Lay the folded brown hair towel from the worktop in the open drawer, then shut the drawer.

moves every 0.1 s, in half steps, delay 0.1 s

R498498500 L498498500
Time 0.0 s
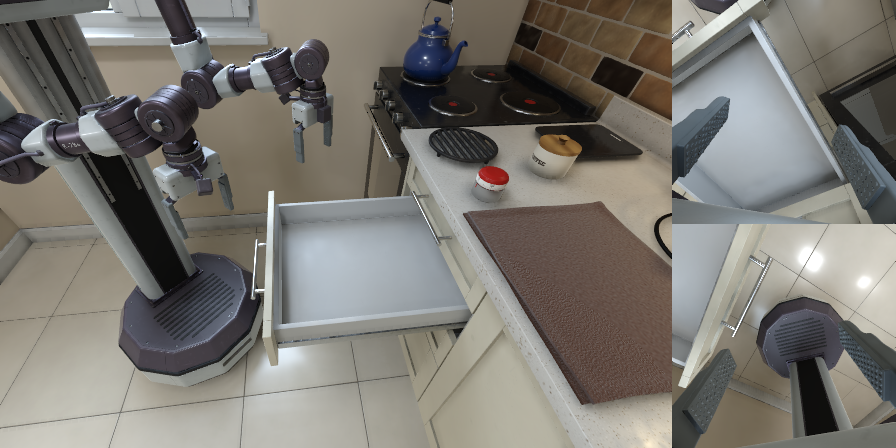C544 R433615373500600500439500421104e359574374 L486613442500600500561500579104e416575460

R502494498498498494500 L509486489500504496500
R507486492495494486500 L524468470501512490497
R511478489492490475500 L542450449501520484500
R515472485488488469500 L555436436501526482500
R517466485487486465500 L561428428503528480500
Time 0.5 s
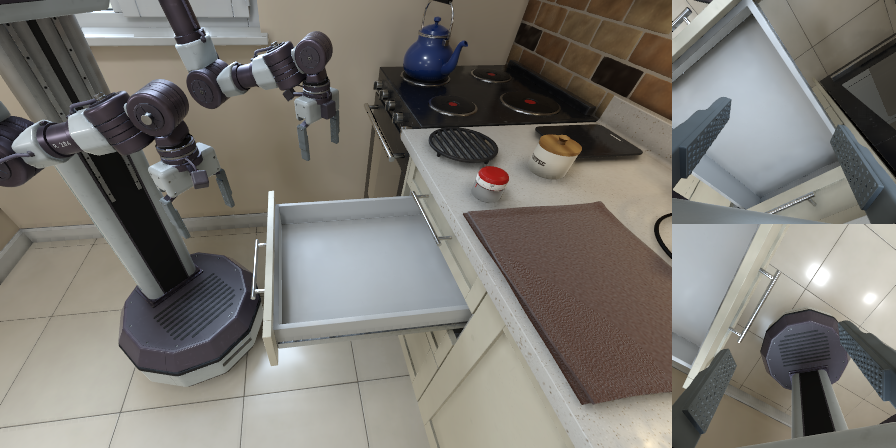C544 R435612371512599496443504418104e356574372 L492607435507600500568495573101e420574459

R517460483489486465500 L563426428504528478497
R517456485489484465500 L564428426504528476500
R515454487489484465500 L563426428504526476500
R513452487489482465500 L564426426506526476500
R513450485489482465500 L564426426506526476497
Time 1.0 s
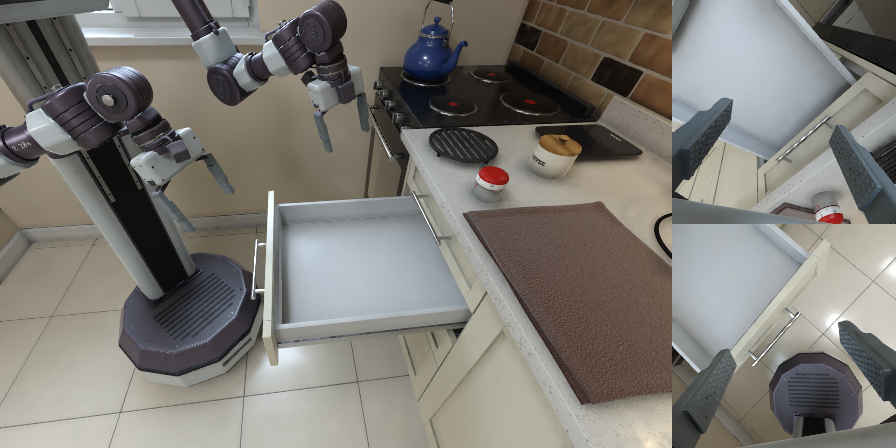C544 R439602368542590490457510410104e346575363 L509589417526597501581478555098e436569452

R515448483489482465500 L562426426508526477500
R517446481487480465497 L564426426508526477500
R517446481486480467500 L566426427508524475500
R519446481486480467500e470494478 L566426427508524475496
R521444484486480469500e472498498 L566426427510524475500
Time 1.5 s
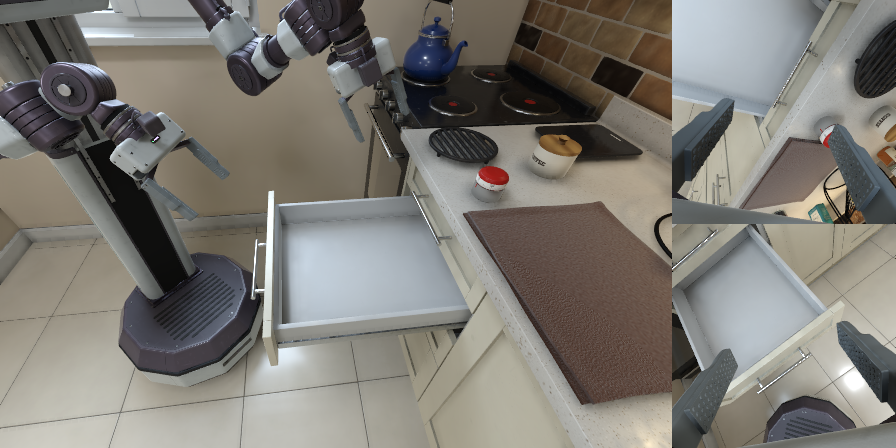C544 R444589363567573490475509404101e337573350 L526571398545589500584457534094e452559445

R521444484486478469500e479496490 L566424427510524475500
R524440480486478469500e487484455 L566424427508524473500
R524442480486476471500 L566426425508524473497
R528438476486474471497 L568426423510524473500
R530434476486472473500 L568424423510522473500
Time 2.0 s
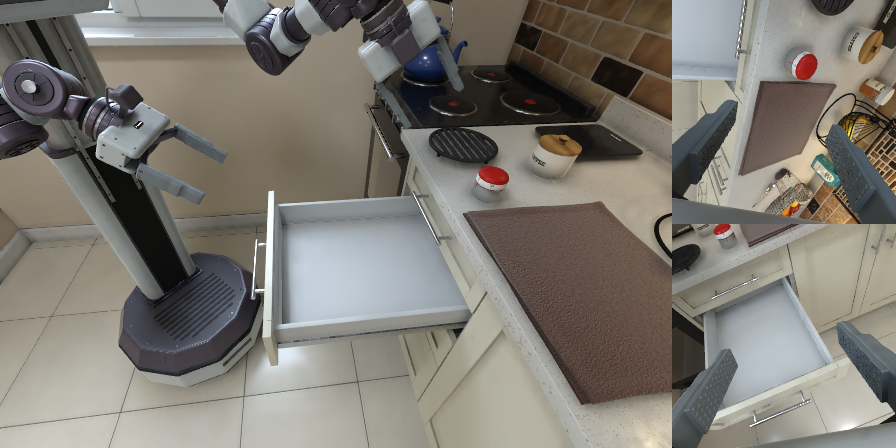C544 R450574358585553497496501400101e332570344 L543553380563577497577437512088e467544437

R532430476488470475500 L568424425508524473500
R532426476490468477500 L568424427508524473497
R534422474491464483500 L559432434506522474500
R534416470493462487500 L548442445506518478500
R532420470494466494500 L529462464503514486500
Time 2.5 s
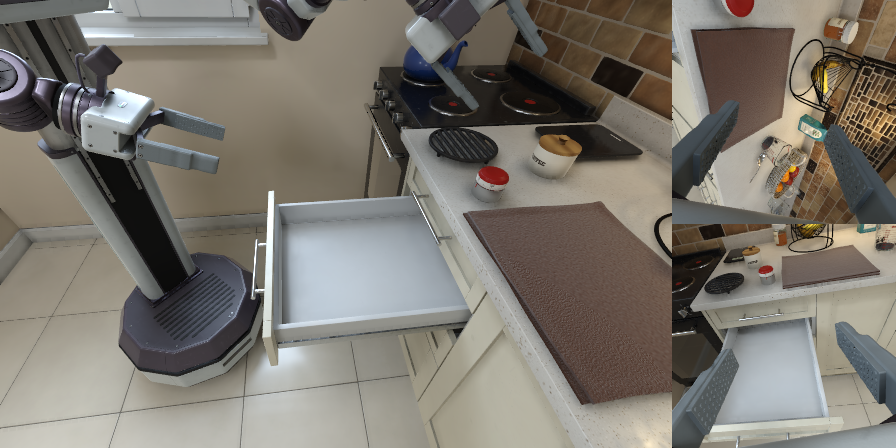C544 R459557352591537518523490403098e337559322 L560536362578562489562422494085e477525430

R528430476498470498500 L511480483
R519450487500480500500
R508474497
hold
hold
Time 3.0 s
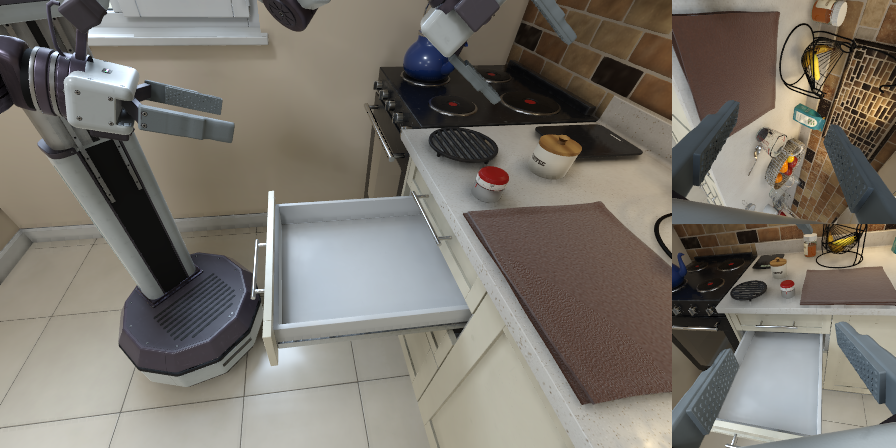C544 R464545347587535534540489409098e347544307 L563532359580559486558419490085e479520429

L498498502
hold
hold
L496498502
hold
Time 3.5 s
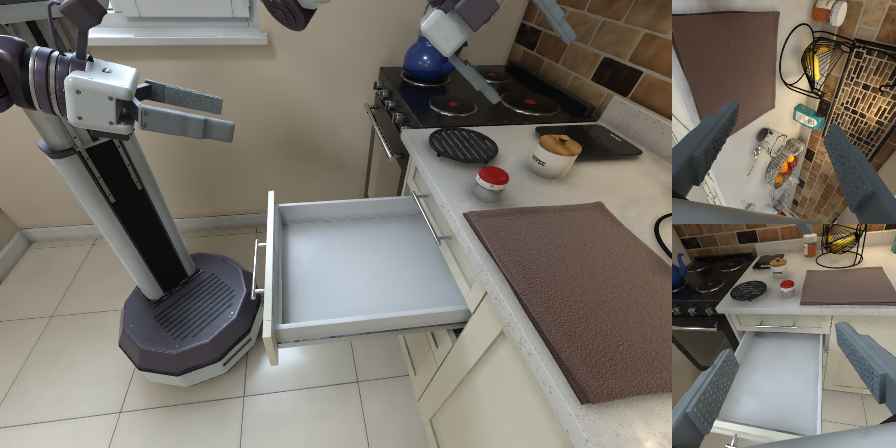C544 R465545347587535533539489409098e347544307 L563532358580559486558419490085e479520429

hold
hold
R498500502
R498504502 L498502502
R498512502e504512500 L498510502e498510494
R498522502e504524498 L498522504e498522494
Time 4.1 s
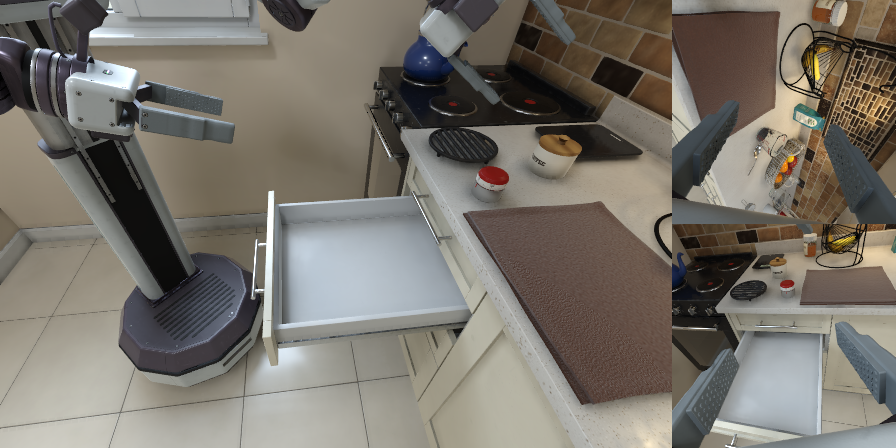C544 R464545347587535533539489409098e347544308 L563533358580559486558419490085e479521429

R498530500e506534498 L496532502e500532494
R498538500e504540500 L498538502e500536496
R498546502e502546502 L498546502e500542496
R498556502e500552504 L498554502e498546498
R498552502e502550504 L498552502e500544496
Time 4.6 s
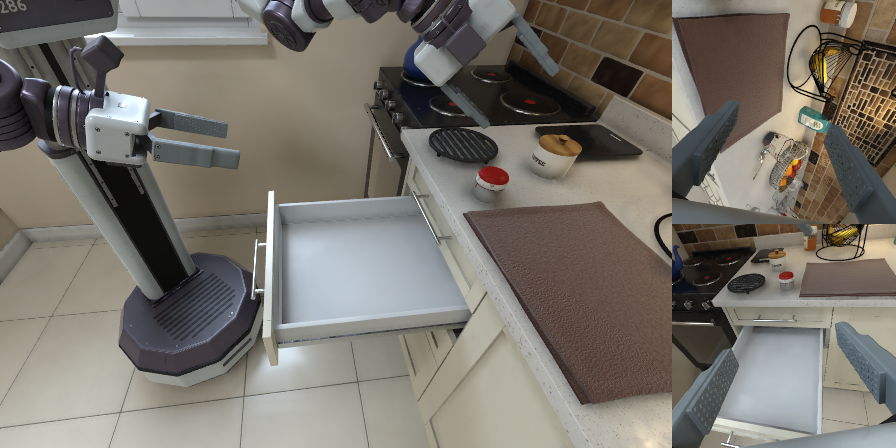C544 R464555347587535533539489409098e347553308 L563543359580559486558419490085e479529429

R498548502e504548502 L498546502e500544496
R500544502e504546500 L498544502e500542496
R498544502e504546500 L498544502e500542496
R498546502e504548500 L498546502e500544496
R498546502e504548500 L498544502e500544494
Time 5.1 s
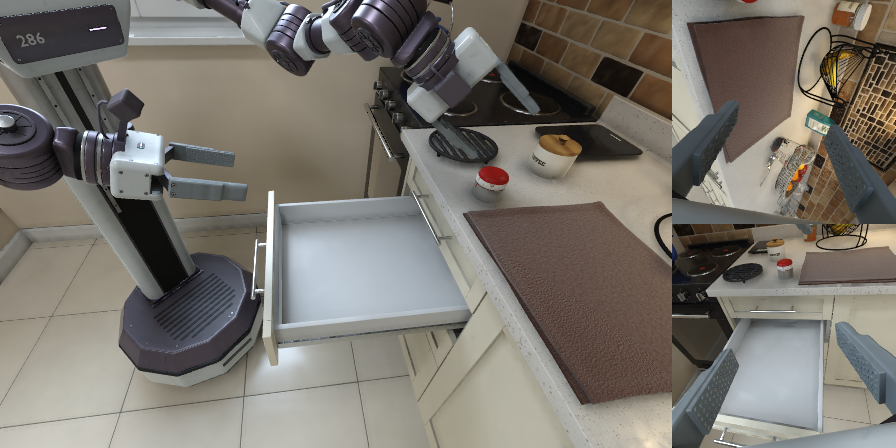C544 R464568347587535533539489409098e347565308 L563555359580559486558419490085e479541429

R500546502e504546500 L498544502e498544494
R498542502e504544500 L498542502e498542496
R498542502e504544500 L496542502e500542496
R498542502e504546500 L496542502e500540496
R498544502e504546500 L498542504e500542496
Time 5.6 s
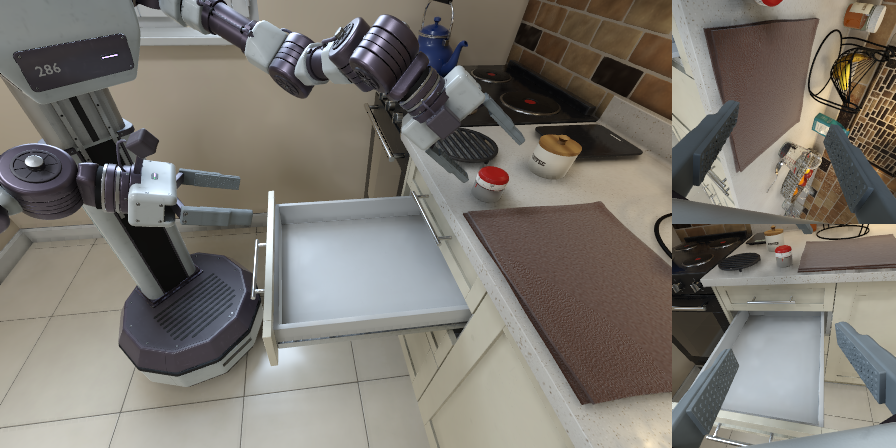C544 R464579347587535533539489409098e347577308 L563567358580559486558419490085e479553429

R498544502e504546500 L500544502e500542496
R498546500e504546500 L498544502e500544496
R498546500e504546500 L498546502e498544496
R498544500e504544500 L498544502e498542496
R498544502e504546500 L498544502e500542496
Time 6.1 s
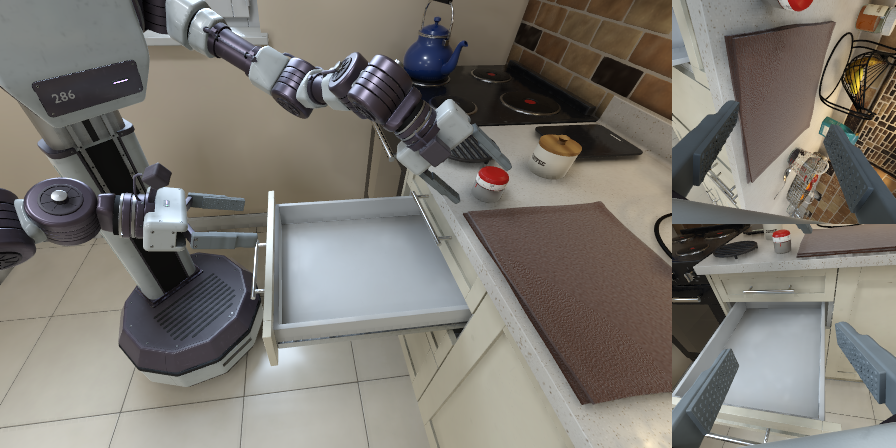C544 R464591347587535533539489409098e347589308 L563578359580559486558419490085e479565429

R500542502e506546500 L496542502e500542496
R500542502e504546500 L498542502e500542496
R498544502e504544500 L498544502e498542496
R498542502e502544500 L498542502e498542494
R498540502e504542500 L498540502e500540496
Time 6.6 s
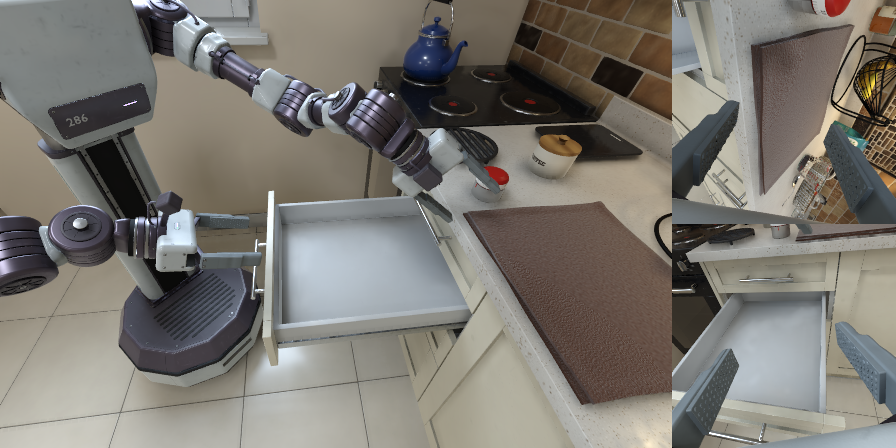C544 R464603347587535533539489409098e347600308 L563590359580559486558419490085e479576429

R498542502e504544500 L498542502e500540496
R498540502e504544498 L498540502e500540496
R500534502e506540496 L498534502e500540494
R500524500e508530495 L498522502e500530494
R498516500e506520498 L498514502e500516494
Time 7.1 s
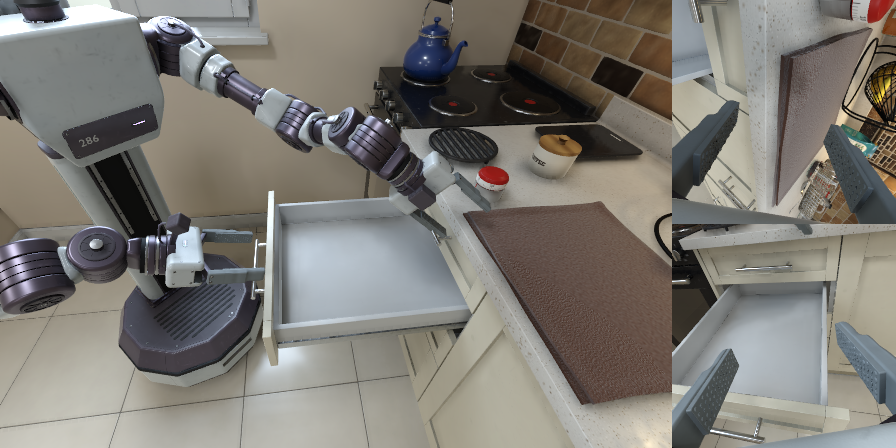C544 R464612347587535533539489409098e347611308 L563600359580559486558419490085e479587429

Le500504496
hold
hold
hold
R500500502 L500504502
L506524504
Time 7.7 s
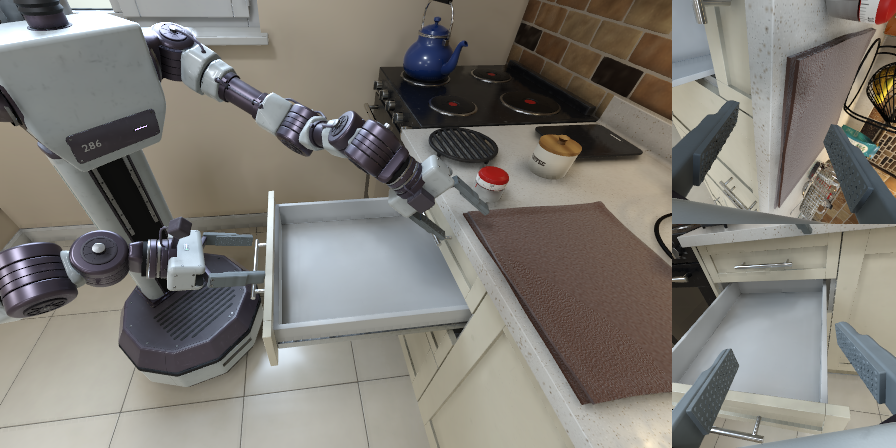C544 R464614347587535533539489409098e347613307 L563601359580559486558419490085e479589429

L516544505
L529548508
L539536509
L541526509
L536522507
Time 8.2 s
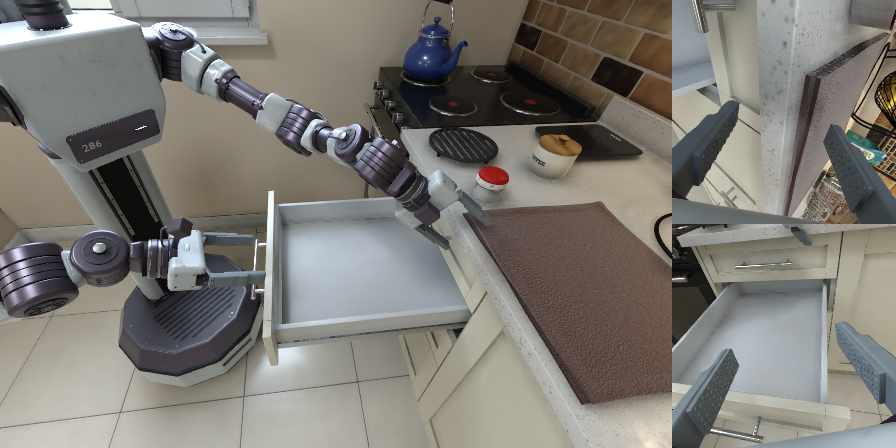C544 R464614347587535533539489409098e348613307 L568610360580559487558419490085e479590429

L522520504
L508518503500500498493
L496510500
L488502499500500500484
L482500499
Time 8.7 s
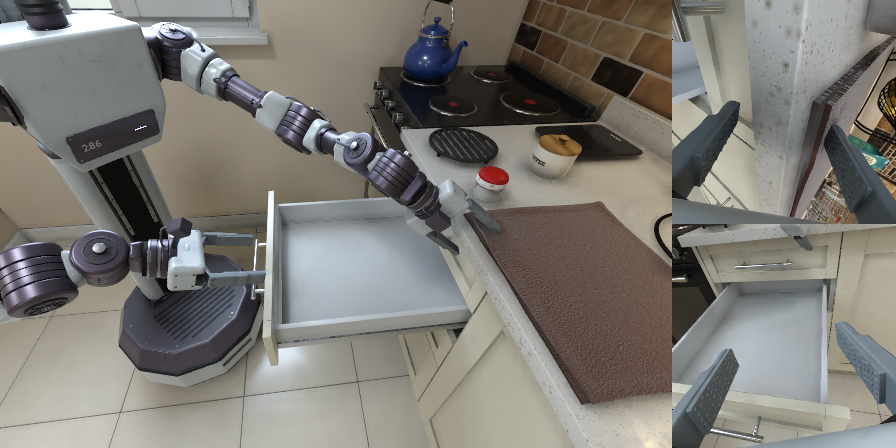C544 R464614347587535533539489409098e348613307 L574614360580558486557418490081e479588427

L480502499502500502486
L480502497
L478502496502500504485
L478502498
L478502498500500504485
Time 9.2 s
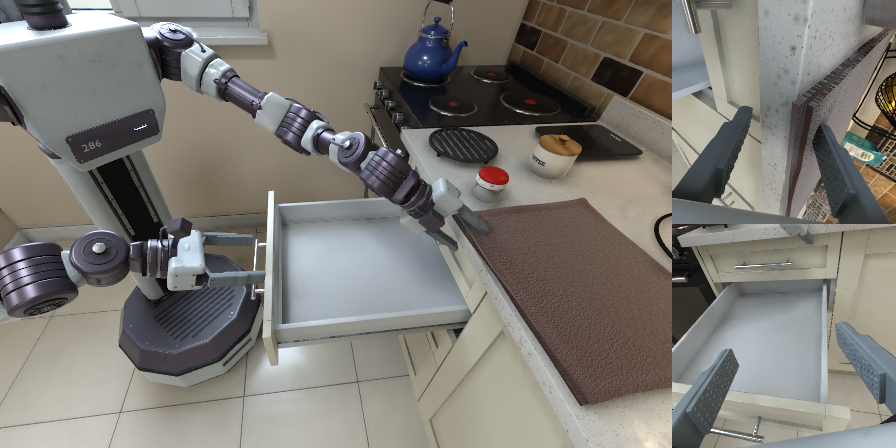C544 R464614347587535533539489409098e348613307 L570612359581558486557418490057e479589428

L480502499
L480502497502500502484
L486500497
L490500497502500502482
L492500497
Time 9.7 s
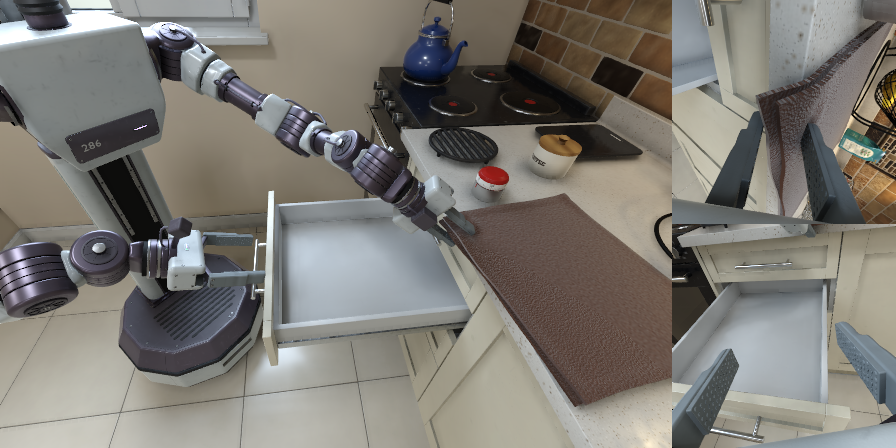C544 R464614347587535533539489409098e348613307 L566610358581557486557418491033e478591429

L492498497502500504490
L492500499502500504490
L494498500500500502490
L492498499500500502493
L492498499500500502495
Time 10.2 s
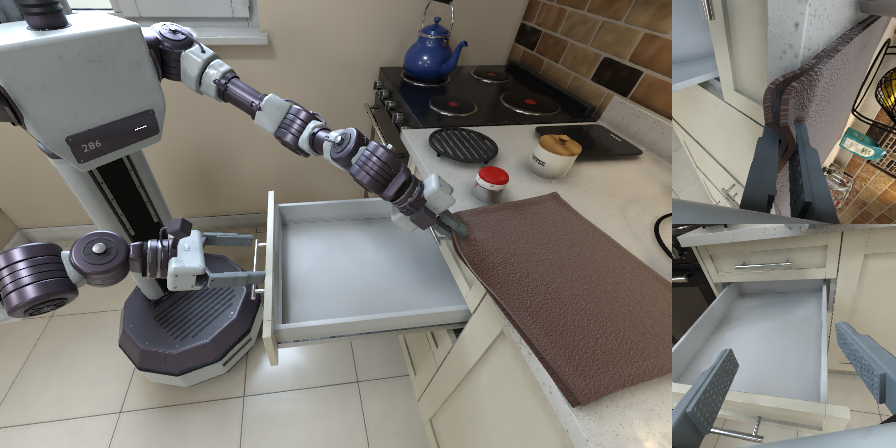C544 R464614347587535533539489409098e348613307 L565609357580558486557419490009e478590428

hold
R498498502 L496498502
hold
hold
hold
R504482496502494502500 L478478500500498500500
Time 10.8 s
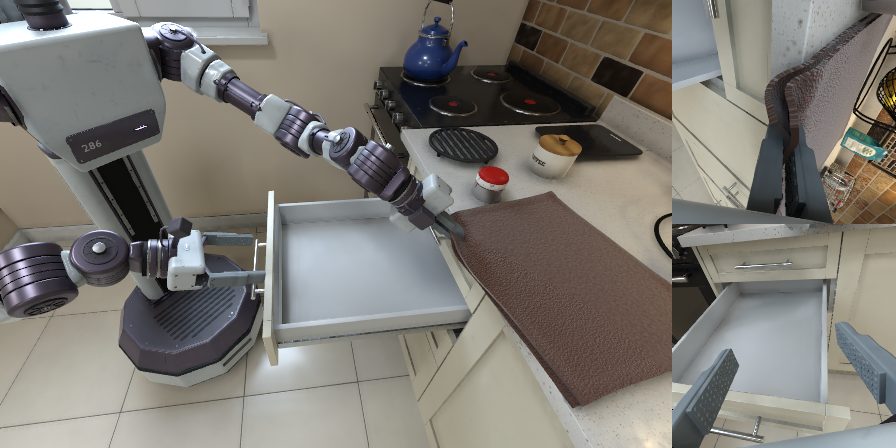C544 R464614347587535533539489409098e348613307 L564609356580559486558419490006e478590428

R513464491504488504497 L456456499500498502500
R523446482505482508500 L442436498500500500500
R525442482507480513500 L442428500502506496500
R521446484509484513500 L448422498503514486500
R515460489507490511500 L456418497504522478500
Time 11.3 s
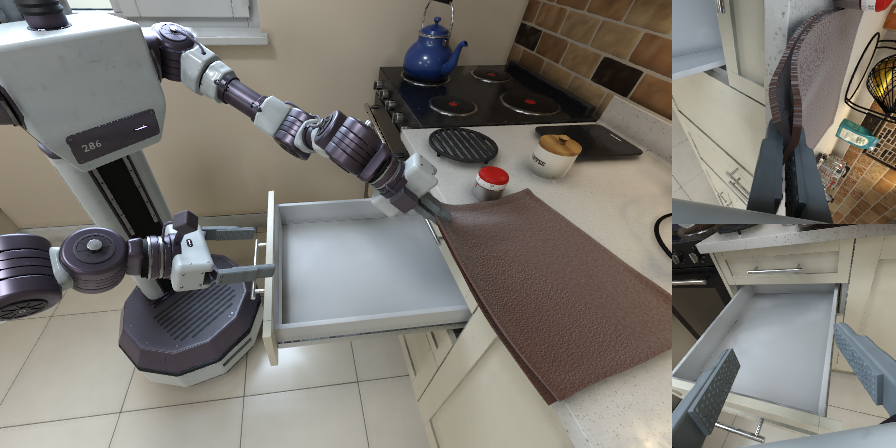C544 R469604344580539545551496414095e356603302 L553596356580558485557418489006e478592428

R506478496504494506500 L464424497506528472500
L470428498506530470500
L474434500506530470500
L474438500506530472500
L474440500508530473500
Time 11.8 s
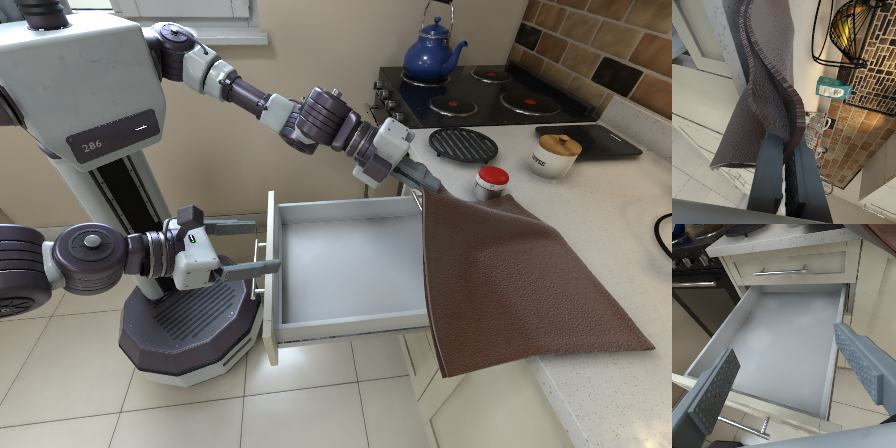C544 R471600343577541549554500416095e362597300 L545579355586539468532409474006e480593436

L474436500508528473500
L472434500508528471500
L470434500508528471500
L470432502508528471500
L466426502506530472500e501500512
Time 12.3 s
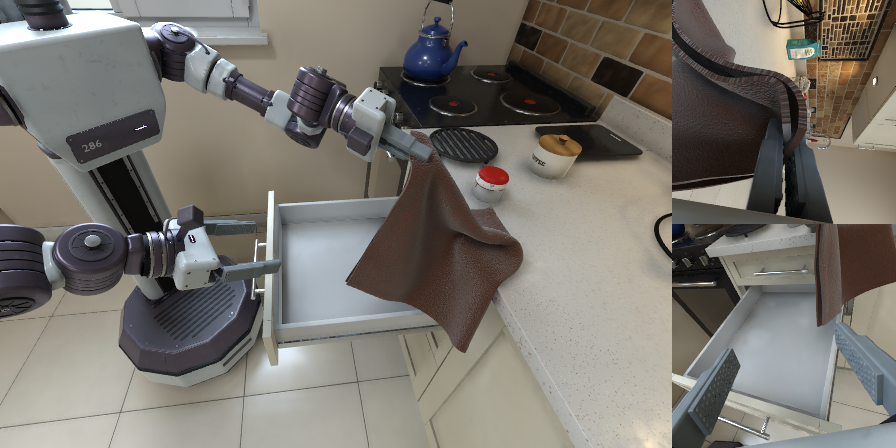C544 R471600343577541549554500416095e362597300 L539563354583522449501407463006e481593444

L464422505506530472500e500500504
L459418509504532474500e504492502
L455426511497534480500
L453446513493536491500
L455472515492536503500
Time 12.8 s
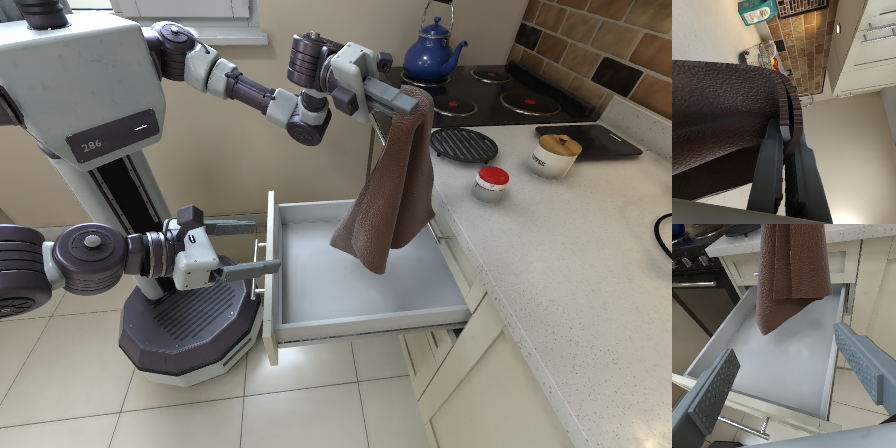C544 R471600343577541549554500416095e362597300 L529546356569507428472411465006e482592446

L459488519491536511500
L462500519491534519500
L466506520490530525500
L469508518492528529500
L469510518494528532500e507486541
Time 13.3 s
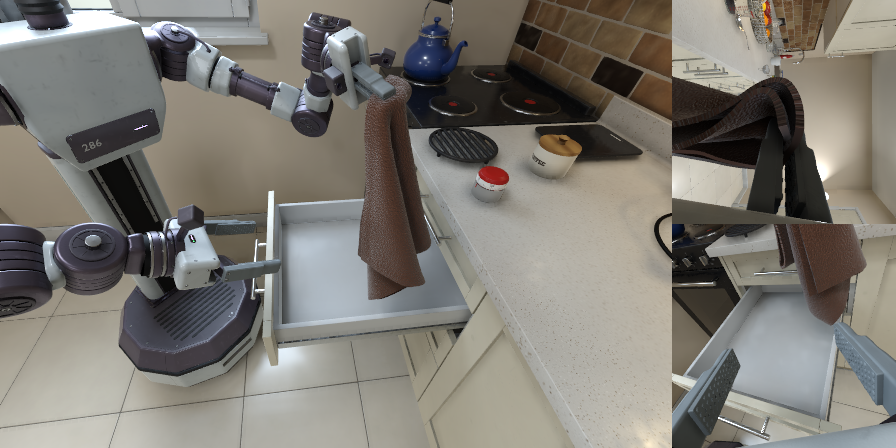C544 R471600343577541549554500416095e362597300 L520544360546508411478405480006e484589454

L471510516496526532500e509480547
L473508518496524532500e506480551
L477506514496520528500e504486534
L481502513496514522500
L488502505497508514500
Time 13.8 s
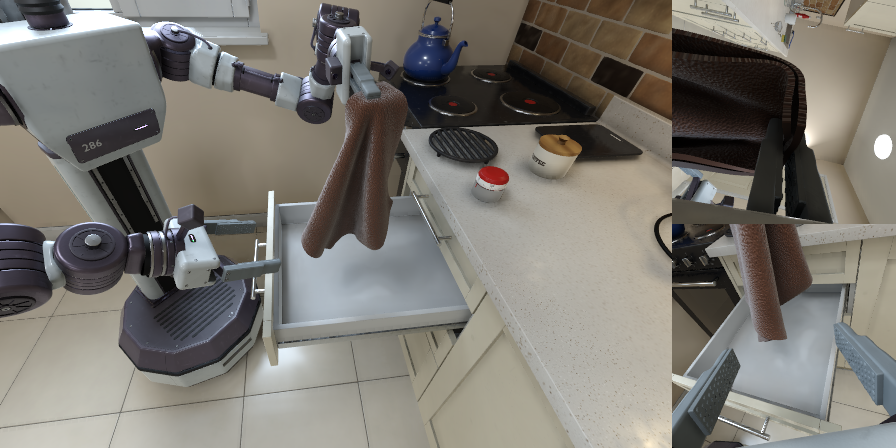C544 R471600343577541549554500416095e362597300 L514547364524514404499401486006e486585465

L494498502
R498498500
L496496502500500500500
hold
hold
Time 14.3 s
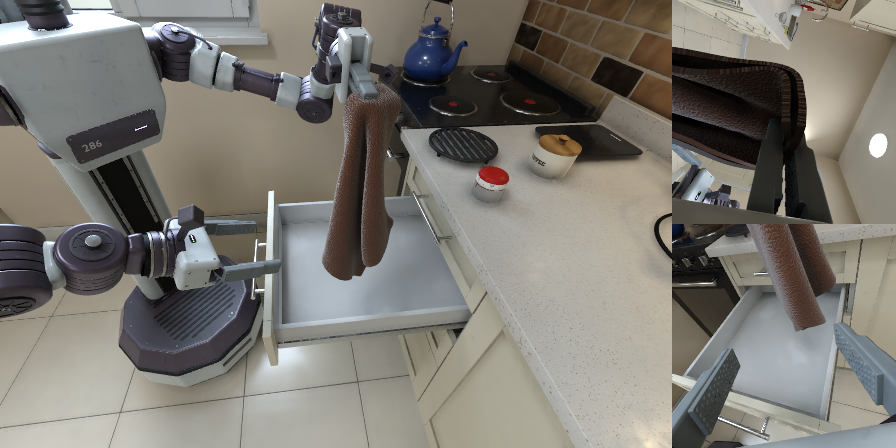C544 R471600343577541549554500416095e362597300 L513547364522514403503401487006e486585466

hold
L498498500
R496498502
hold
hold
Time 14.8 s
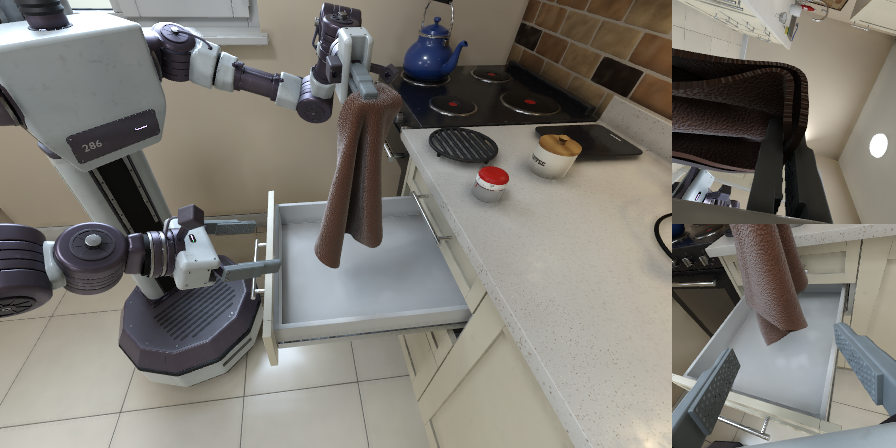C544 R471600343577541549554500416095e362597300 L513547364522514403503401487006e486585466

hold
hold
hold
hold
hold
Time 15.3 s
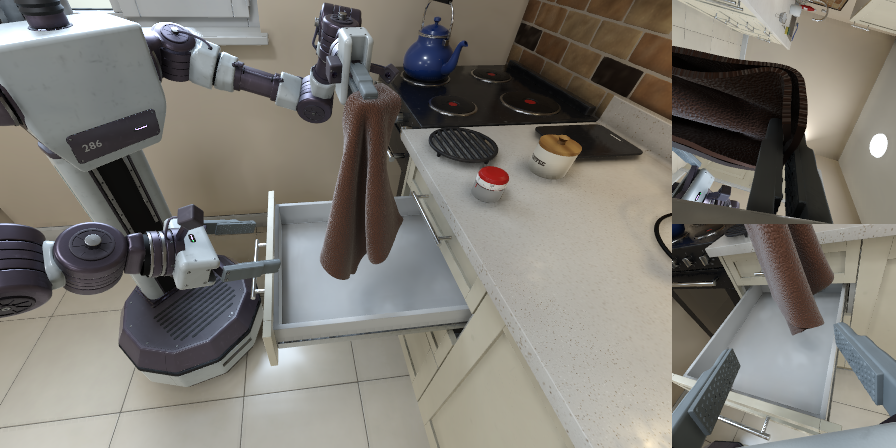C544 R471600343577541549554500416095e362597300 L513547364522514403503401487006e486585466

hold
hold
hold
hold
hold
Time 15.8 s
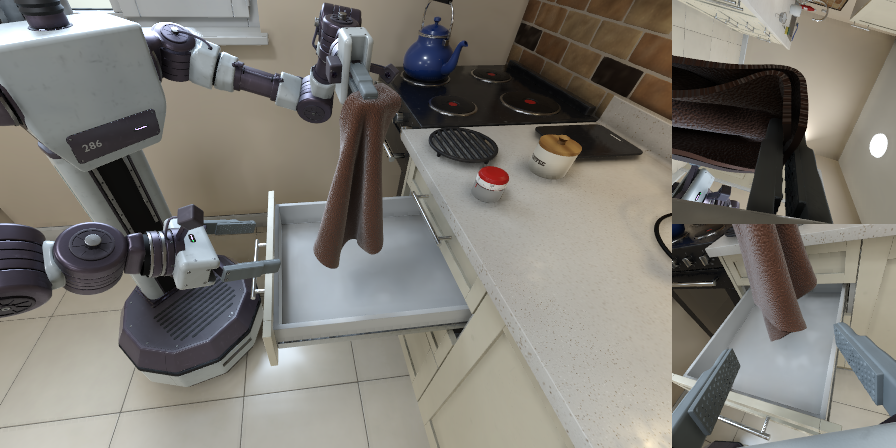C544 R471600343577541549554500416095e362597300 L513547364522514403503401487006e486585466

hold
hold
hold
hold
hold
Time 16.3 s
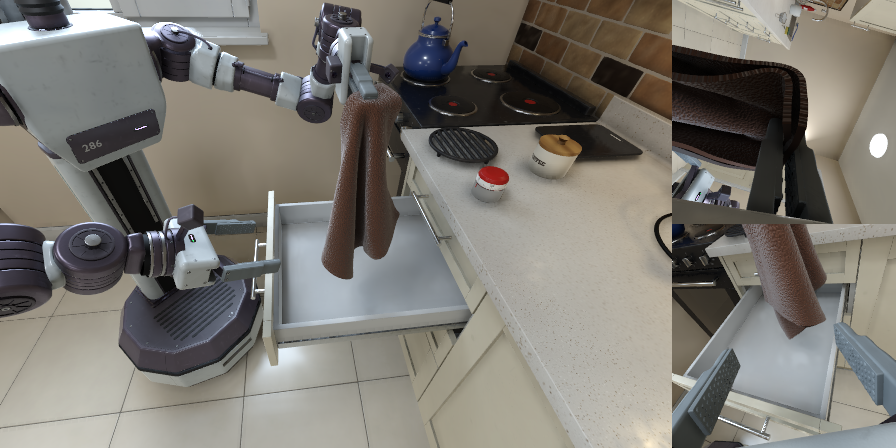C544 R471600343577541549554500416095e362597300 L513547364522514403503401487006e486585466

hold
hold
hold
hold
hold
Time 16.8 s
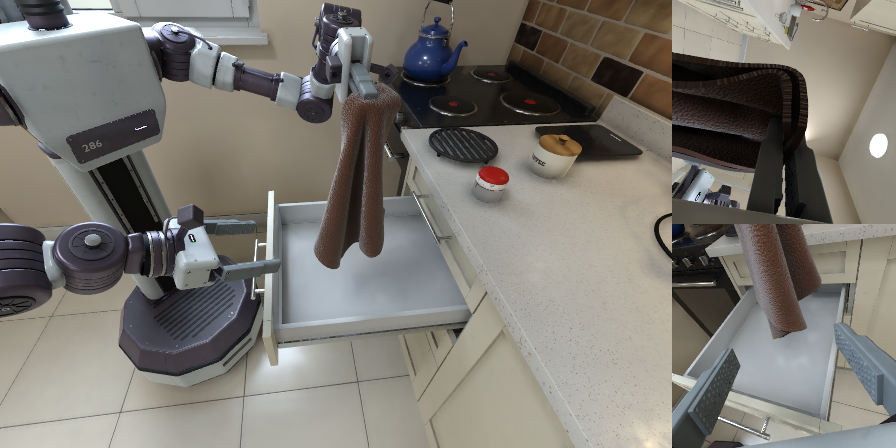C544 R471600343577541549554500416095e362597300 L513547364522514403503401487006e486585466

hold
hold
hold
hold
hold
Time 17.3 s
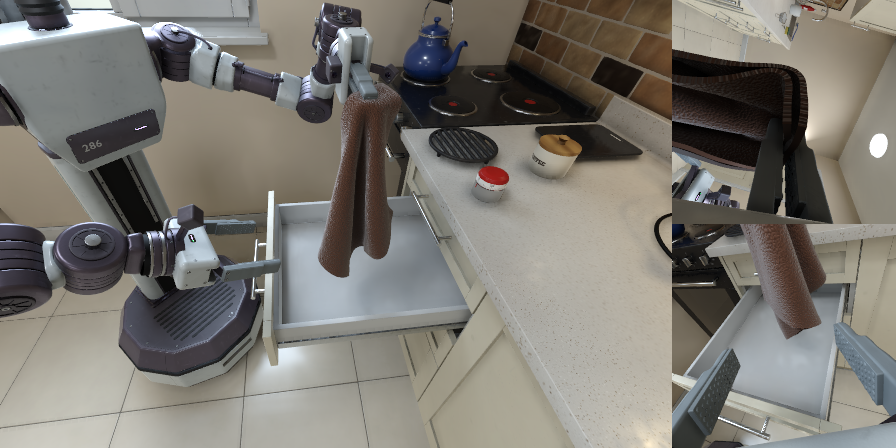C544 R471600343577541549554500416095e362597300 L513547364522514403503401487006e486585466

hold
hold
hold
hold
hold
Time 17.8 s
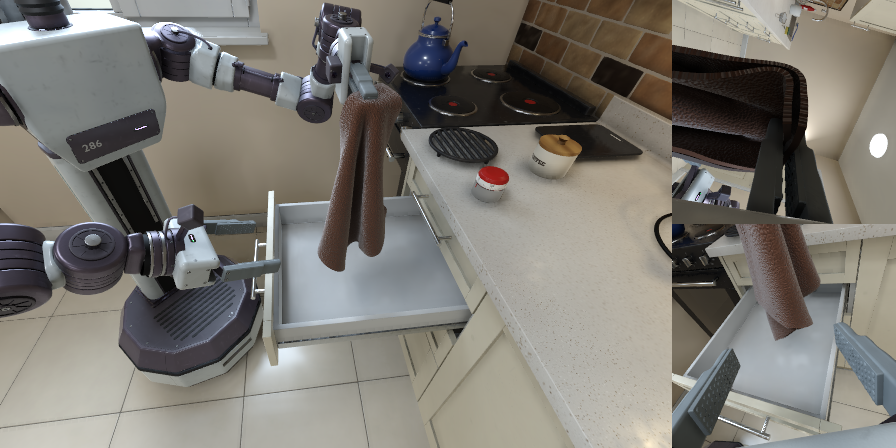C544 R471600343577541549554500416095e362597300 L513547364522514403503401487006e486585466

hold
hold
hold
hold
hold
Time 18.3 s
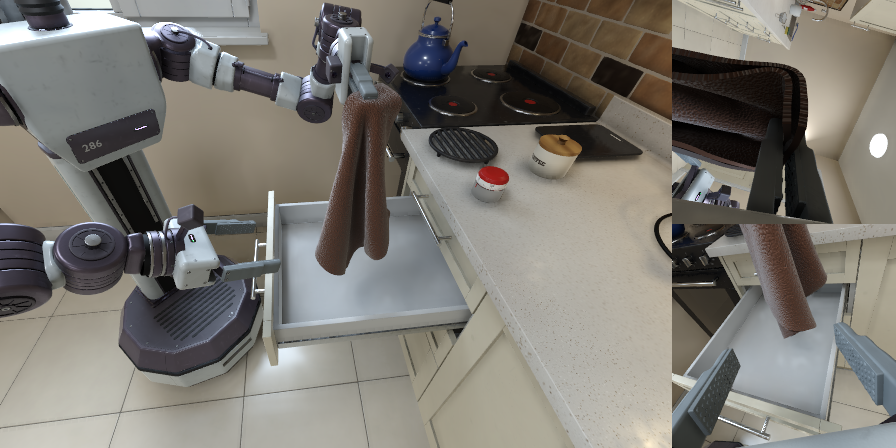C544 R471600343577541549554500416095e362597300 L513547364522514403503401487006e486585466

hold
hold
hold
hold
hold
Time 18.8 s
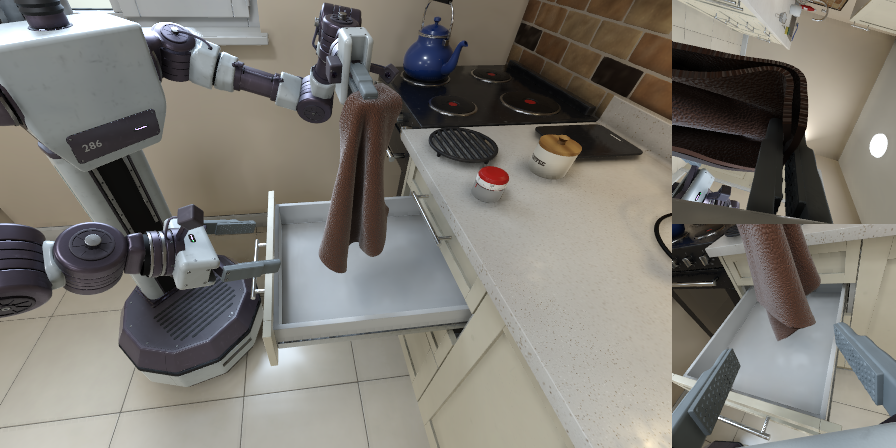C544 R471600343577541549554500416095e362597300 L513547364522514403503401487006e486585466

hold
hold
hold
hold
hold
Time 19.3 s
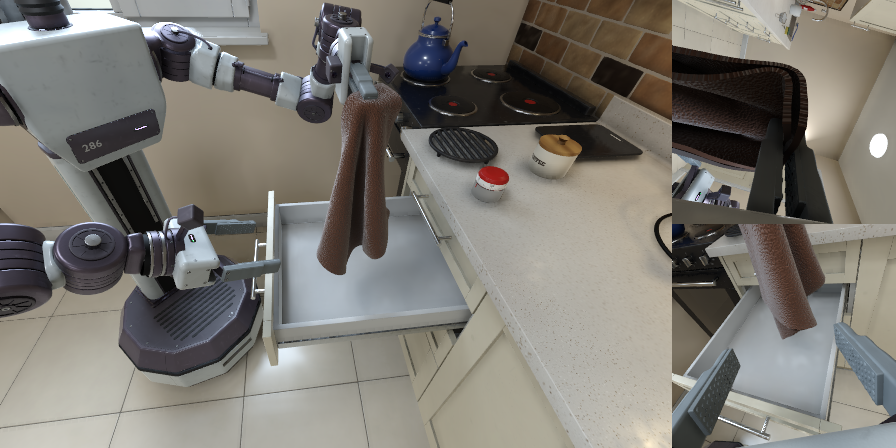C544 R471600343577541549554500416095e362597300 L513547364522514403503401487006e486585466

hold
hold
hold
hold
hold
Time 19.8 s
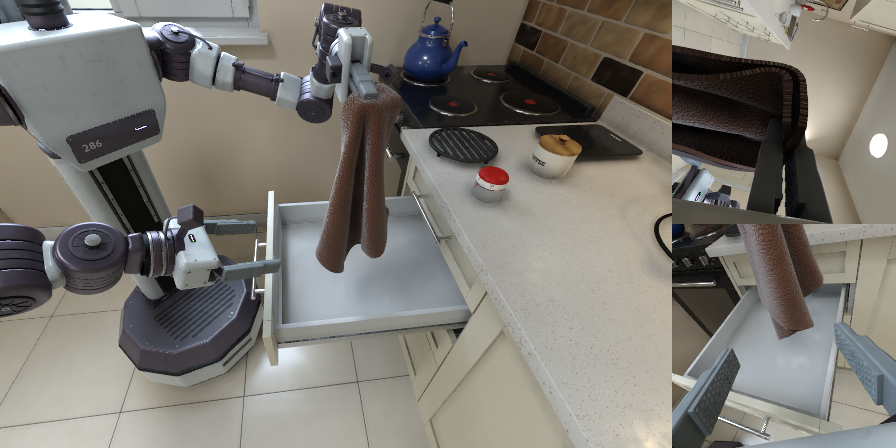C544 R471600343577541549554500416095e362597300 L513547364522514403503401487006e486585466

hold
hold
hold
hold
hold
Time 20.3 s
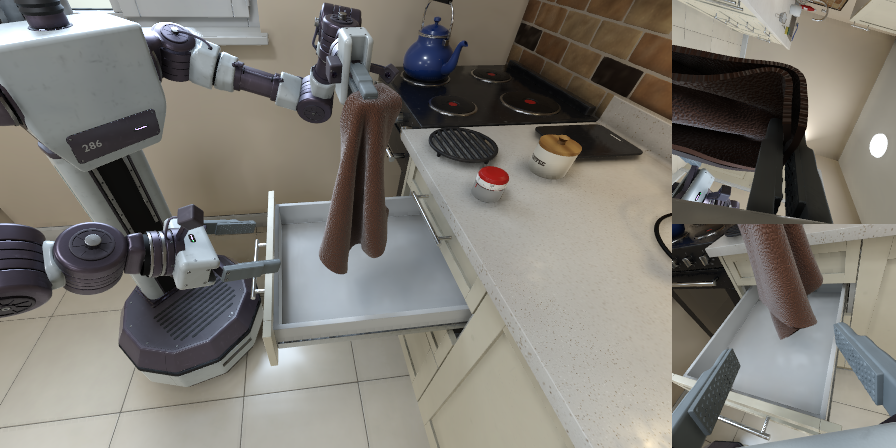C544 R471600343577541549554500416095e362597300 L513547364522514403503401487006e486585466

hold
hold
hold
hold
hold
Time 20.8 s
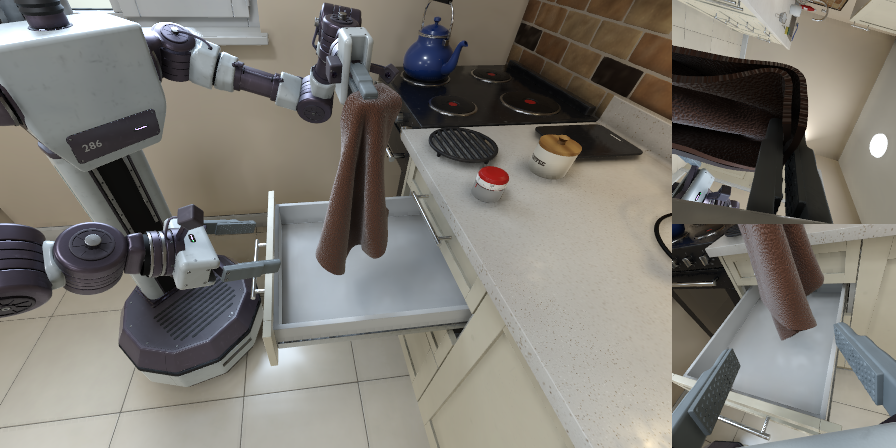C544 R471600343577541549554500416095e362597300 L513547364522514403503401487006e486585466

hold
hold
hold
hold
hold
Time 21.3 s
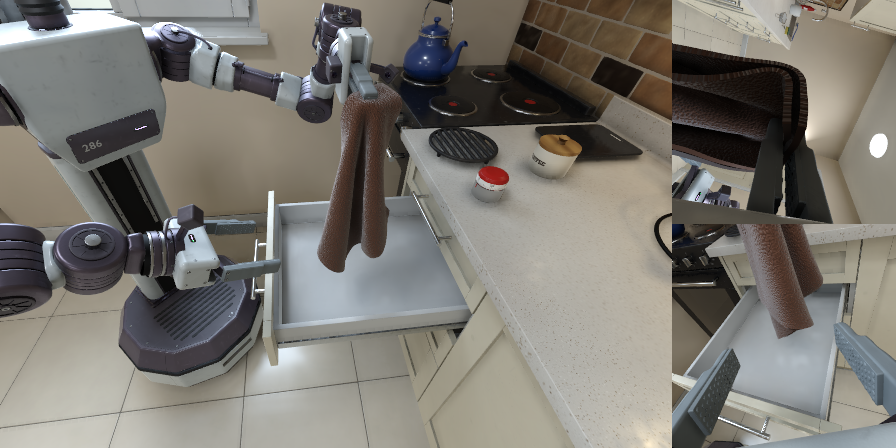C544 R471600343577541549554500416095e362597300 L513547364522514403503401487006e486585466

hold
hold
hold
hold
hold
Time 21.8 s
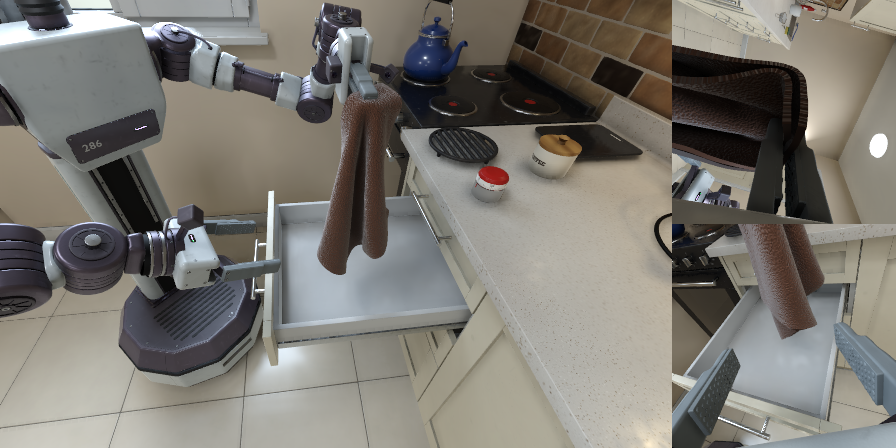C544 R471600343577541549554500416095e362597300 L513547364522514403503401487006e486585466

hold
hold
hold
hold
hold
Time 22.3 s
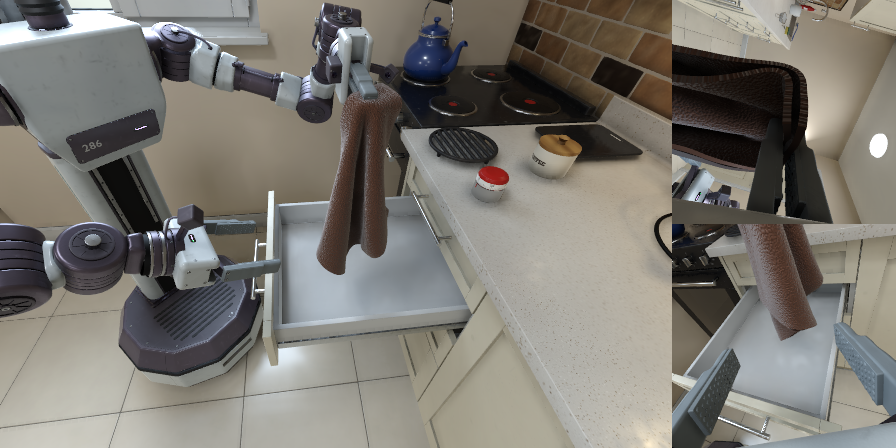C544 R471600343577541549554500416095e362597300 L513547364522514403503401487006e486585466

hold
hold
hold
hold
hold
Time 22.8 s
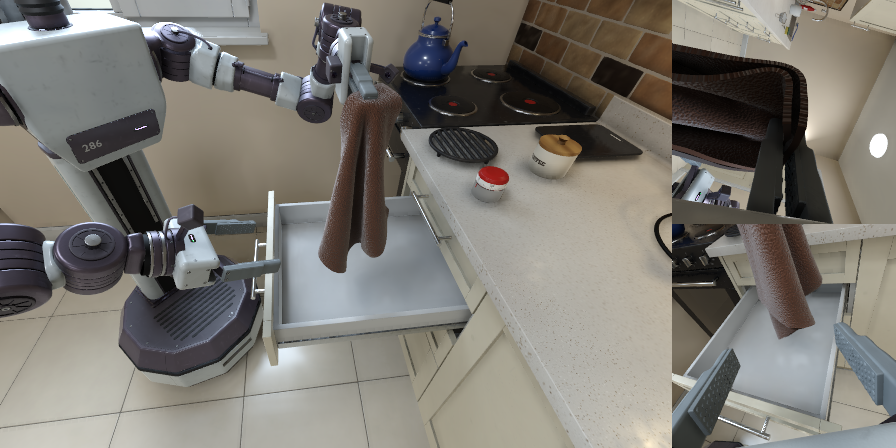C544 R471600343577541549554500416095e362597300 L513547364522514403503401487006e486585466

hold
hold
hold
hold
hold
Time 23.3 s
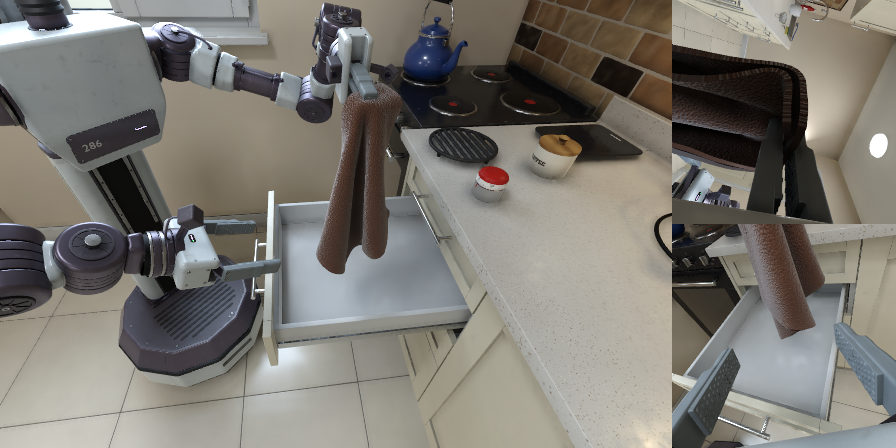C544 R471600343577541549554500416095e362597300 L513547364522514403503401487006e486585466

hold
R517502513500498500503
R538506527500498500506
R561510541500496500500
R573512547500496500500
R576514552500494500500
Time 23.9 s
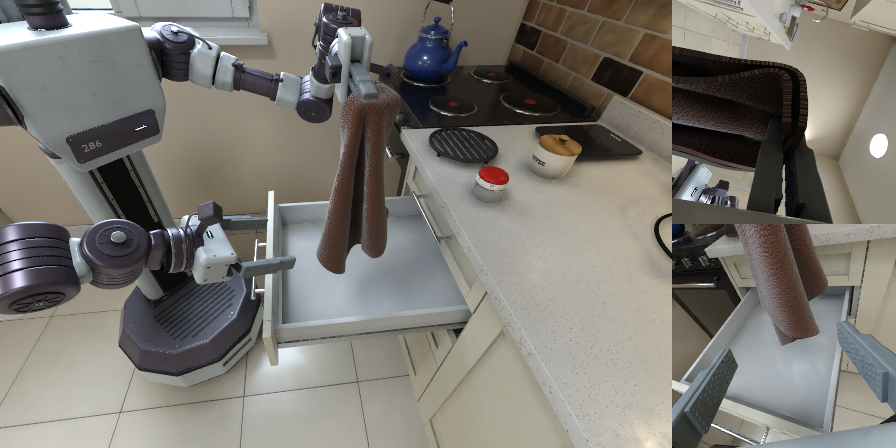C544 R477601347576541551555500417101e369597302 L513547364522514403503401486006e486585466

R572518551
R565522545
R559526542500500500496
R550524536
R542520529500500500475
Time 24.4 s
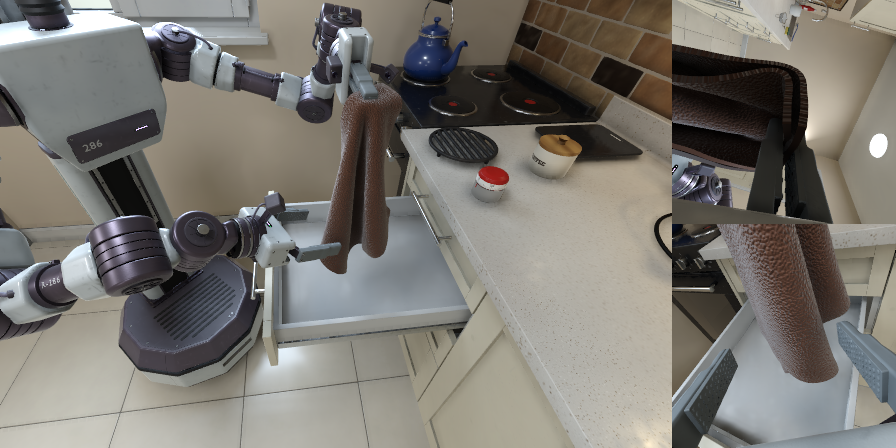C544 R496607359574541553558500419101e386597312 L514547364522514403503401487006e486585466

R532516522
R523512518
R511506511
R504502504
hold
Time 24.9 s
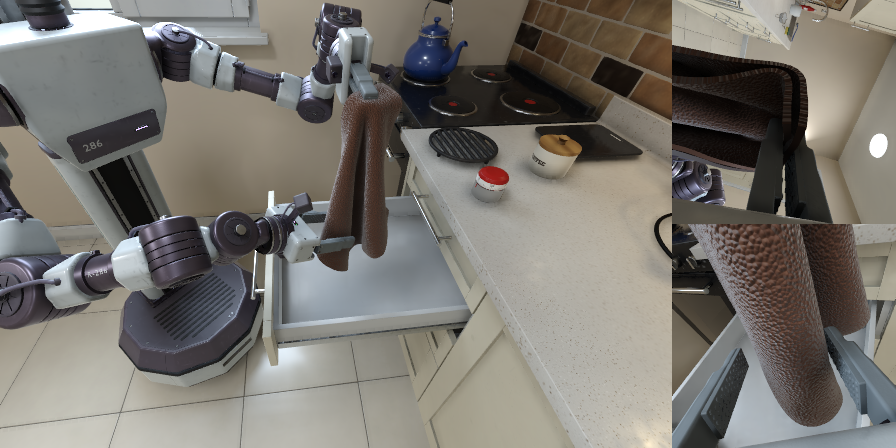C544 R504611365574541553558500419076e392598318 L514547364522514403503401487006e486585466

R496498500500500498460
R496498500500500498460
R496498500500500500460
R496496500500500500460
R496496500500500500460
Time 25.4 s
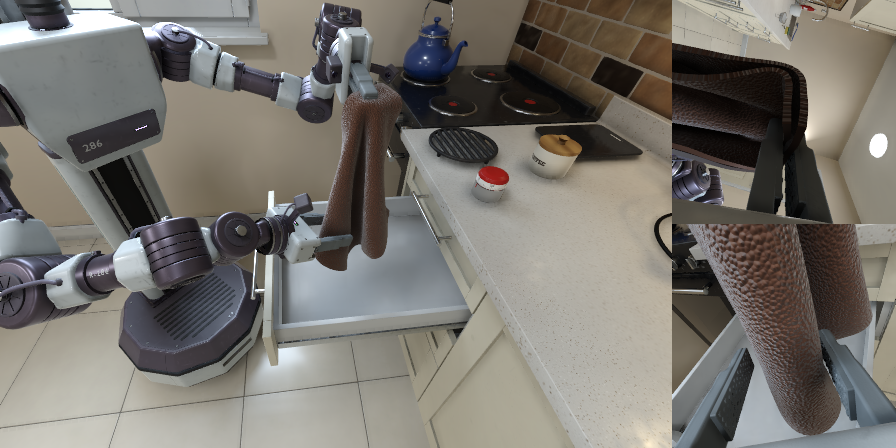C544 R504611365574541553558500419059e392598318 L514547364522514403503401487006e486585466

R496498500500500500490
R498498500500500500490
R498498500500500500490
R498498500500500500490
R496498500500500500490
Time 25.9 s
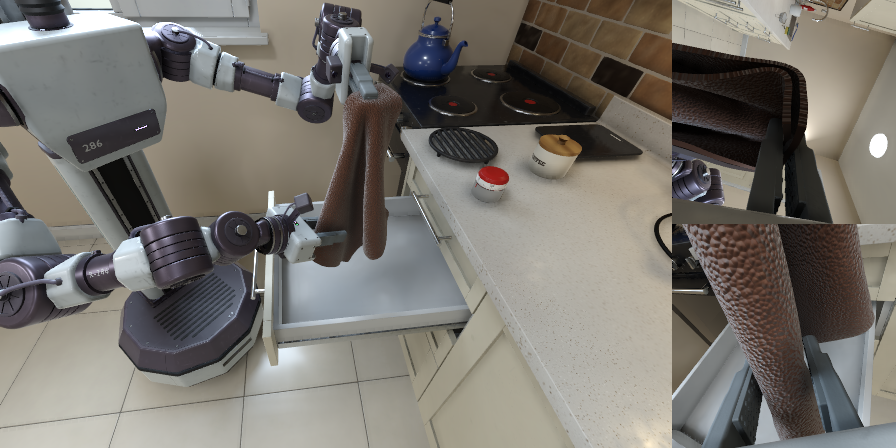C544 R504611365574541553558500419032e392598318 L514547364522514403503401487006e486585466

R496498502500500500490
R496498502500500500490
R496498500500500500490
R498498500500500498491
R498496500500500498492
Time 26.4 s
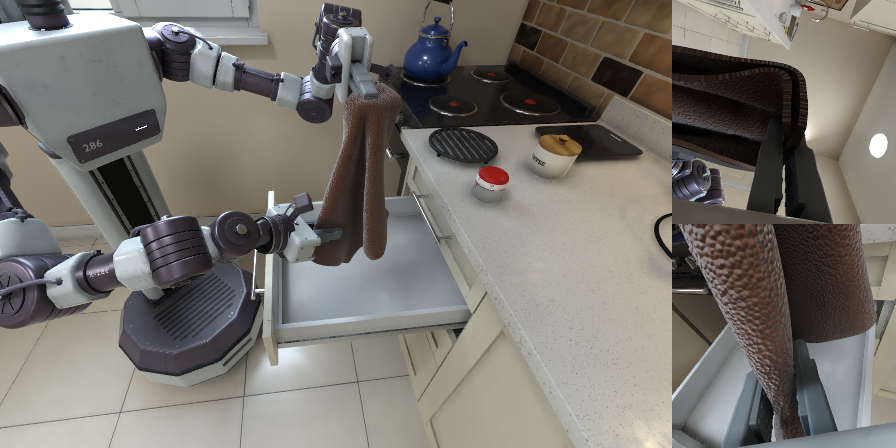C544 R504611365574541553558500419015e392598318 L514547364522514403503401487006e486585466

R496498500500500500494
R496496500500500500494
R496498500500500500495
R498498500500500500495
hold
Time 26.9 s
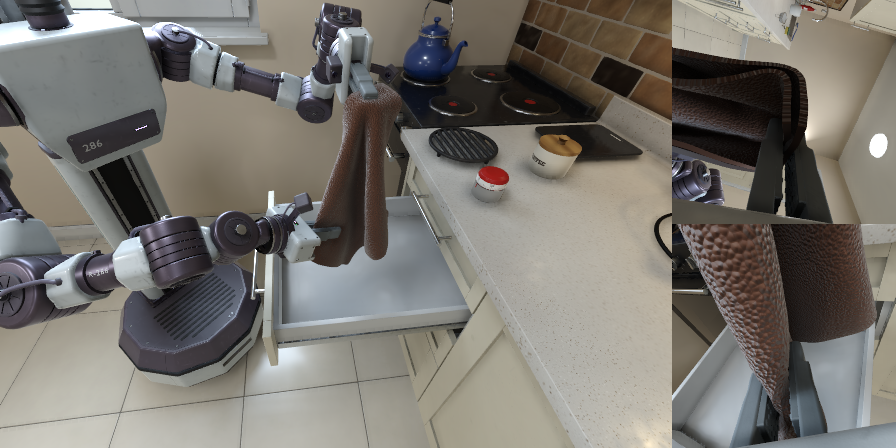C544 R504611365574541553558500418010e392598318 L514547364522514403503401487006e486585466

hold
hold
hold
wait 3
R486490523506496502500 L506510523502498496500
R474484548514492507500 L521524548507496490500
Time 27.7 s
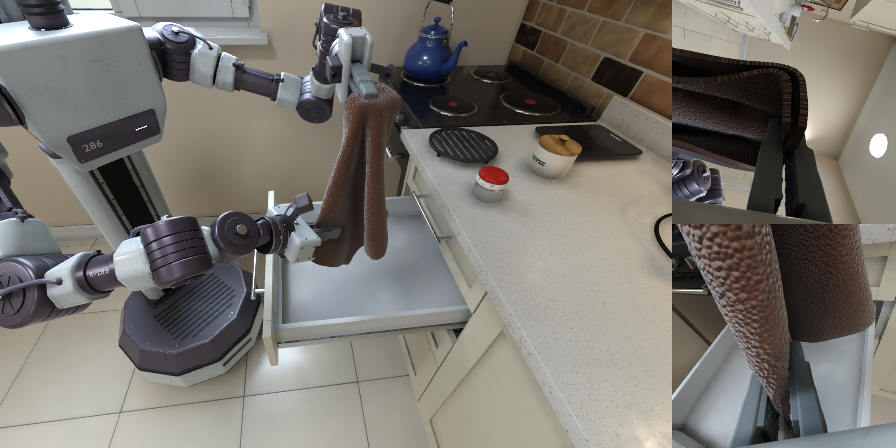C544 R504611365574541553558501419010e392598318 L514547364522514403503401487006e486585466

R464476578523488514500 L533538577511494487500
R459472593527486518500 L539548591513494485500
R455470601528484522500 L545554600517492483500
R453470601526482522500 L545554598519490483500
R453472599526482524500 L545554598521488484500
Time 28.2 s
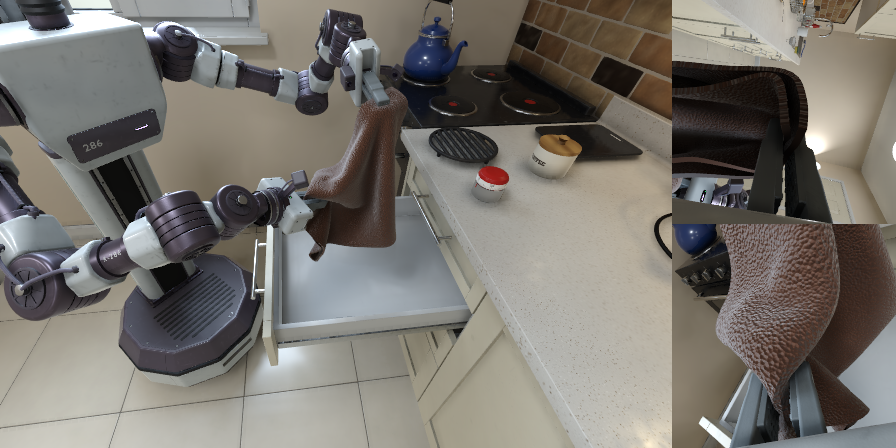C544 R495605386562539568564524427010e395599322 L523559385529521407492403476006e481587483

R453474597524484526500 L545558596521488484500e469502568
R455480595522484526500 L547562596523488486500e469500562
R461494591518484525500 L545568594525490488500e470496558
R468522582514488529500 L536580585527492492500e472496552
R475546574510494531500 L527592574529494494500e473502542
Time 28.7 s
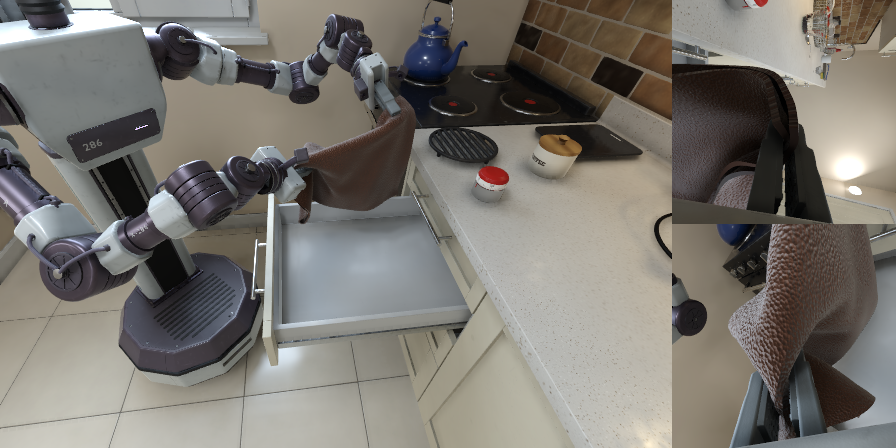C544 R485602409544537582565550442010e401600331 L535575409540534415484411457006e473587501

R484576561506500534500 L514606561530496496500
R491598547504506534500 L506610551528498498500
R495612536500510534500 L501616540526498500500
R498614528496514532500 L502616532524498500500
R503602510492514525500 L503610512516498501500
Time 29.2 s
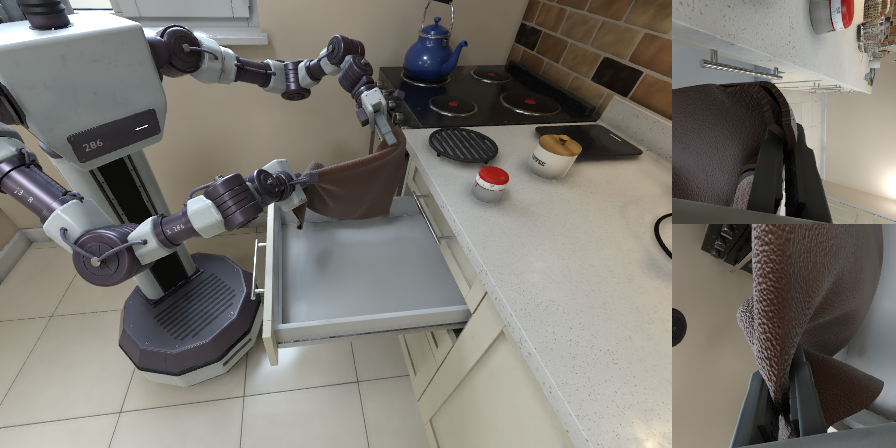C544 R483624423535546582546568443010e404606342 L538602422543552426484424437006e466589510

R505590492490514521500 L507606488508496501500
R508568477489512515500 L509594461500494500500e489568459
R508550467489510511500 L510582441494492498500
R509540459485510507500 L511574429492492497500
R509536455485510507500 L515568427492490497500
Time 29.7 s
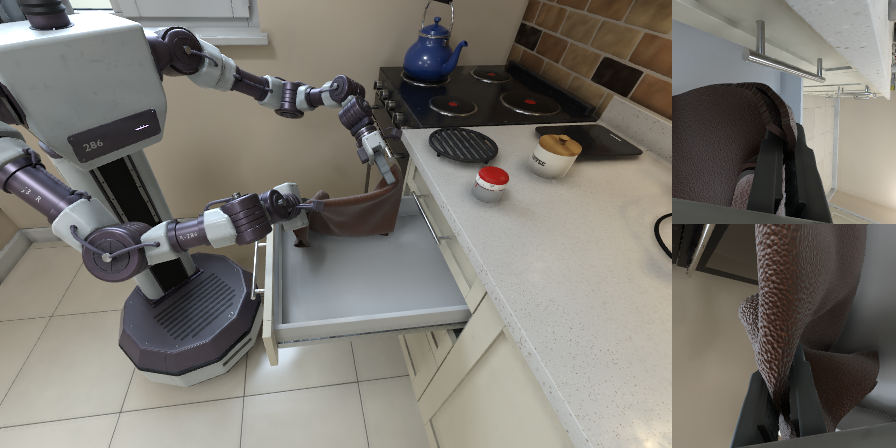C544 R485643419535558574530568433010e404608346 L541627415545554429486425435006e463602504

R510534451483508507500 L516564425494490498500
R510532449483508507500 L514566423496488500500
R510532447481508507500 L514568421500488500500
R510534447481508507500 L514568423502490502500
R510532447481508507500 L514566425506494502500
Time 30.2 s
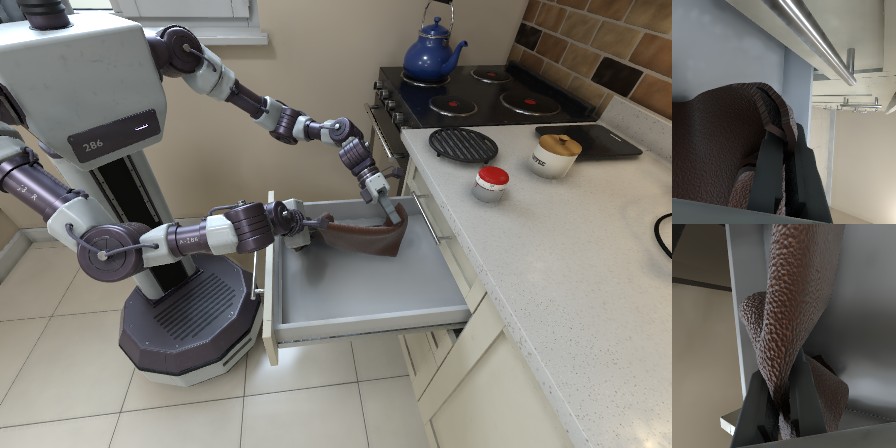C544 R488652407535569563521560423010e405605343 L545645396551551431491424436006e461616487

R510532449481508507500 L514568425512496503500
R510534449480508505500 L514570423518500501500
R510532449478508504500 L514570425522502502500
R508532448478510504500 L513566429528504500500
R509528453478508504500 L513560435532506498500
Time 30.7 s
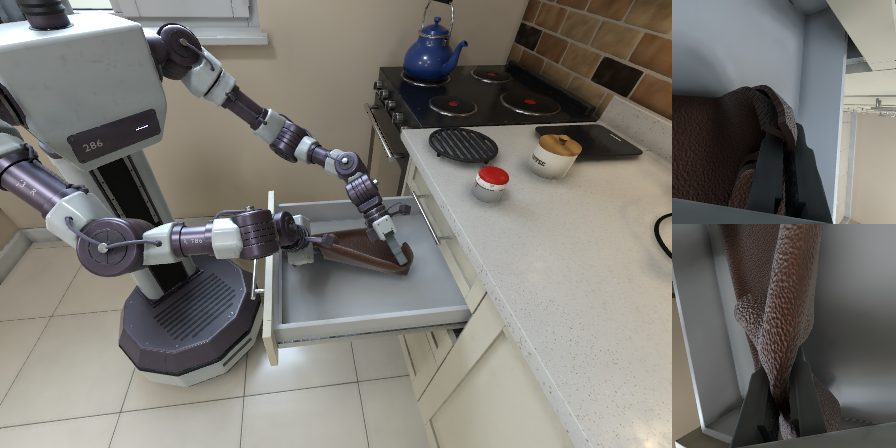C544 R491661394535580549514547413010e407601342 L549663377550561439493432427006e465618466

R507524462482506505500 L510548447528506496500
R502514474486504503500 L507534464522502496500
R499506486490504501500 L501516484512500497500
L498502494
hold
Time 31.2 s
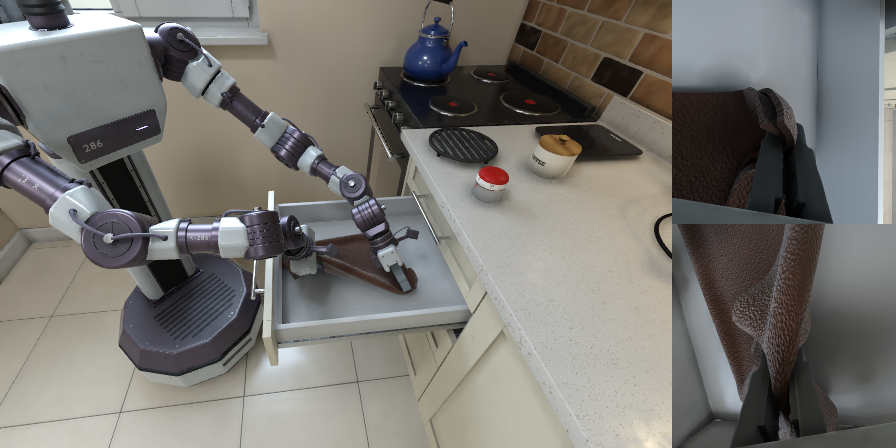C544 R493666386534586537508537407010e410598344 L552673367549571449489447416006e470613447

hold
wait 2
R499500492
R503504480500500498510
R508506471
R508504467500500498516
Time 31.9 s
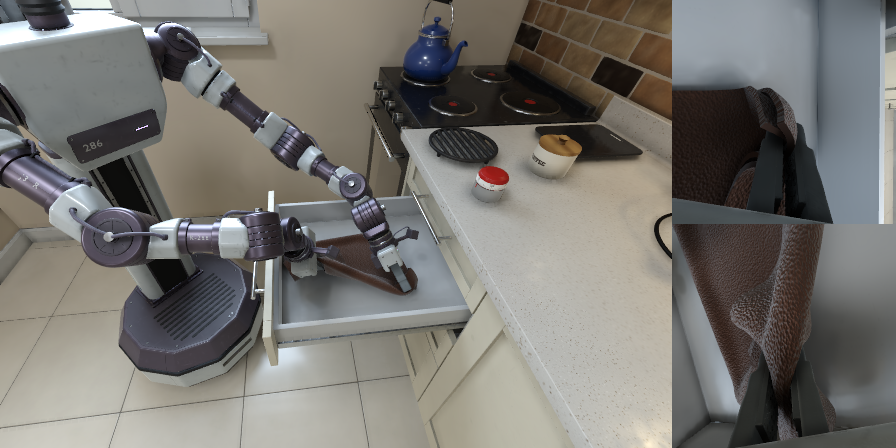C544 R494667385535586537508536407016e410597344 L552673367549571449489447416006e470613447

R508494469
R506480472
R503454484
R500438496
R500450504
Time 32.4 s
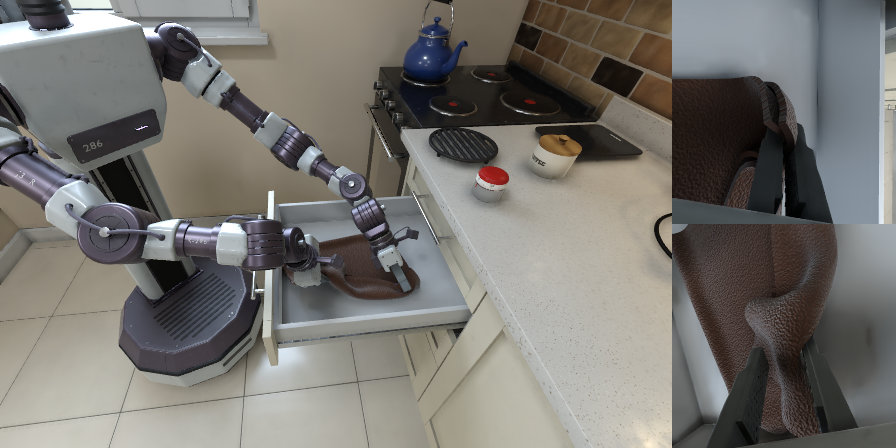C544 R496664377535586537509536407032e412593342 L552673367550570449489447416006e470613447

R498478504
hold
hold
hold
hold
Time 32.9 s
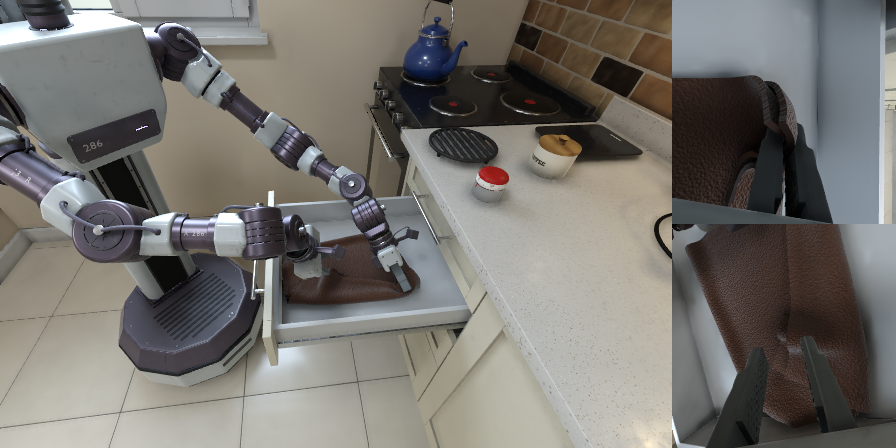C544 R497658378535586537509536407032e412591341 L552673367550570449489447416006e470613447

hold
R494496500
hold
hold
hold
R500506530506504496492
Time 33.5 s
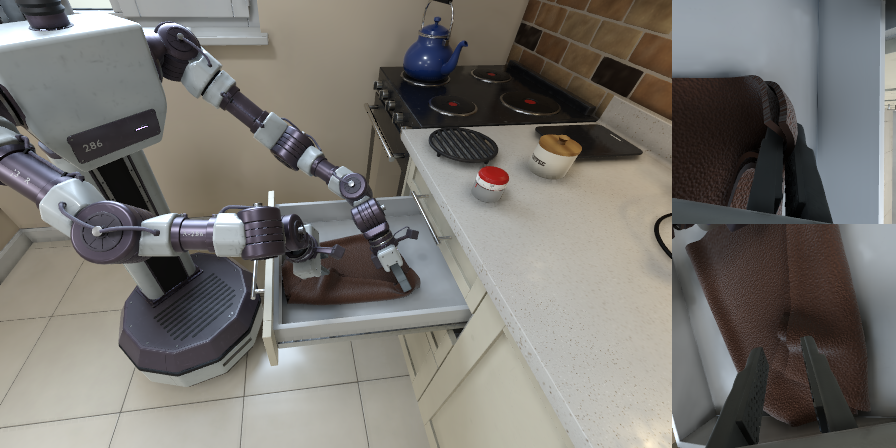C544 R496658378535586537509536407032e412591340 L552673367550570449489447416006e470613447

R504516558513508493481
R504530579517512489500e480554523
R506536579519516487488e474560524
R505544565519522489500
R505548544517526493500
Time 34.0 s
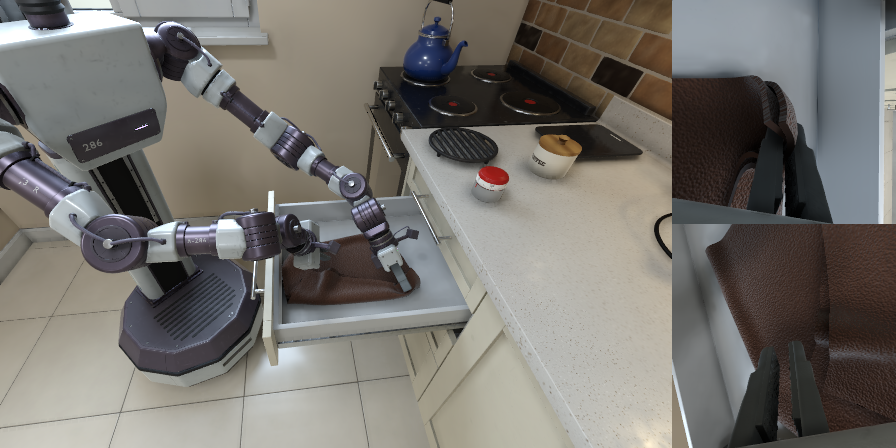C544 R498664393544579543503547412012e408601344 L552673367550570449489447416006e470613447

R501546520510526497500
R498544500502522500500
R497530460490518503500
R500514424479512509500
R497504400471508512500
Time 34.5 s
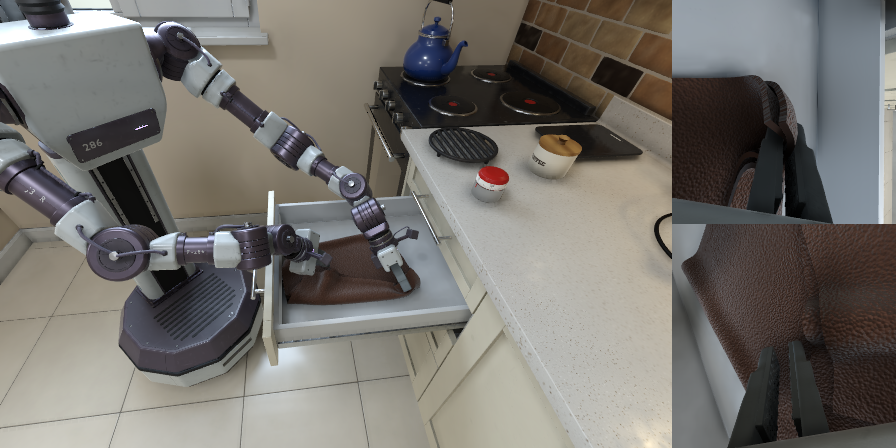C544 R499674392552578535487548413012e402611348 L552673367550570449489447416006e470613447

R495504397469504514500
R495506403471504514500
R496502412473506512500
R496500421477506510500
R495500429481508507500 L498498500500500500510
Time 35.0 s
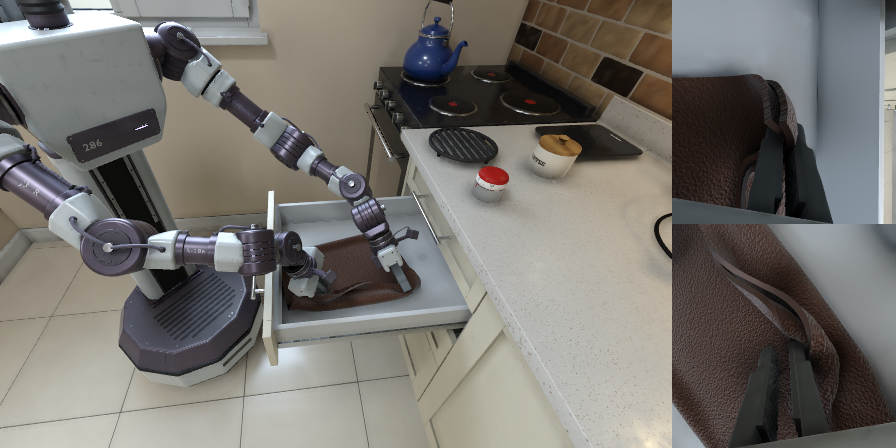C544 R499676369544589512479524405012e407603344 L552673367550570449489447416006e470613447

R497502432486508505500 L498500496500500500506
R497498436488508505500 L499502490500500500519
R496488444490506505500 L499496484
R493472457492502503500 L497490484500500500520
R492438477500490502500 L493476483
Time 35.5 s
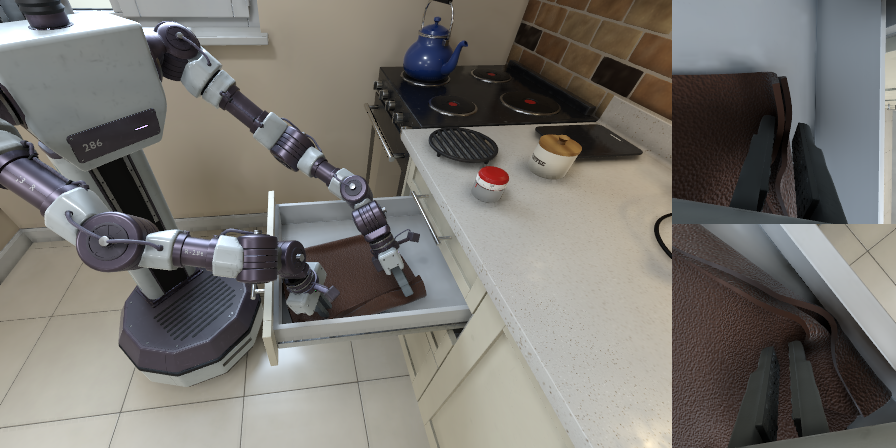C544 R499675353540592500472512405012e409598342 L552673365549570449489446416023e470612445

R486408499506480500500e503456460 L485462481e499502492
R485386511510474495500 L469438480e494510506
R481386515511474493500 L451424482
R483400513511478491500 L439410489
R487422513509484491500 L438412497
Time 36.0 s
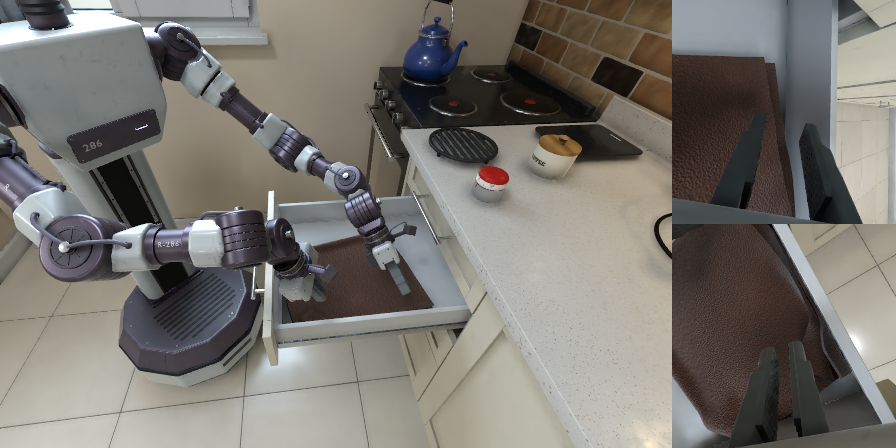C544 R496652353542590511490517402012e407590331 L545660360549570449490447416032e469614446

R491456509 L458440503
R496480504502496496500
R498496502
hold
hold
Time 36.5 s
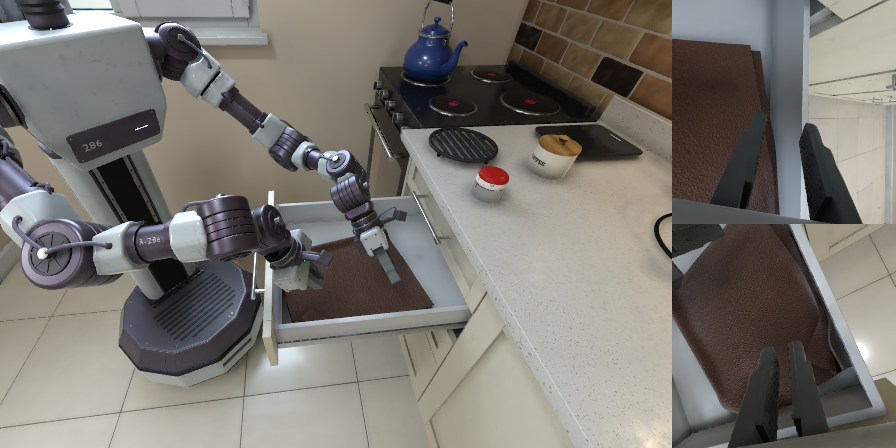C544 R495644354545588516496520402012e405588327 L539651361549570449490447416032e468615450

hold
hold
L496496500
hold
hold
L496496500
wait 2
R481486487506498494500 L468494498502500496497
R464474473513494487500e446518446 L436490495504498494492
R441460454518492479500e414516414 L402486493507496492500
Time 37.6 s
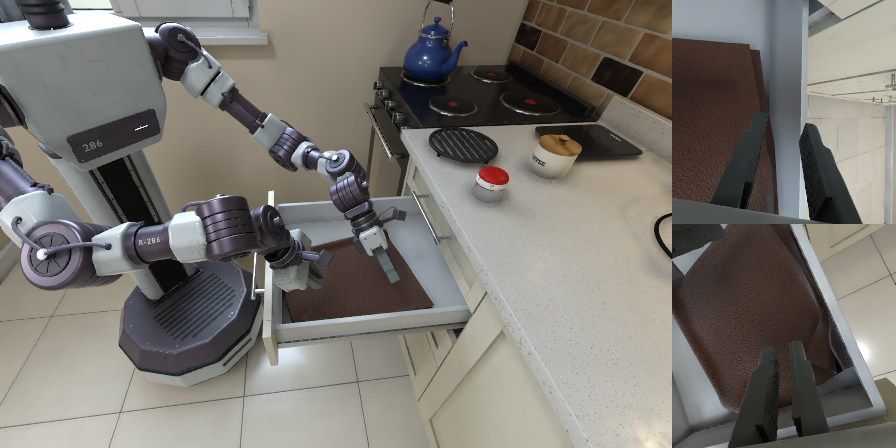C544 R494644354546587518496522402012e404589326 L537650361550570449489447416030e467616450

R430454447518492477500e398516412 L390482492505494492495
R424454438514494479500e393518424 L382484493502494494500
R424458436511498481500e394518438 L382482495502492498495
R427464428505500484500 L382484495500492500500
R428470421501504488500 L382484493500494500495
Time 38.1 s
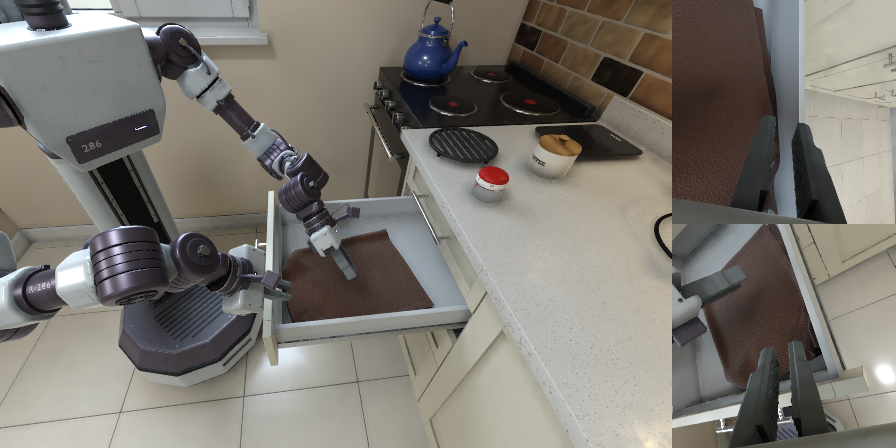C544 R478634340559575530506533406012e380594306 L511647359556569454491450414015e456626452

R434476415499508492500 L382488493500496502500
R438480411498510494500 L380488491498496506497
R441482407496510496500 L378494491497498508500
R441484405494512498500 L378496489497502510500
R441484405494514500500 L378502489497506510500
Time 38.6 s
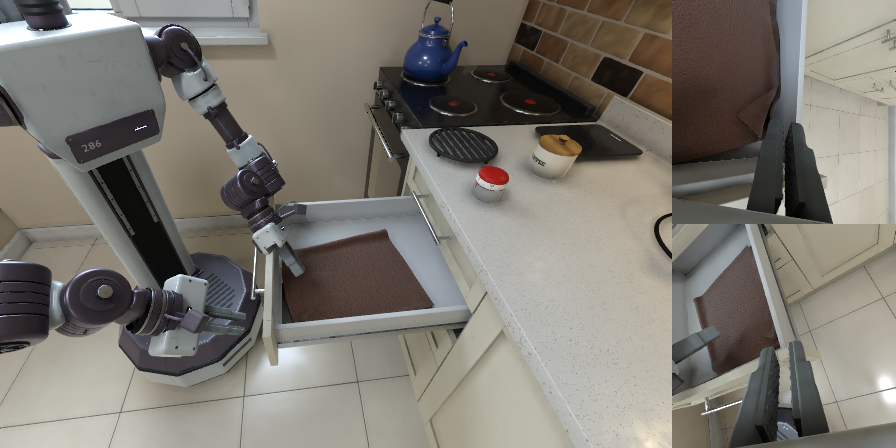C544 R462628318566571525502532405012e357593296 L481644357555570455495449414005e443635447

R442484410494514502500 L381512487499508512500
R452486422494512502500 L396542490503510514500
R462490441494510502500 L420568492509508519500
R480494468 L464580499511504517500
R493496489 L498572504509500513500
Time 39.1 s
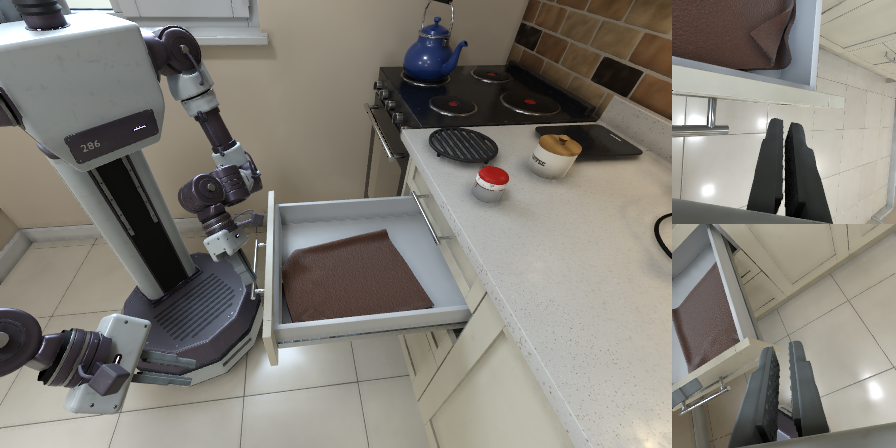C544 R449625297568572515492527404012e343588292 L455651354544576453496450414005e430640445

L527546508
L544520507498498502500
L568504509494496498500
L587500512492494497500
L613498516490492495500
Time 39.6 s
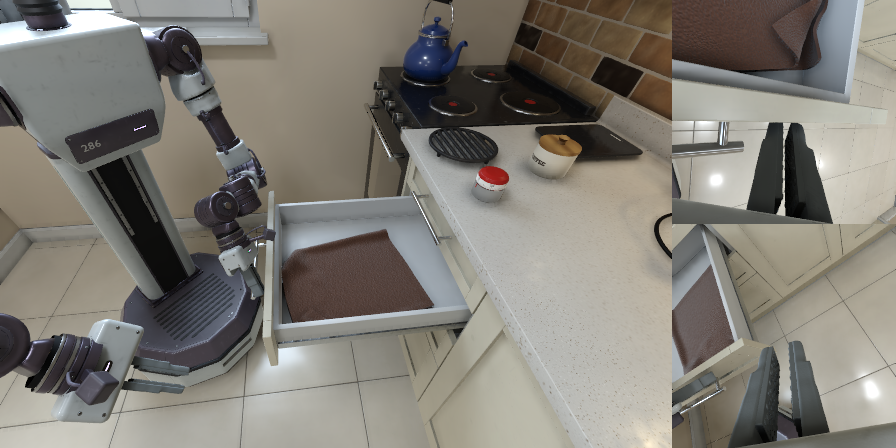C544 R448624295568572514491527404012e342588292 L461661354541580455499452413005e434639449

L623498517490492495500
L625496519490492495500e562468533
R500498502 L627496519488492497500
L625494519488494497500
L625494519488494497500
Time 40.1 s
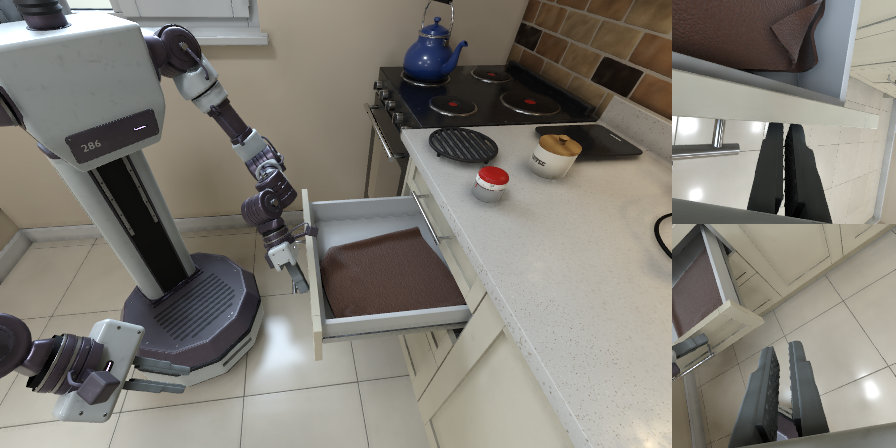C544 R448624295568572514491527404012e343588292 L489662357545575451503444417005e448632457

L625494519486492495500
L625494519484492495500
L623494519484494495500
L625494519482492495500
L627494519480492493500
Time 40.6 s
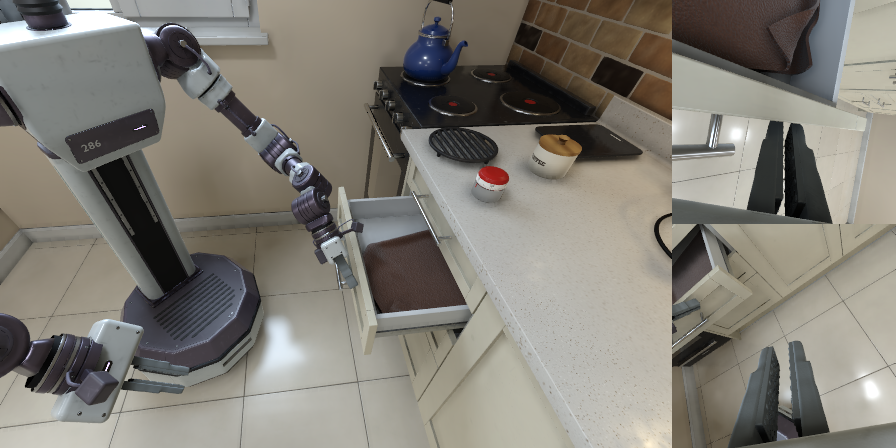C544 R448624295568572514491527404012e342588292 L518661361549567445505435424005e459625461

L625494519481490491500
L625492519479486490500
R500498502 L621492519479482490500
L605494516483482491500
L585494514489482491500
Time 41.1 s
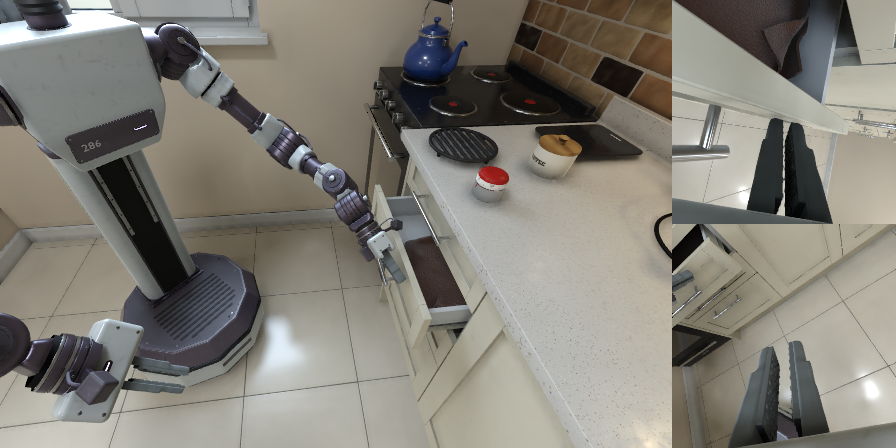C544 R448624295568572514491527404012e342588292 L549661365558554439507422437005e465619457

L561496511492482493500
L549496510494482496500
L541496509496480496500
L541496511498480496500
L539496511498480498500
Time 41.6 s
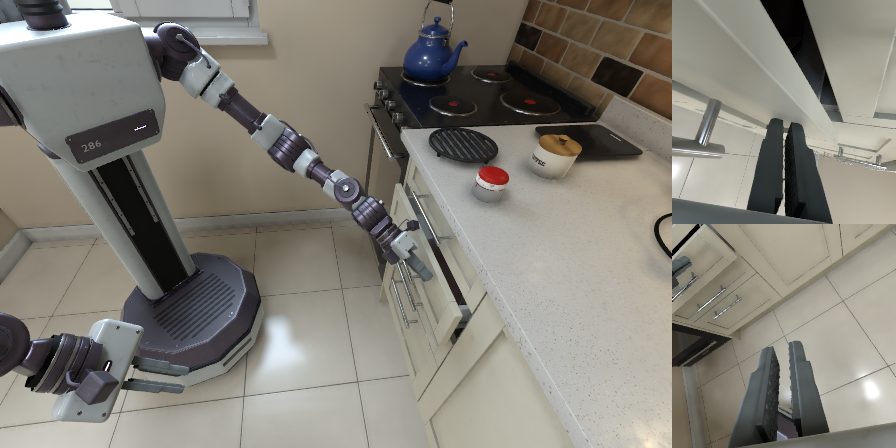C544 R448624295568572514491527404012e342588292 L565660367570547446512418444005e467615448

L535496511498480498500
L522496508
hold
L498498502
hold
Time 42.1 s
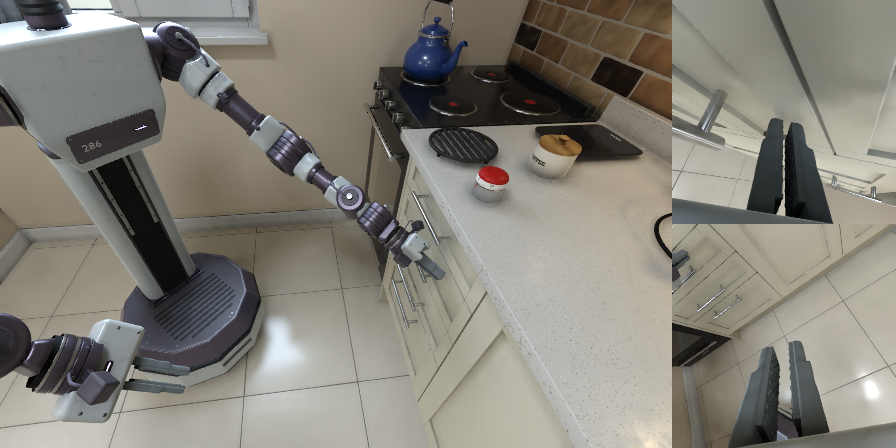C544 R448624295568572514491527404012e342588292 L572660369577545455517417447005e468613441

hold
L476494498500500500507
L454490497500500500518
L430486495e463548535
L420482492500500500520
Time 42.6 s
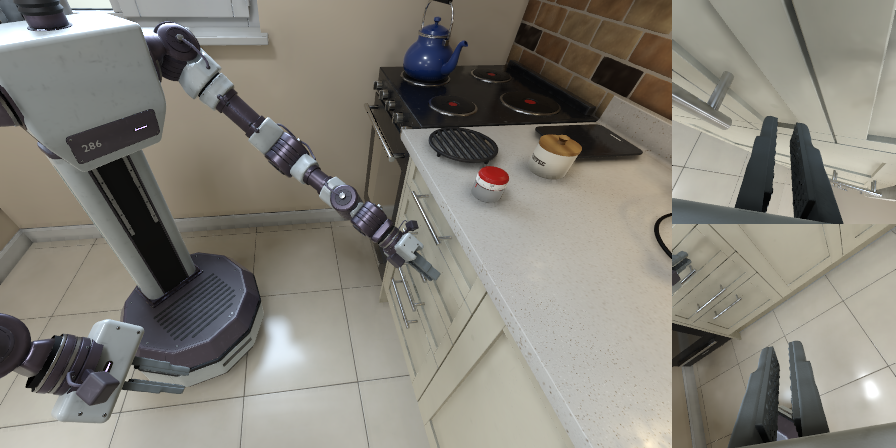C544 R448624295568572514491527404012e342588292 L567659368577545454517417447019e466616444

L411482489
L415484490500500500511
L430486493
L448490494
L472492498
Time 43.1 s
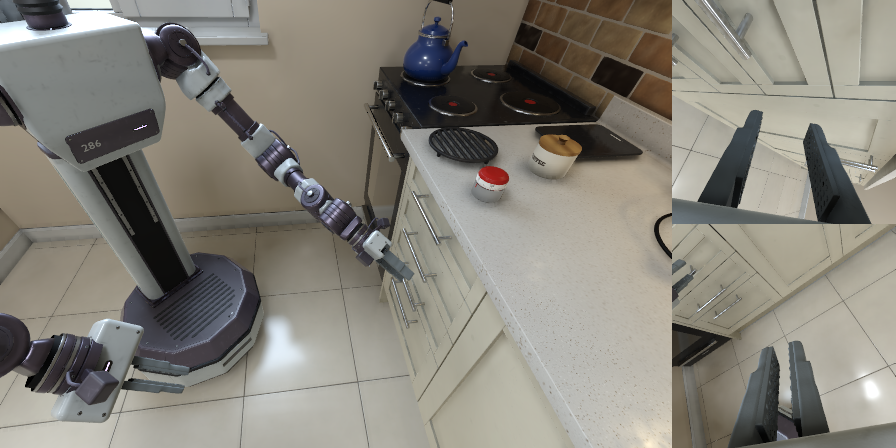C544 R448624295568572514491527404012e342587292 L547655366577545455517417447041e456626453

hold
L498498500
hold
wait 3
L502500502
hold
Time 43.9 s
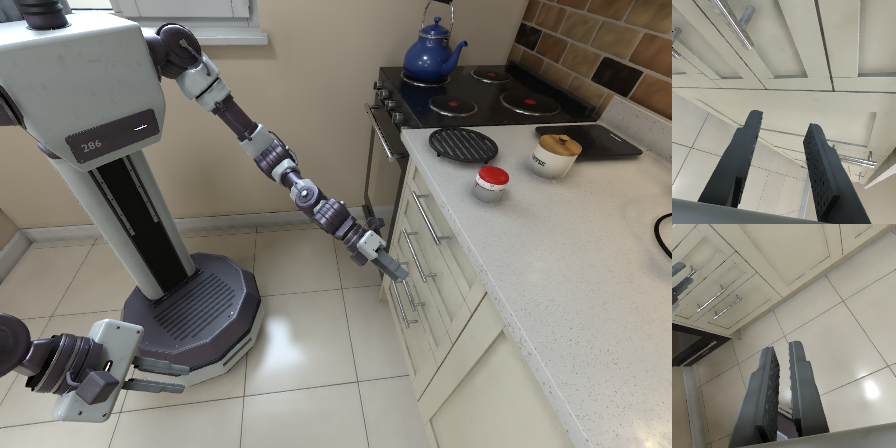C544 R448624295568572514491527404012e342587292 L545655365577545455517417446041e455627454

hold
hold
hold
hold
hold
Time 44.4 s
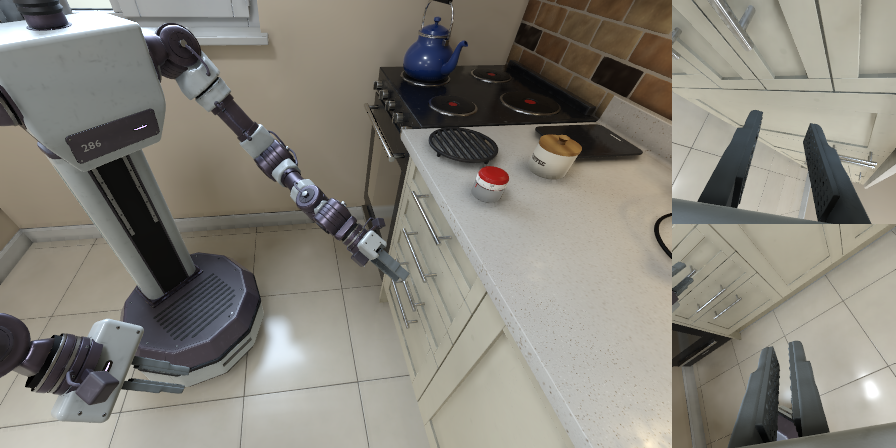C544 R448624295568572514491527404012e342587292 L545655365577545454517417446041e455627454

hold
hold
hold
hold
hold
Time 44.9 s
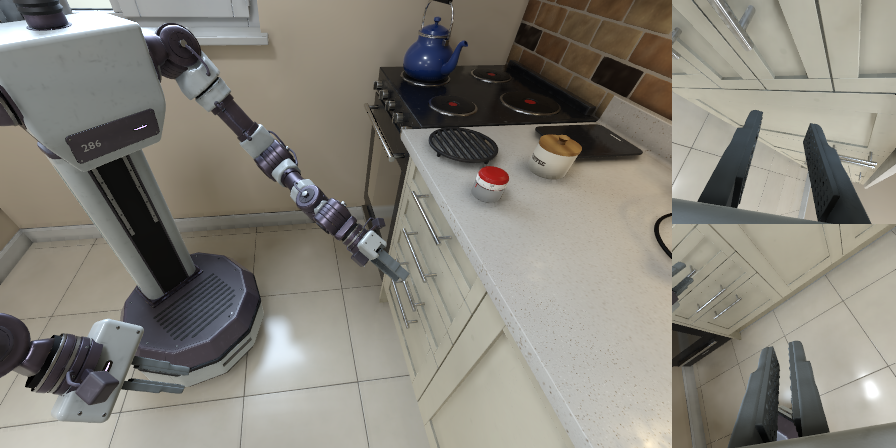C544 R448624295568572514491527404012e342587292 L545655365577545455517417446041e455627454

done
